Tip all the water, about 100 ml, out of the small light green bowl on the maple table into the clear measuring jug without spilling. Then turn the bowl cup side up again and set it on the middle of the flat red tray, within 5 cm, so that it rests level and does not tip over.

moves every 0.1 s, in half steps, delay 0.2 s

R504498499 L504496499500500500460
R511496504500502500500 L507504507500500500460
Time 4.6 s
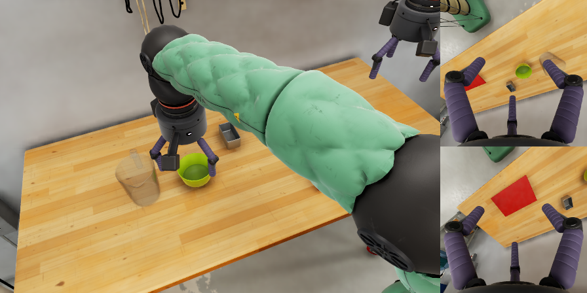C549 R592603390503600499406502465102e660546337 L480618344500600501406500467102e537550279

R526496515500506500500 L508514520500502500460
R543496529500512500500 L513534539500508502500
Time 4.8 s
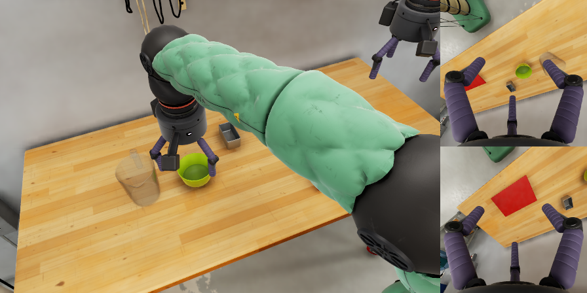C549 R592603390503600499406503465102e660546337 L480618345500600501406500467102e537550279

R561498542500516500500 L516552558499516504460
R572500548500520500500 L517568570499526506473
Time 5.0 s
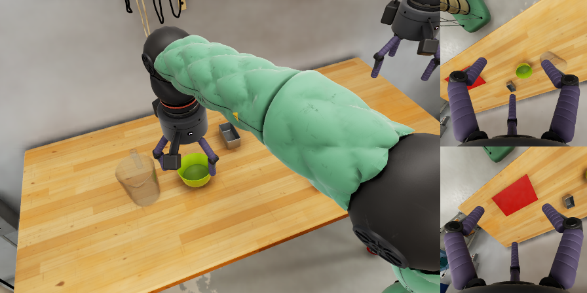C549 R595603393503600499405503468102e662546338 L480620347500600500405500468083e536551281

R581498548500522500500 L516576578499534508500
R583496544500522500500 L512576576500540508500
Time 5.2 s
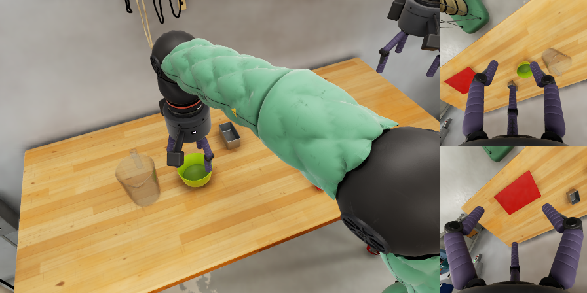C549 R601604397503600498404502473102e664546339 L482626353498600500403498474057e535553286

R586496543502522500500 L511574569500544508500
R586498541502522500500 L509570563500546510500
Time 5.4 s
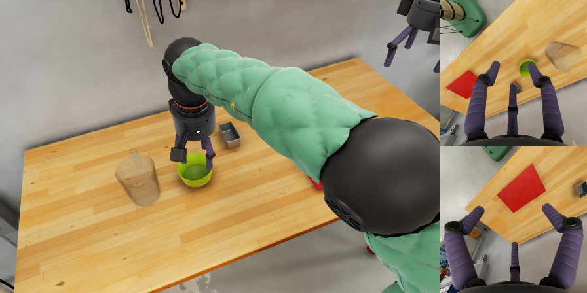C549 R608604401503600498402502480102e668546339 L482633361496600499401496486056e533555291

R590498539500522500500 L505568558502546511500
R591498537500522500500 L503568558502546511500
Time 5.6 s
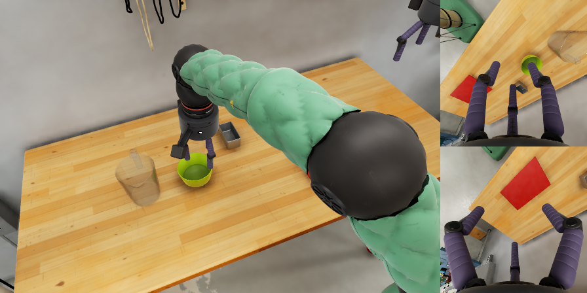C549 R614604405502600498401502487102e671546339 L483640366494600500400494500057e532558295

R591498533500522500500 L503568560502546509500
R590498529500522500500 L503572560502546509500
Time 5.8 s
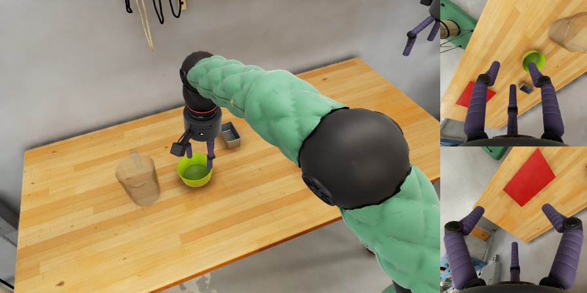C549 R622604409502600498400502493102e674546340 L482646372491600501401491513057e531561299

R591498527500522498500 L505576560504546509500
R591498525500520498500 L505586560504544509500
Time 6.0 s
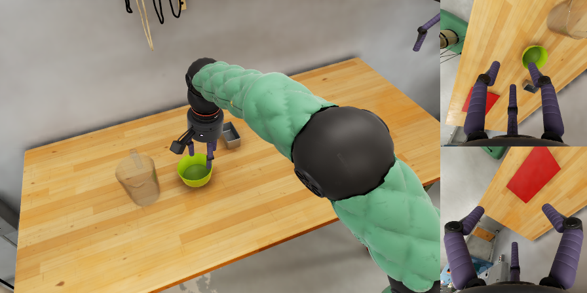C549 R630604412502600498400502500102e678546339 L482652377489599503404489527056e530564304

R589498523500520498500 L502594564506544509500
R578498517500518500500 L501604559505538507500
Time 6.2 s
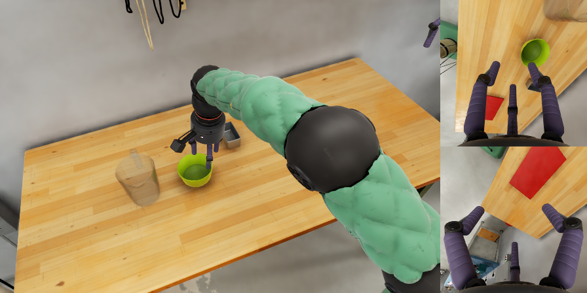C549 R637604414502600497400502506102e680546339 L482660383487599506409486540057e529568308

R561498509500516500500 L501610551505530507500
R540496503 L497602536503520505500
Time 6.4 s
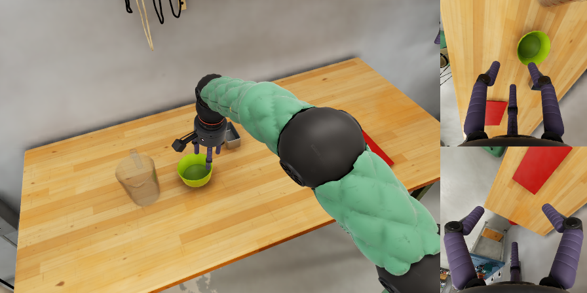C549 R644604416502600497401502512102e683546339 L482669388486599508415484551056e528573313

L496586522
L496558509
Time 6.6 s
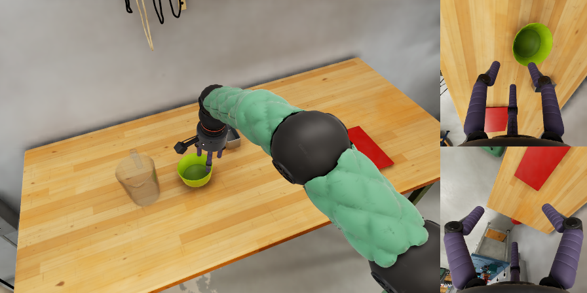C549 R648604417501600497401502516102e684546338 L482679393485598510420482557056e526579317

hold
L500506500
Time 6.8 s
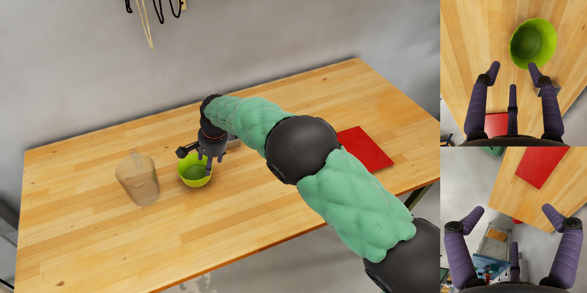C549 R649604417502600497401502516102e685546338 L482685394485598510421482558057e525583319

hold
R502498498
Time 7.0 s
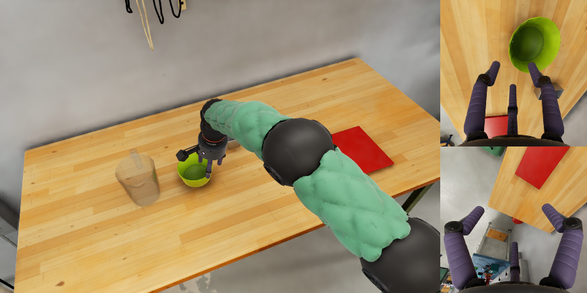C549 R649604417502600497401502516102e685546338 L481687394485598511421481558057e525584319

hold
hold
hold
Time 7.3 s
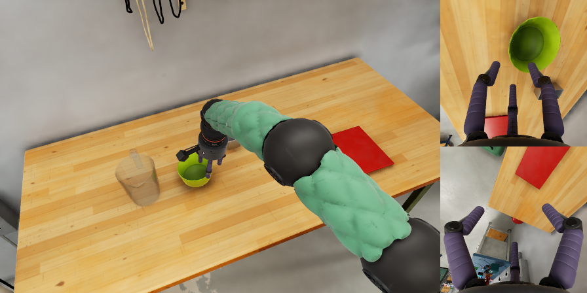C549 R649604417502600497401502516102e685546338 L482687394485598511421481558057e525584319

R503494496 L501494496
hold
L503494496
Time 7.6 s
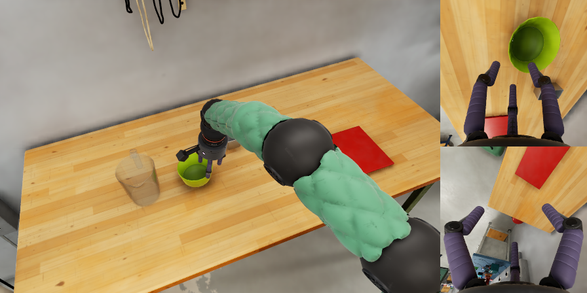C549 R649604417502600497401502516102e685546338 L481687394485598511421481558057e525584319

hold
hold
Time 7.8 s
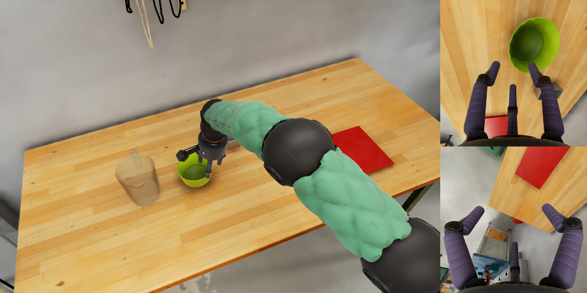C549 R649603417502600497401502516102e685546338 L481686394485598511421481558056e525583319

hold
L498508498
R503498496 L498522500
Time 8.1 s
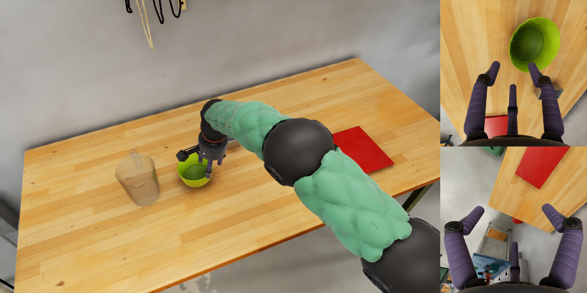C549 R649603417502600497401502516102e685546338 L482686394485598511421481558057e525583319

L496540501
L495552503
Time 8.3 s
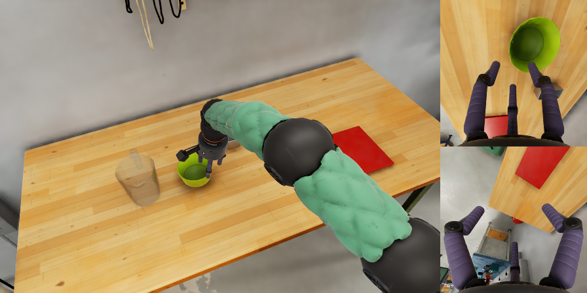C549 R649603417502600497401502516102e685546338 L481687394485598511421481558056e525584320

L491560502
L491560502
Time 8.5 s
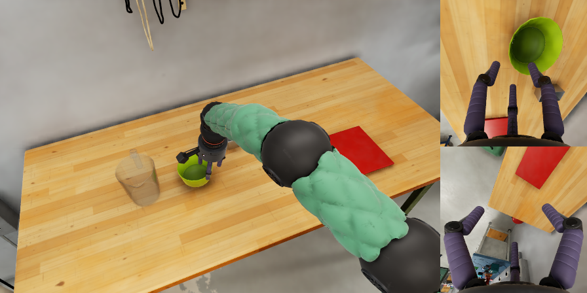C549 R649603417502600497401502516102e685546338 L481691394485598511420481558056e524587321

L494550501
L496538499
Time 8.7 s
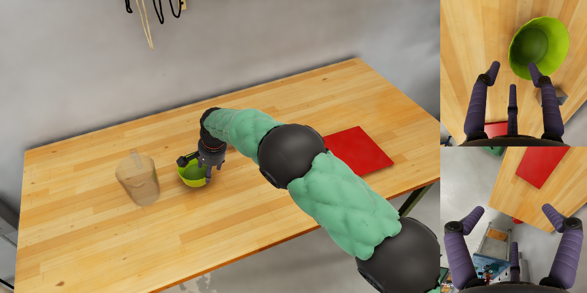C549 R649604417502600497401502516102e685546338 L480697395485598511420482558056e523591323

L498520498
hold
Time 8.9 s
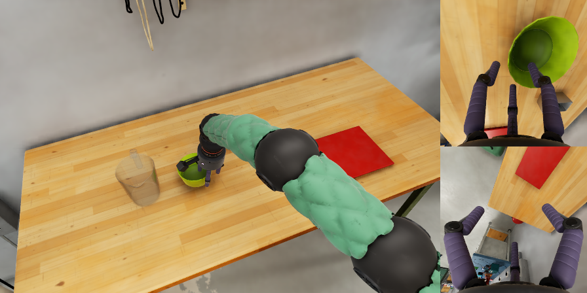C549 R649604417502600497401502516102e685546338 L479701395485598511420482558057e522594324

L500498498
hold
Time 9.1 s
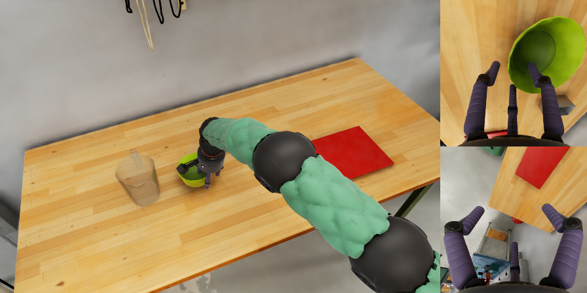C549 R649603417502600497401502516102e685546338 L479704395485598511420482558057e522595324

hold
L502496498502500500460
L502496498500500500460
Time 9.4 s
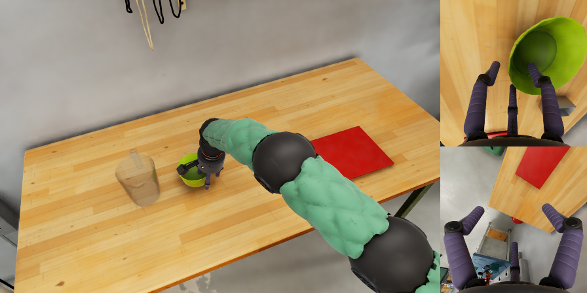C549 R649603417502600497401502516102e685546338 L479704395485598511421481558057e522595324

L502496498500500500460
hold
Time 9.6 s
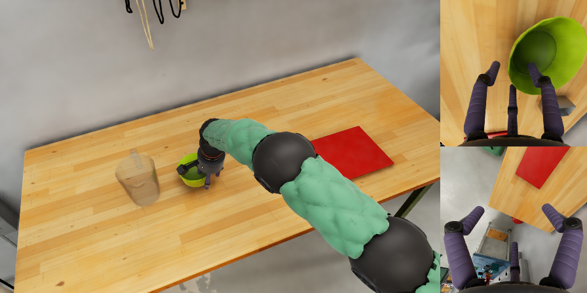C549 R649603417502600497401502516102e685546338 L479704395485598511421481558057e522595324

L500496498500500500460
L500496498500500500467
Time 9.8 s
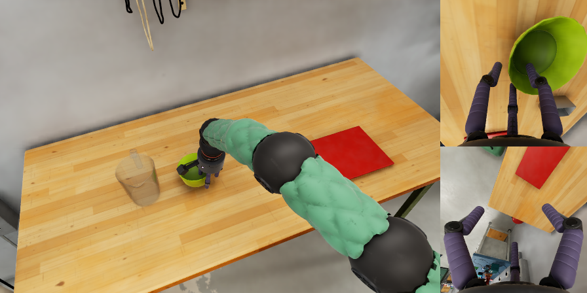C549 R649603417502600497401502516102e685546338 L479704395485598511420481558033e522595324

hold
hold
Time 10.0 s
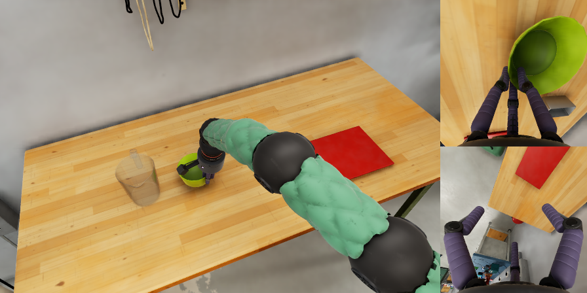C549 R649603417502600497401502516102e685546338 L479703395485598511420481558016e522595324

hold
hold
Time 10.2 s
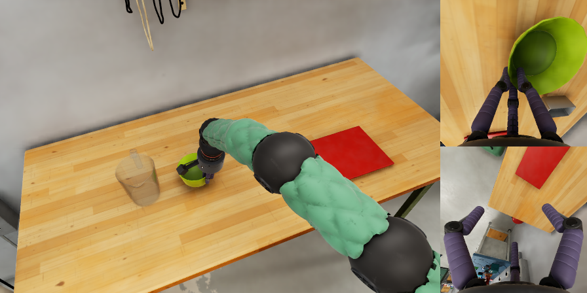C549 R649603417502600497401502516102e685546338 L479703395485598511420481558008e522595324

hold
hold
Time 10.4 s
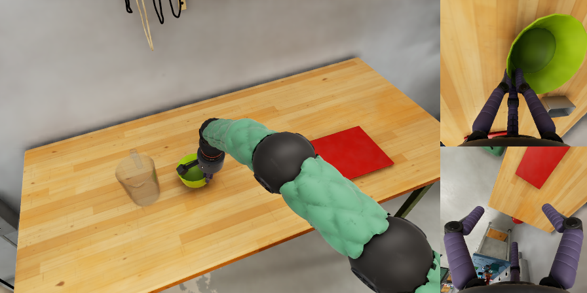C549 R649603417502600497401502516102e685546338 L479703395485598511420481558007e522595324

L502488498
L504472499
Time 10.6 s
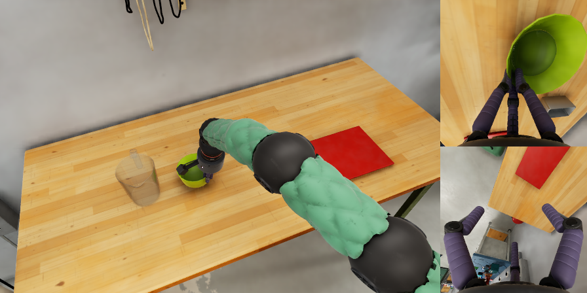C549 R649603417502600497401502516102e685546338 L479703395485598511421481558007e522595324

L504446501
L502420500
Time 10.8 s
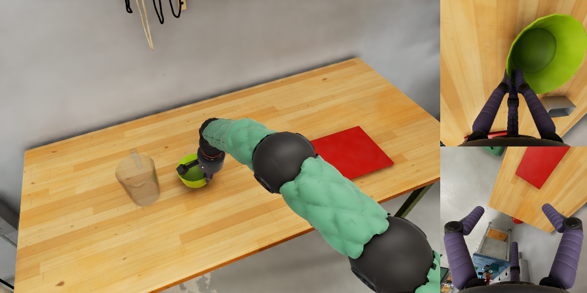C549 R649604417502600497401502516102e685546338 L479703395485598511420482558007e522594324

L502402498
L502392498
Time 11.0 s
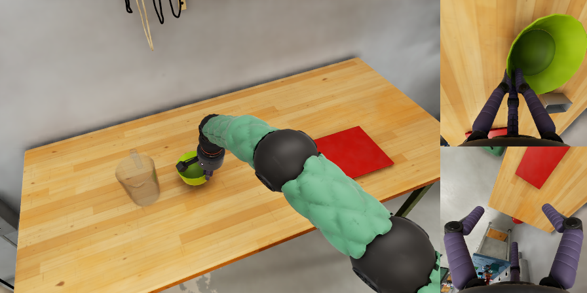C549 R649603417502600497401502516102e685546338 L479697395485598511420481558007e523591322

L502388500
L502388500
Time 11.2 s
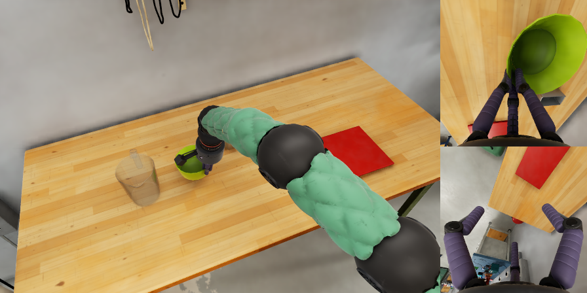C549 R649603417502600497401502516102e685546338 L479688395485598511420481558007e524586321

L502398500
L502414498
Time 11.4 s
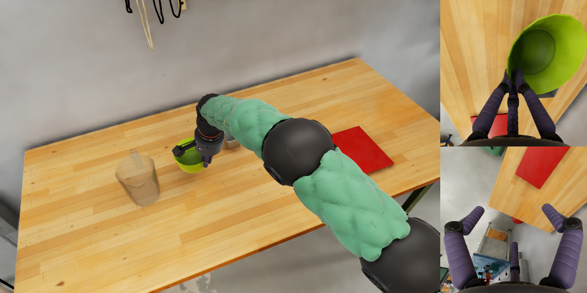C549 R649603417502600497401502516102e685546338 L479678396485598511420481558007e526582319

L500438498
L500464498
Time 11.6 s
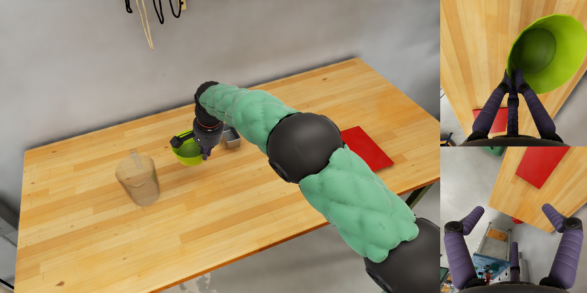C549 R649603417502600497401502516102e685546338 L479671396485598511421481558007e527578317

hold
hold
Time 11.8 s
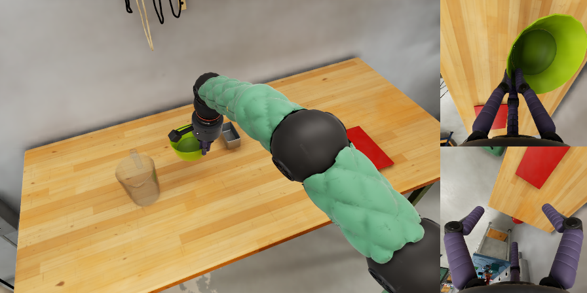C549 R649603417502600497401502516102e685546338 L479667396485598511420482558007e527577317

L502496498
hold
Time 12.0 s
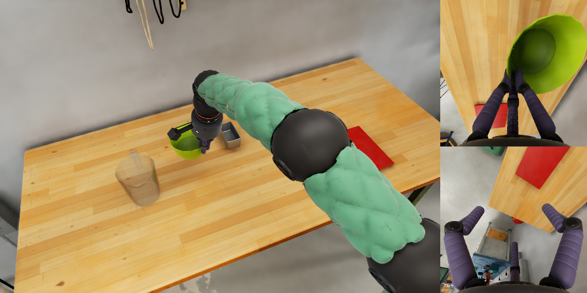C549 R649603417502600497401502516102e685546338 L479667396485598511420482558007e527577317

L497492495
L483488491
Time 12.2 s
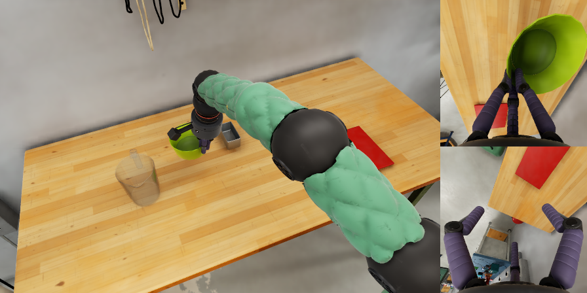C549 R649603417502600497401502516102e685546338 L479667396485598511420482558007e528577317

L465482481499502504500
L446480474497506506500
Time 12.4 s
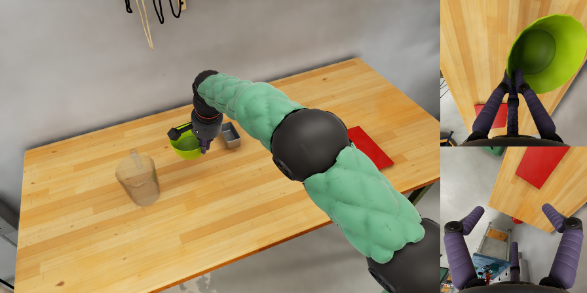C549 R649603417502600497401502516102e685546338 L478666395485598511420482558007e527577316

L427478464493510507500
L412478459490516508500
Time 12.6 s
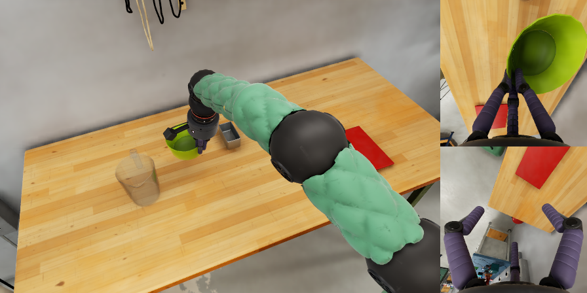C549 R649603417502600497401502516102e685546338 L474665393484598510421481559007e526577316

L403480453488522512500
L397480450485526515500
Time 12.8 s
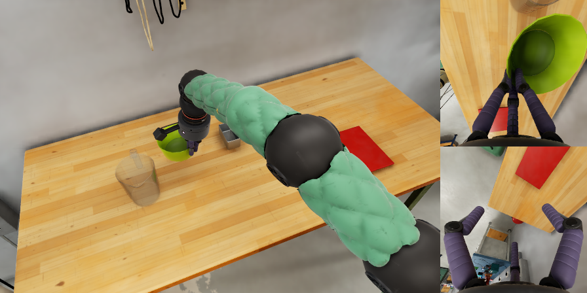C549 R649603417502600497401502516102e685546338 L467663390483598508424481563007e524579315

L394480448484528519500
L390484445482530521500
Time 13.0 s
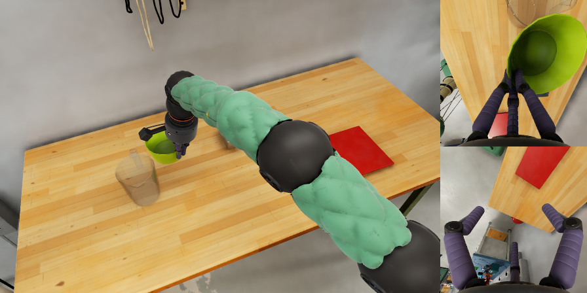C549 R649603417502600497401502516102e685546338 L458662386480598505430481569007e522581314

L388488444481530523500
L388494446481530525500
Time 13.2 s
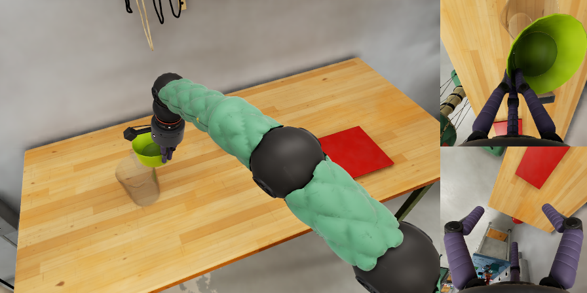C549 R649603417502600497401502516102e685546338 L448660382474597502438482576007e519584314

L389496451483528527500
L395500454485524528500
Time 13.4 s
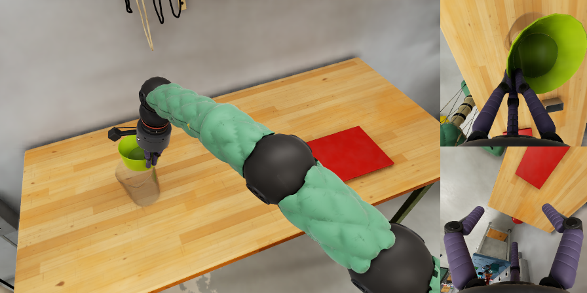C549 R649603417502600497401502516102e685546338 L438660377468595499446483582007e517587314

L408502458485518526500
L421502465487512524500
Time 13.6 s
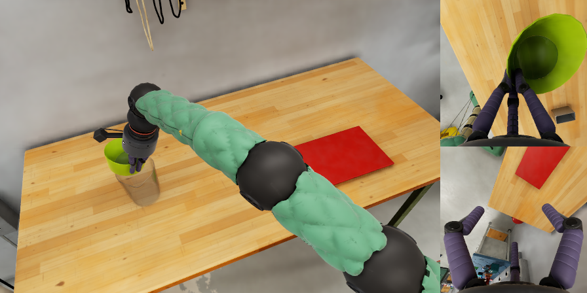C549 R649603417502600497401502516102e685546338 L428660373461592497454483587007e514591313

L438502474490506521500
L455500481493504515500
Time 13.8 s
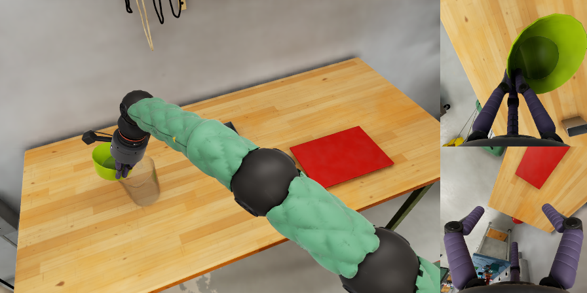C549 R649603417502600497401502516102e685546338 L421661369455589495459484590007e513594313

L474498489496502509500
L489496492499500506500
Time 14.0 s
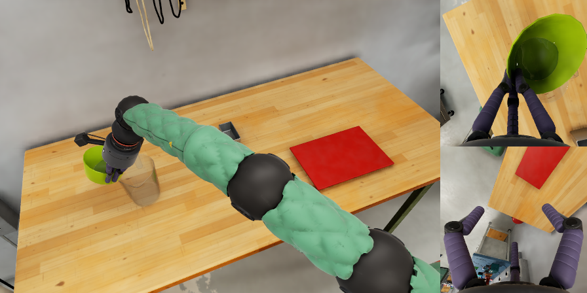C549 R649603417502600497401502516102e685546338 L416662368450587493461485591007e512597314

hold
hold
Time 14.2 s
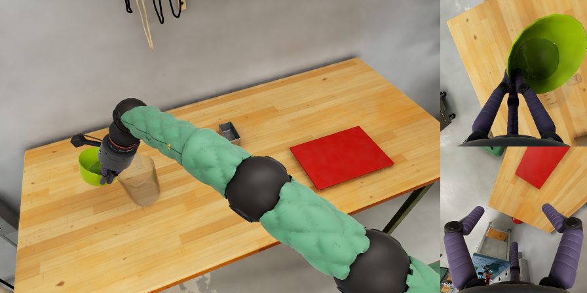C549 R649603417502600497401502516102e685546338 L414662367449586492462485591007e511598314

L504494499
hold
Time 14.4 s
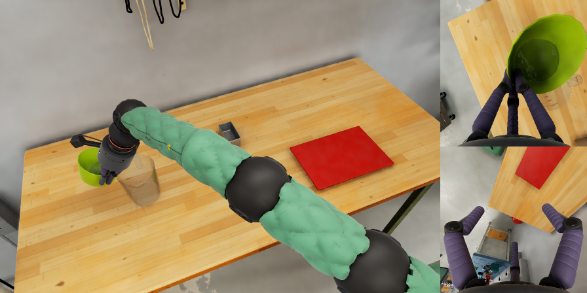C549 R649603417502600497401502516102e685546338 L414662367448585492461485591007e511598314

hold
hold
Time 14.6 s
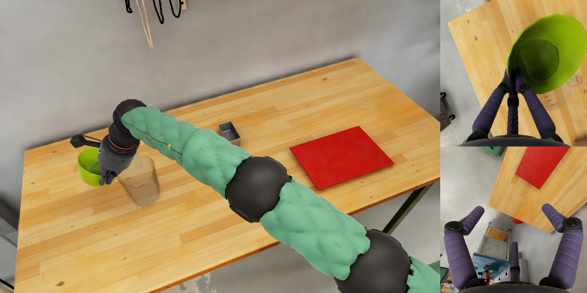C549 R649603417502600497401502516102e685546338 L414662367448585492461485591007e511598314

hold
hold
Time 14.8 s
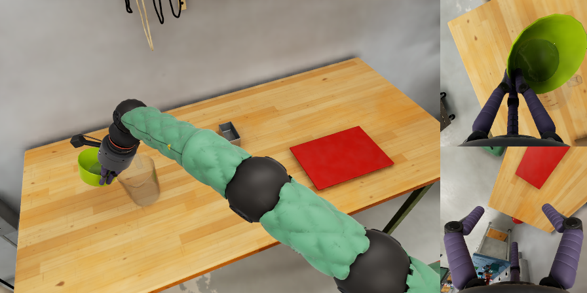C549 R649603417502600497401502516102e685546338 L414662367448585492461485591007e511598314

hold
hold
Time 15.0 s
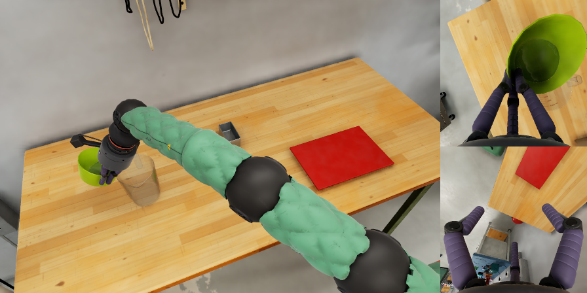C549 R649603417502600497401502516102e685546338 L414662367448585492461485591007e511598314

hold
hold
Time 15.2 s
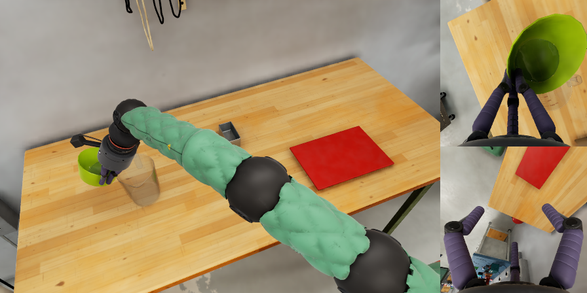C549 R649603417502600497401502516102e685546338 L414662367448585492461485591007e511598314

hold
hold
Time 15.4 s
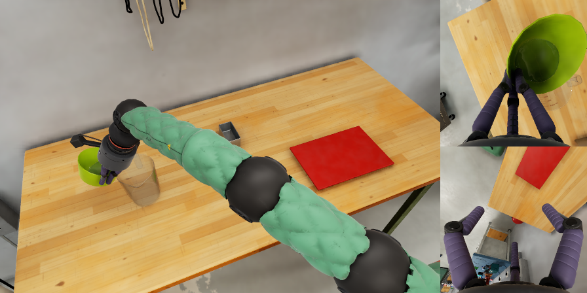C549 R649603417502600497401502516102e685546338 L414662367448585492461485591007e511598314

hold
hold
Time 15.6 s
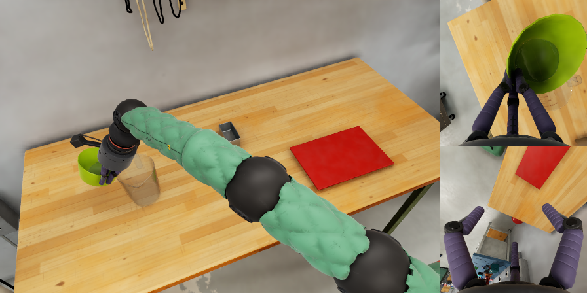C549 R649603417502600497401502516102e685546338 L414662367448585492461485591007e511598314

hold
hold
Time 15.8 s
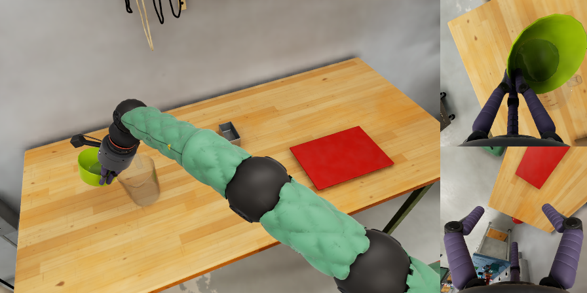C549 R649603417502600497401502516102e685546338 L414662367448585492461485591007e511598314

L508494500497500506500
L515496505493500513500
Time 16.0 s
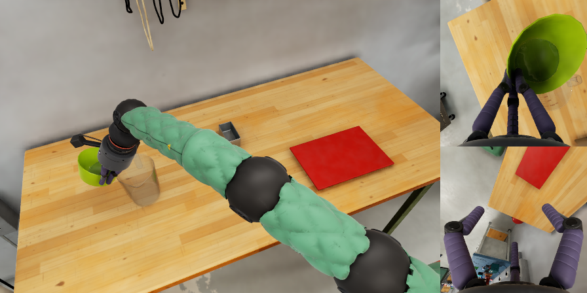C549 R649603417502600497401502516102e685546338 L414662367448585492461485591007e511598314

L530494514490500519500
L543494522490500522500
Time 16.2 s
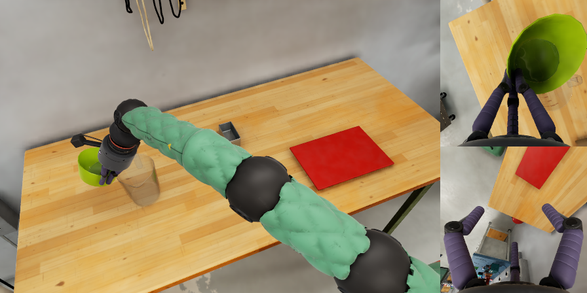C549 R649603417502600497401502516102e685546338 L414662367446584491462485591007e512597314

L549494523487500526500
L545498519484500530500
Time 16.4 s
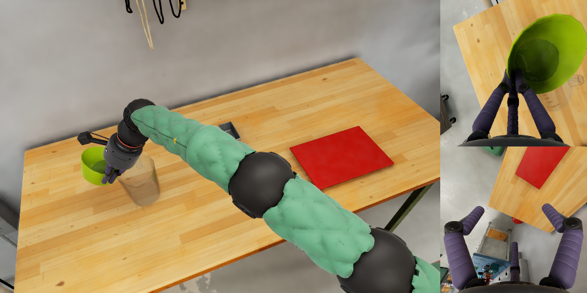C549 R649603417502600497401502516102e685546338 L417662369441580488462486592007e514594315

L532498512484500532500
L521496508484500532500
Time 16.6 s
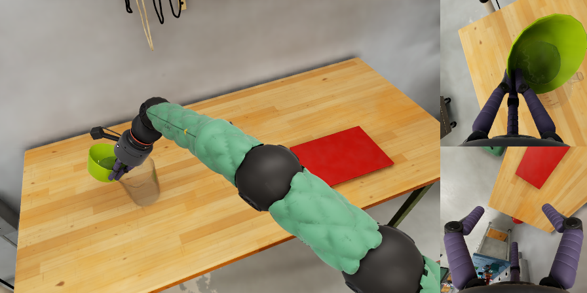C549 R649603417502600497401502516102e685546338 L421662371435574484464487592007e516592316

L513494505484500532500
L513496505482500533500
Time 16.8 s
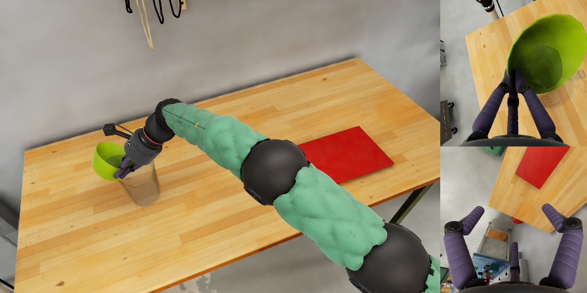C549 R649603417502600497401502516102e685546338 L423662372428566481465489593007e518592318

L513496505482500533500
L515498505482500533500
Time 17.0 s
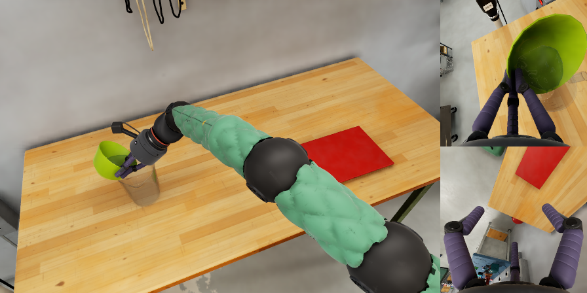C549 R649603417502600497401502516102e685546338 L424662373422558477466490593007e519594320

L515496505484500534500
L515496505484500534500
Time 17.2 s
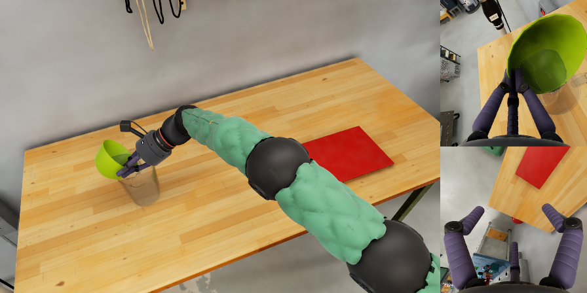C549 R649603417502600497401502516102e685546338 L425662373417549474466493594007e520596322

L512496502484500534500
L510496502482500531500
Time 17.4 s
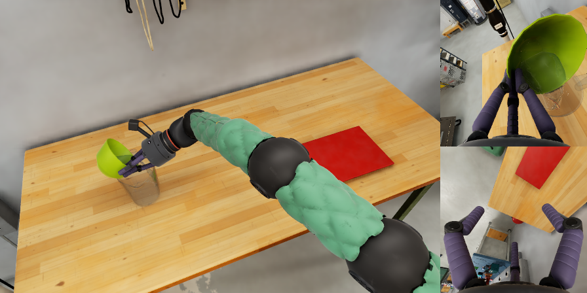C549 R649603417502600497401502516102e685546338 L427662374412539472467494594007e521599324

L506492501482500531500
L506490499482500531500e498544524
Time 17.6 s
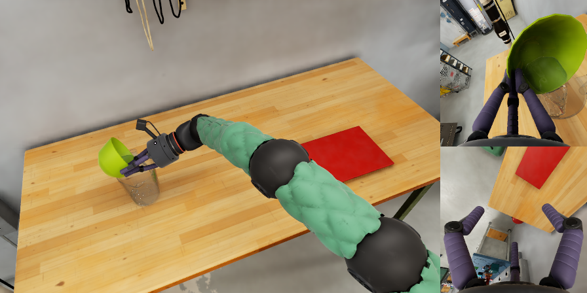C549 R649603417502600497401502516102e685546338 L427662375409529470468496595007e521602326

L504486499484500532500
L506486499484500532500
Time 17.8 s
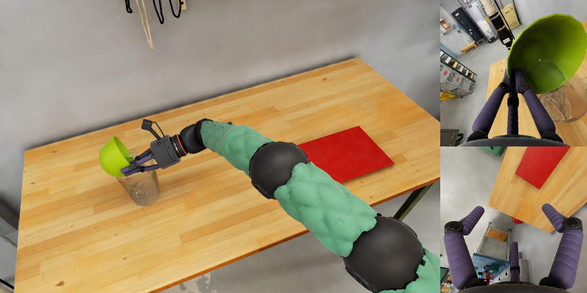C549 R649603417502600497401502516102e685546338 L428661375407519469468499595007e521606328

L508484501484500530500
L512488502484500530500
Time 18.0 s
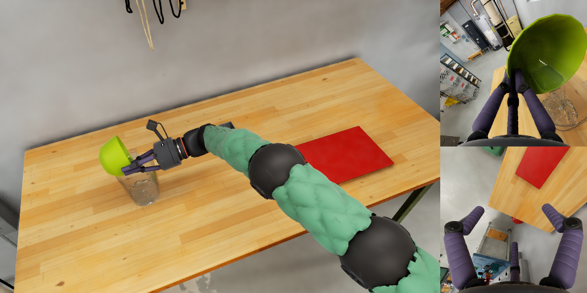C549 R649603417502600497401502516102e685546338 L428660375406509468468500595007e521609329

L514490503487500528500
L516494503487500526500
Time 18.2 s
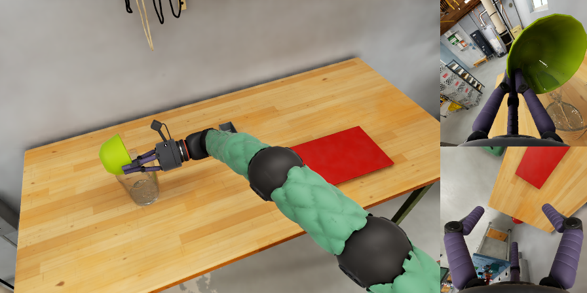C549 R649603417502600497401502516102e685546338 L429659376405499468468502595006e521612330

L515492505487500526500
L515492505487500524500
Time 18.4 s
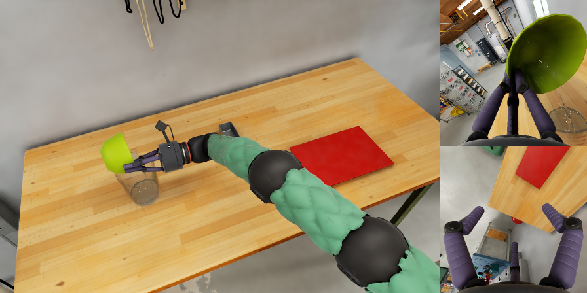C549 R649603417502600497401502516102e685546338 L430659376406490468467503594006e521616331

L513494505488500522500
L512494502490500519500
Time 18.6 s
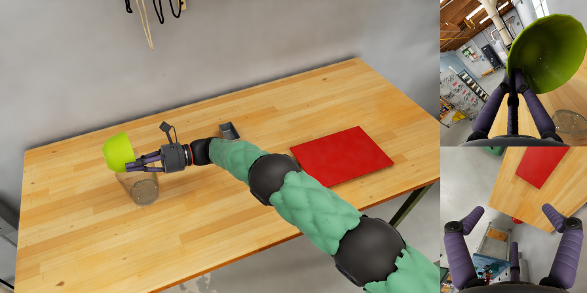C549 R649603417502600497401502516102e685546338 L431659377407482468467505594006e521620332

hold
L506496499
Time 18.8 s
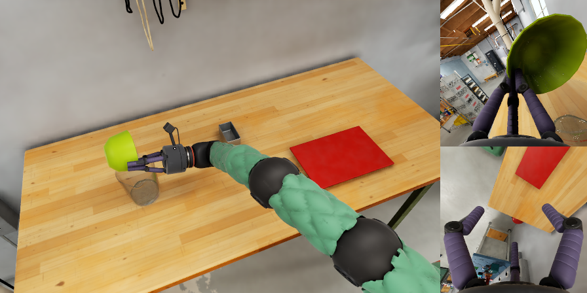C549 R649603417502600497401502516102e685546338 L432659377408476469467506594006e521623333

hold
hold
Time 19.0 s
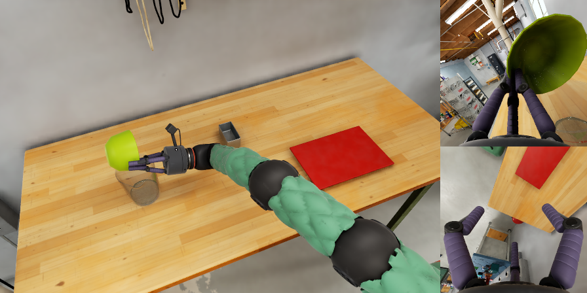C549 R649603417502600497401502516102e685546338 L433659378409473469467507594006e522624333

hold
hold
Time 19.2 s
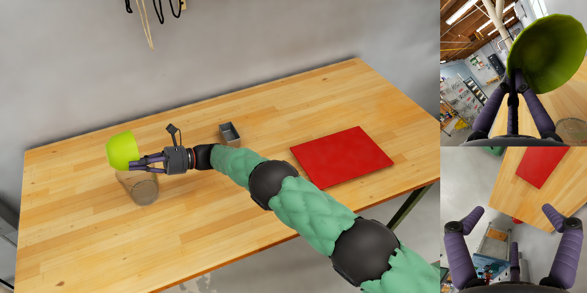C549 R649603417502600497401502516102e685546338 L433659378409473469467507594006e522625333

hold
hold
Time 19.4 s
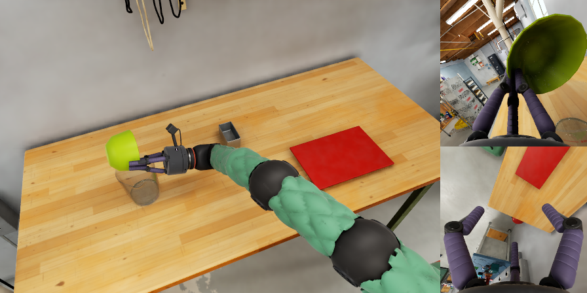C549 R649603417502600497401502516102e685546338 L433659378409473469467507594006e522625333

hold
hold
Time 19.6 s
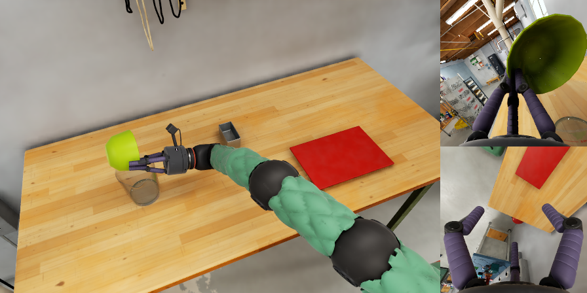C549 R649603417502600497401502516102e685546338 L433659378409474469467507594006e522625333

L512488500503500494500
L524482502506500489500
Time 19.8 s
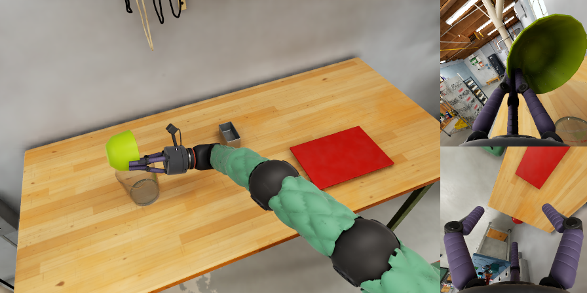C549 R649603417502600497401502516102e685546338 L433659378409474469467507594006e522625333

L546476505512500478500
L564478508516500470500
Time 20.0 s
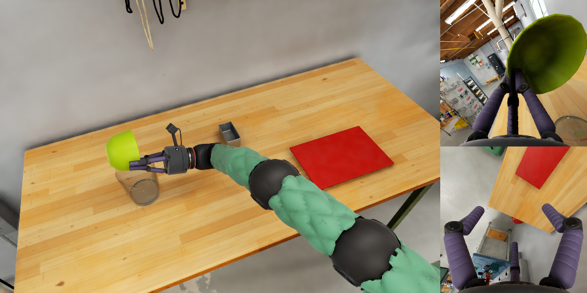C549 R649603417502600497401502516102e685546338 L434658378408476469467506594006e522621333

L579482511519500465500
L589488515521498461500
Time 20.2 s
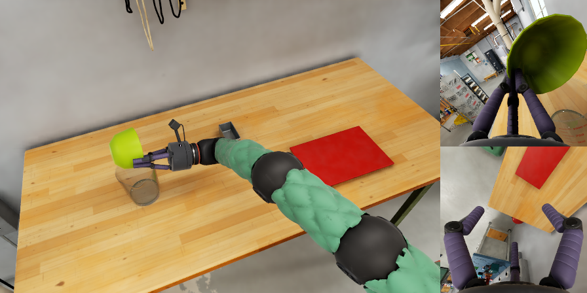C549 R649603417502600497401502516102e685546338 L439656379406485469468505595006e524613333

L595492516524498460500
L599496516524498458500
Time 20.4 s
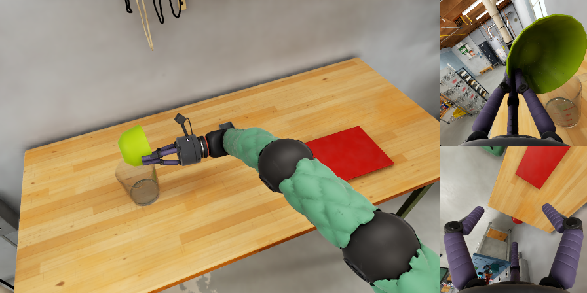C549 R649603417502600497401502516102e685546338 L446656380405498468468503595006e527605333

L603500515524498458500
L605506516522498457500
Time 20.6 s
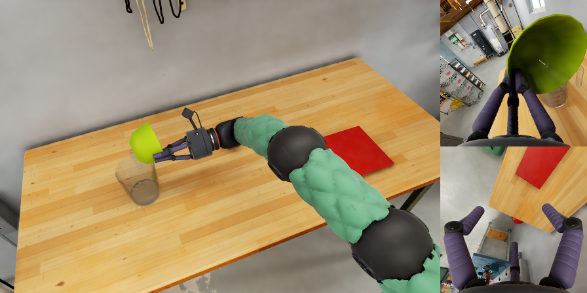C549 R649604417502600497401502516102e685546338 L454655382406511468468499595006e531597333

L607508516522498457500
L608510518522498457500
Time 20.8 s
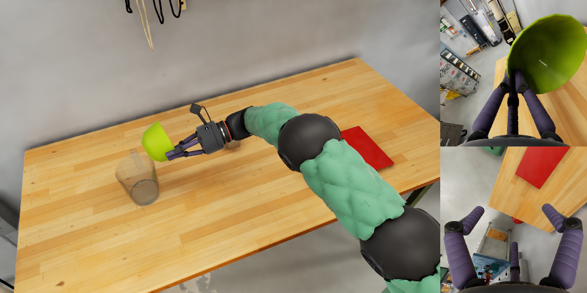C549 R649603417502600497401502516102e685546338 L463656383408525470468497595006e535590332

L610506519524498458500
L614506519524498458500
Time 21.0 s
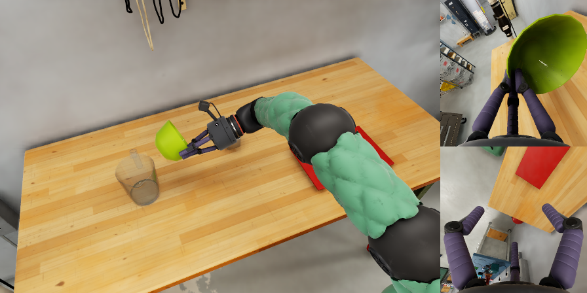C549 R650603417502600497401502516102e685546338 L472657385412538471467495594006e538585331

L616508520524498458500
L620512521524498458500
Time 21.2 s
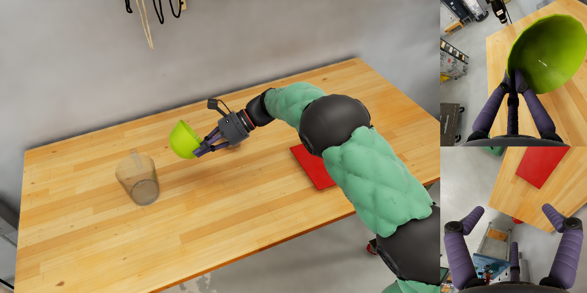C549 R650604417502600497401502516102e685546338 L481658387418551474466492594006e542580329

L622514521524498458500
L625514519524498458500
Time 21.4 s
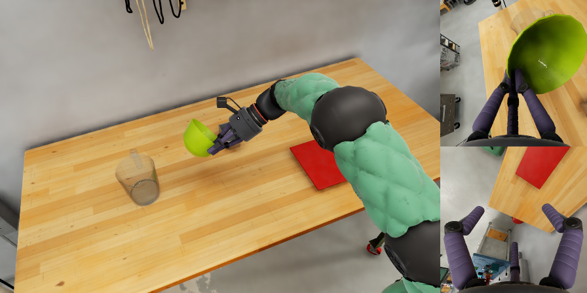C549 R650603417502600497401502516102e685546338 L491659389425562478464489593006e545576328

L629516520524498458500
L632518521524498458500
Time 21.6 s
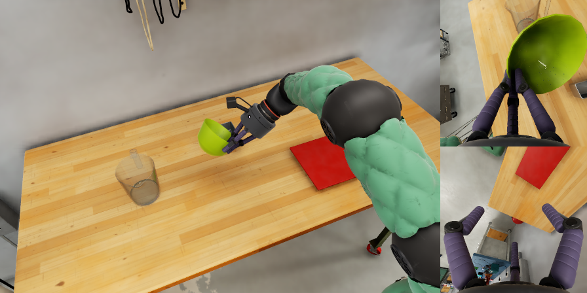C549 R650604417502600497401502516102e685546338 L502660391433572483462487592006e547572326

L636520523524498460500
L638522526524498460500
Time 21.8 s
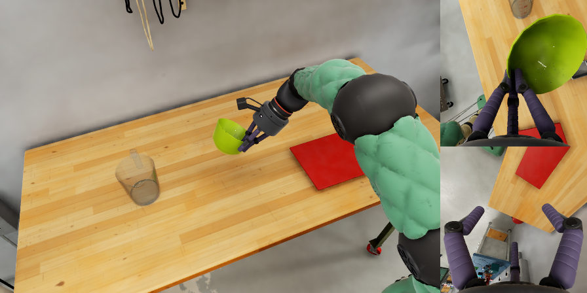C549 R650604417502600497401502516102e685546338 L513662393442581488460485591006e550569325

L638522526521498461500
L636522523521498463500
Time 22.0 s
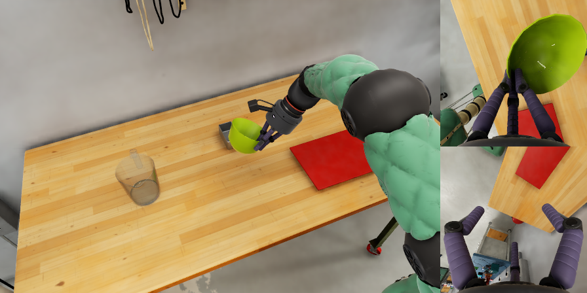C549 R650604417502600497401502516102e685547338 L525664395452588494458483589006e553567324

L638524524521498465500
L640526524520498467500
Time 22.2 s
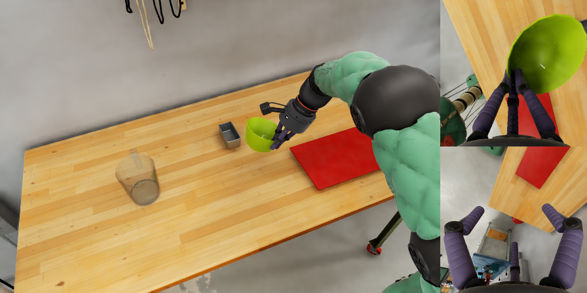C549 R650604417502600497401502516102e685547338 L537667397462592499456483588006e555566324

L640528524518498469500
L640530524517498473500
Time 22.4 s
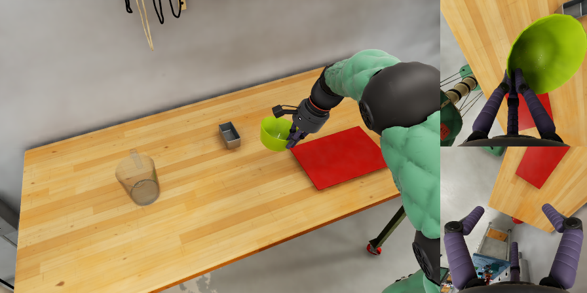C549 R650604417502600497401502516102e685547338 L548669400471596504453482587006e558565324

L638530524515498474500
L634530523512500478500
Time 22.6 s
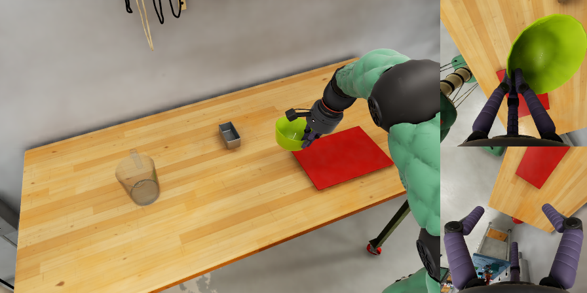C549 R650604417502600497401502516102e685547338 L560672402479597509451481585006e561565325

L630532524509500483500
L626536524508500489500
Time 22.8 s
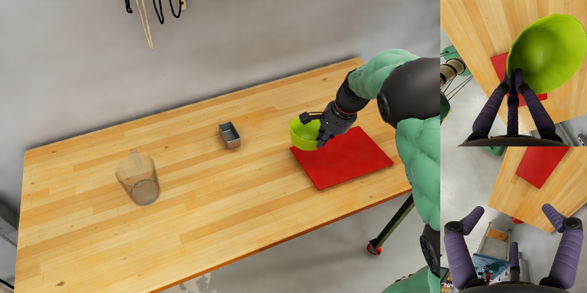C549 R650604417502600497401502516102e685547338 L572675404485598513450481584006e565566327

L616540520
L605542518
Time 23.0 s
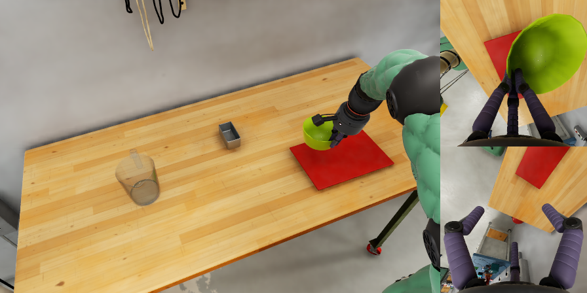C549 R650604417502600497401502516102e685547338 L583678407488598515449481584006e570568330

L587546514
L570550509
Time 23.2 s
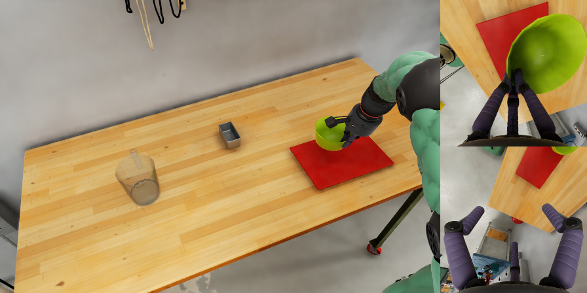C549 R650604417502600497401502516102e685547338 L593682409489598516449481584006e576570333

L548552505
L532548504
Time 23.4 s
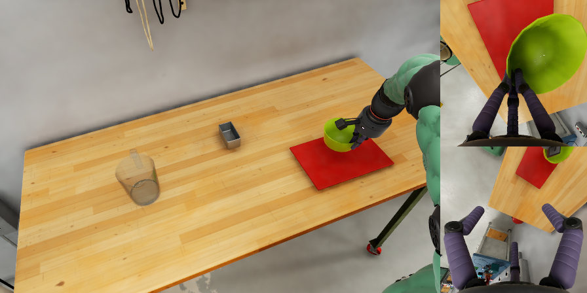C549 R650604417502600497401502516102e685546338 L600686410489598516449481584006e580574337

R497496495 L516544501
L508538500
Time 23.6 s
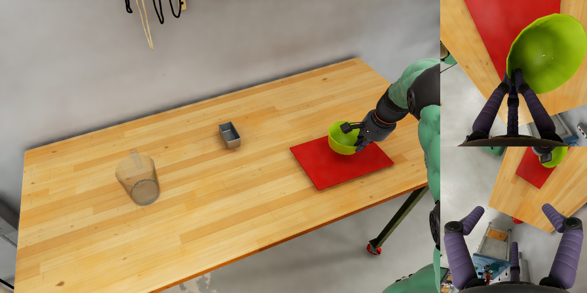C549 R650604417502600497401502516102e685546338 L603691411489598516449481584006e582577339

L502532498
L500528498
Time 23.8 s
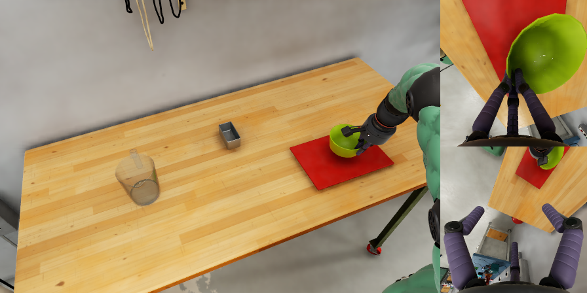C549 R650604417502600497401502516102e685546338 L604695411489598516449481584006e583580340

L498522498
L497518495
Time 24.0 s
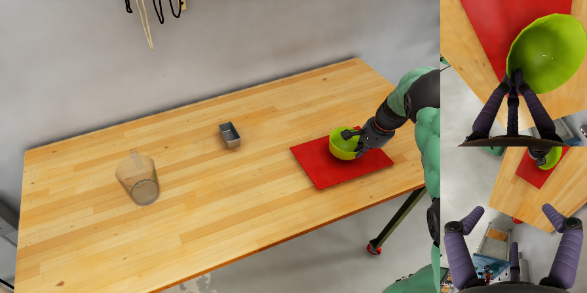C549 R650604417502600497401502516102e685546338 L604698411489598516449481584006e584581341

L496510497
L498502498
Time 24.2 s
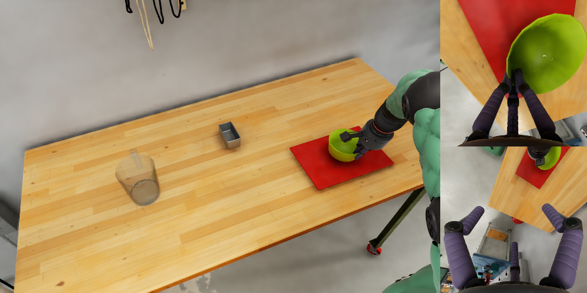C549 R650604417502600497401502516102e685546338 L604700411490598516449481584006e584583342

L498500498500500498500
hold
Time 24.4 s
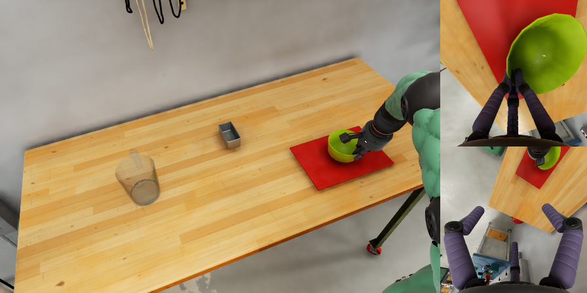C549 R650603417502600497401502516102e685546338 L604700411489598516449481584006e584583342

hold
L499502496500500500540
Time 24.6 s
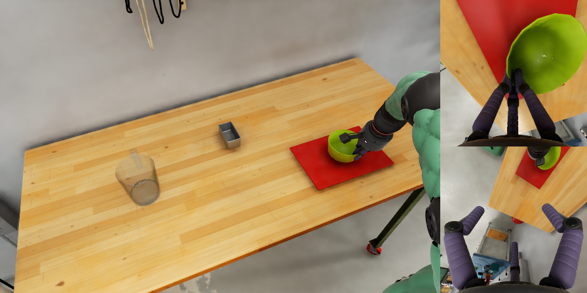C549 R650603417502600497401502516102e685547338 L604700411490598516448481583006e583583342

L499502496500500500540
L499502496500500500540
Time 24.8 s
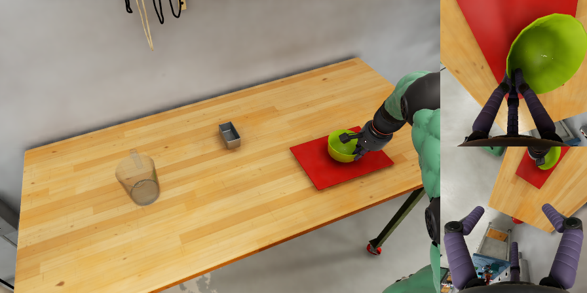C549 R650604417502600497401502516102e685547338 L604700411490598516448481583006e584583342

L499500496500500498540
L499500496498500498540
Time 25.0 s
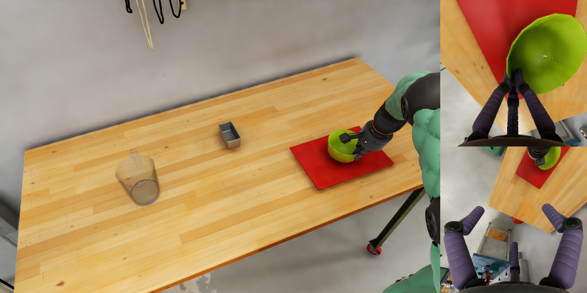C549 R650604417502600497401502516102e685547338 L604700411489598516448480583007e584583342

L498496498500500500539
hold
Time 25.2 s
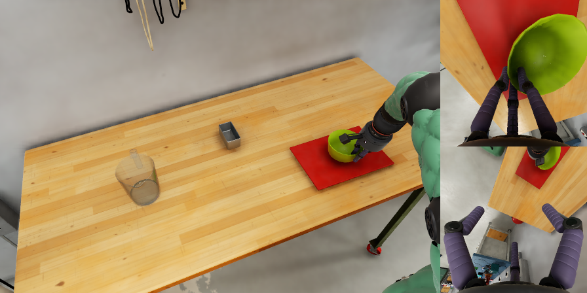C549 R650604417502600497401502516102e685547338 L604701411490598516448481583034e583583342

hold
hold
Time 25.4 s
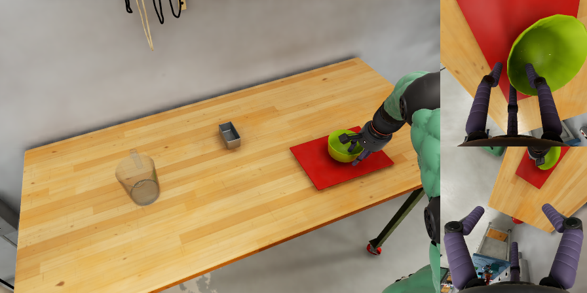C549 R650604417502600497401502516102e685546338 L604701411490598516448481583046e584583342

hold
hold
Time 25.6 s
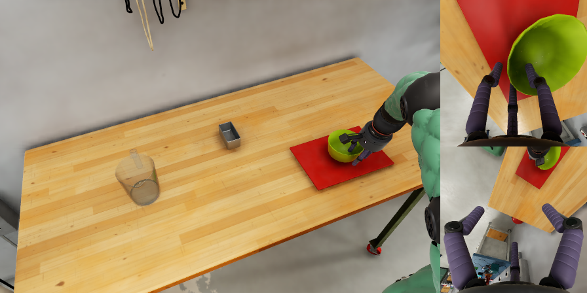C549 R650603417502600497401502516102e685546338 L604701411489598516448481583046e584583342

hold
L499494496
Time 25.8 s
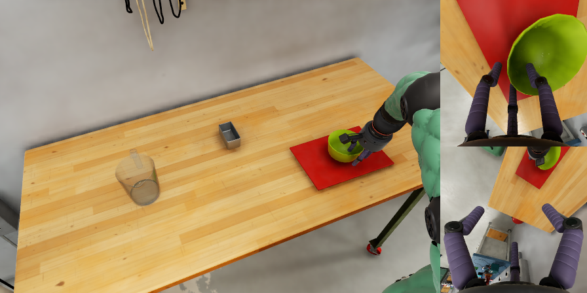C549 R650604417502600497401502516102e685546338 L604701411489598516448481583056e584583342

L501482494
L502466490
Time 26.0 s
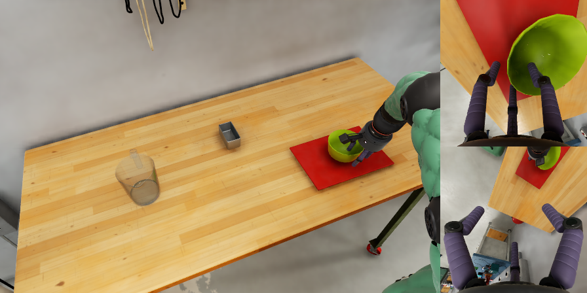C549 R650604417502600497401502516102e685546338 L604701411489598516448481583056e584583342

L503442482
L505424474
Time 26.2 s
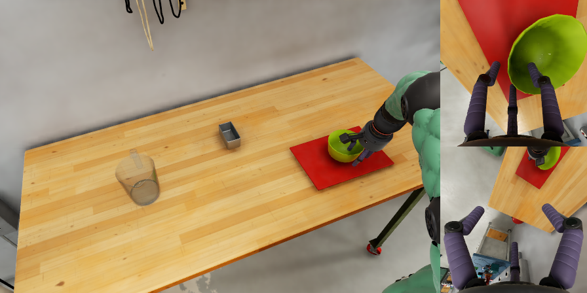C549 R650604417502600497401502516102e685546338 L604699411490598516448481583056e584581341

L505408462
L505402454
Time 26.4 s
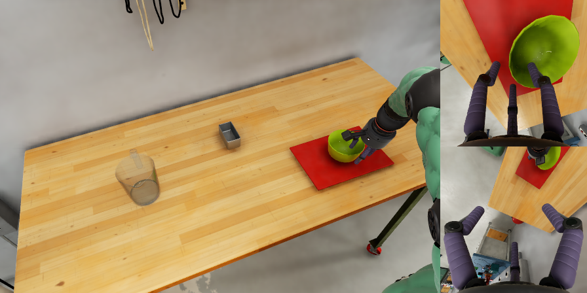C549 R650604417502600497401502516102e685546338 L605693409489598516448481583056e583577338

L502404443
L500414437
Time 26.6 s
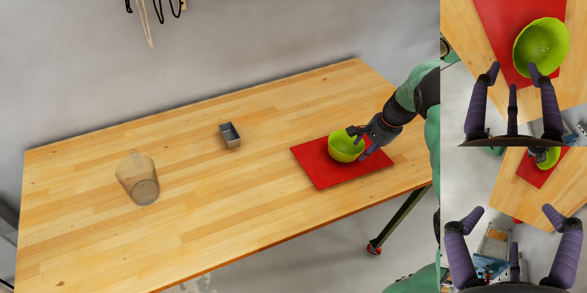C549 R650604417502600497401502516102e685546338 L605684406489598517448480583056e583571334

L499432441
L497450453498500500500
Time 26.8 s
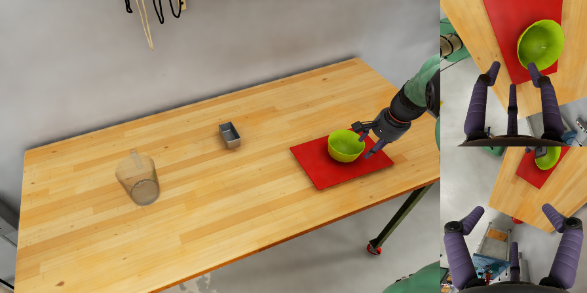C549 R650603417502600497401502516102e685547338 L606677401490598517448480583056e582565328

L497472471
L498486487
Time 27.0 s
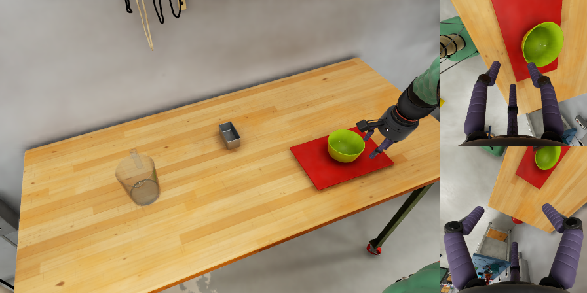C549 R650603417502600497401502516102e685547338 L606672396490598517448480583056e581561323

hold
hold
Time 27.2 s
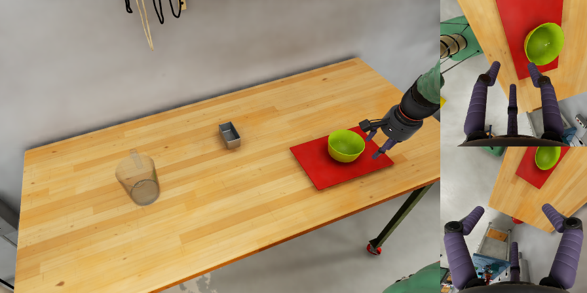C549 R650603417502600497401502516102e685547338 L606670395490598516448481583056e580560322

hold
hold
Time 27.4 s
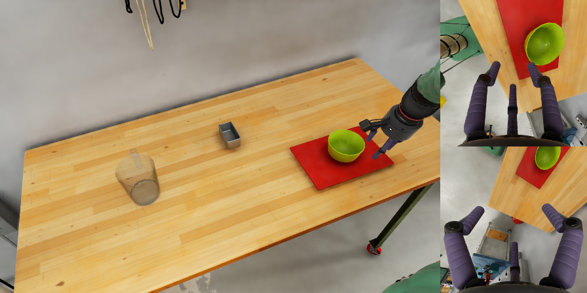C549 R650604417502600497401502516102e685547338 L606670395490598516448481583056e580560322

hold
L497498495
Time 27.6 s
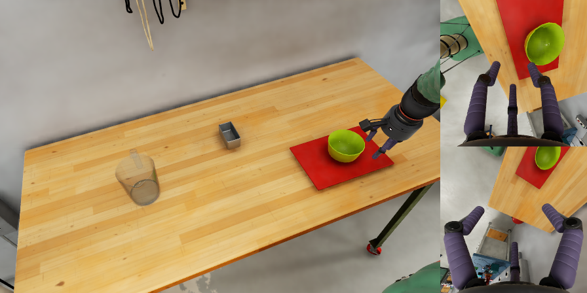C549 R650604417502600497401502516102e685547338 L606670395490598516448481583056e580560322

hold
L497498495
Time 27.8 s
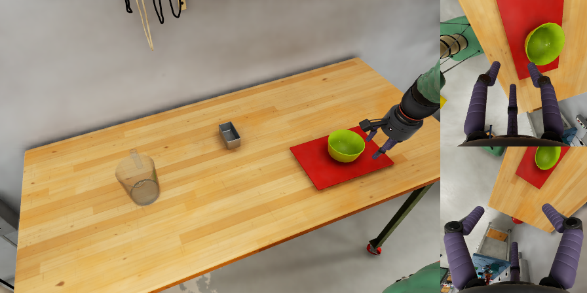C549 R650604417502600497401502516102e685547338 L606670395490598516448481583056e580560322

L497496495
hold
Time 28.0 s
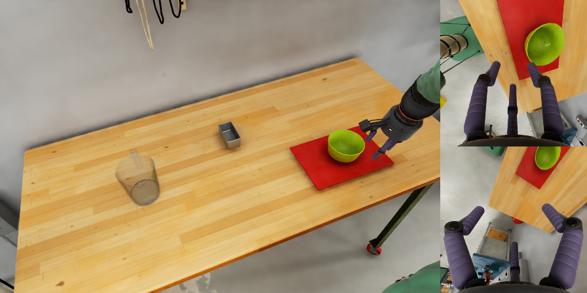C549 R650604417502600497401502516102e685547338 L605671395490598516448481583056e580560322

hold
hold
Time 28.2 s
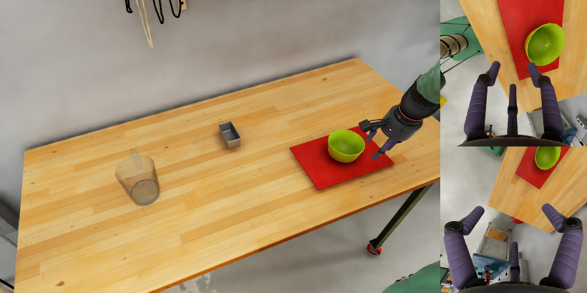C549 R650604417502600497401502516102e685547338 L605671394490598516448481583056e580560322

hold
hold
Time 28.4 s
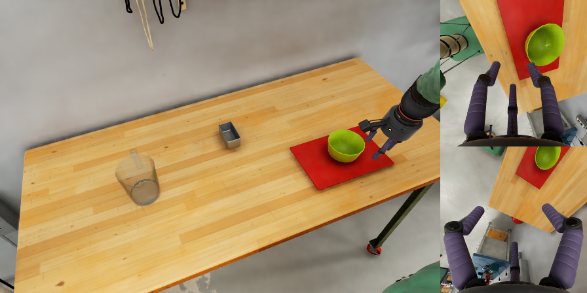C549 R650604417502600497401502516102e685547338 L605671394490598516448481583056e580560322

hold
hold
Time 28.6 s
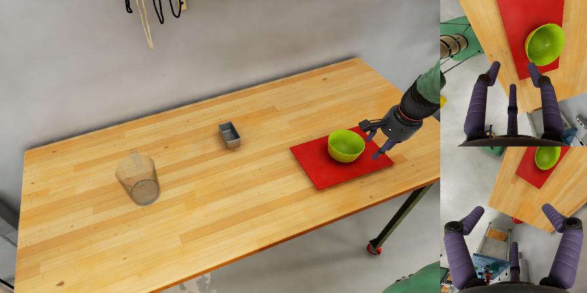C549 R650604417502600497401502516102e685547338 L605670394490598516448481583056e580560322

hold
hold
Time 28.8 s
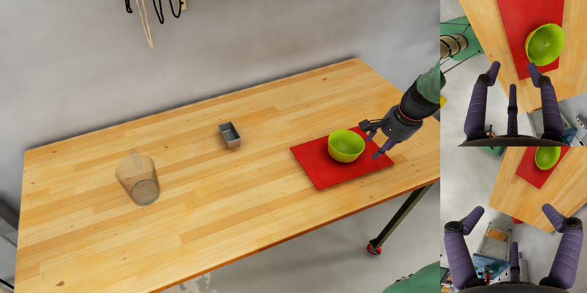C549 R650604417502600497401502516102e685547338 L605670394490598516448481583056e580560322

hold
hold
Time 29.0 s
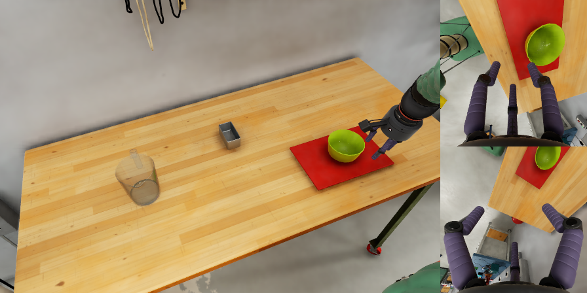C549 R650604417502600497401502516102e685547338 L605670394490598516448481583056e580560322

hold
hold
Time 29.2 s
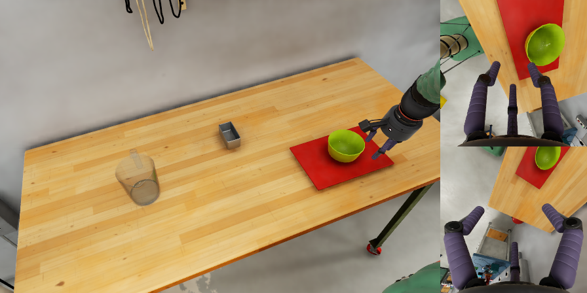C549 R650604417502600497401502516102e685547338 L605670394490598516448481583056e580560322

hold
hold
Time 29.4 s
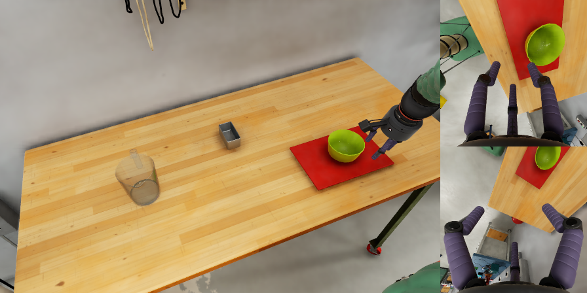C549 R650604417502600497401502516102e685547338 L605670394490598516448481583056e580560322

hold
hold
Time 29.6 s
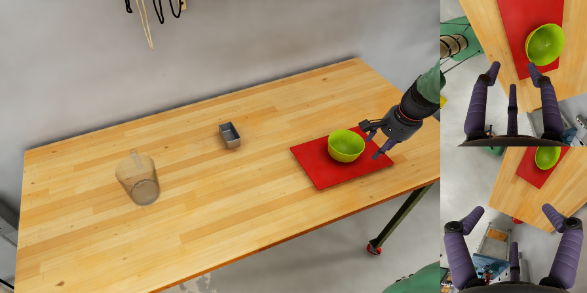C549 R650604417502600497401502516102e685547338 L605670394490598516448481583056e580560322

done
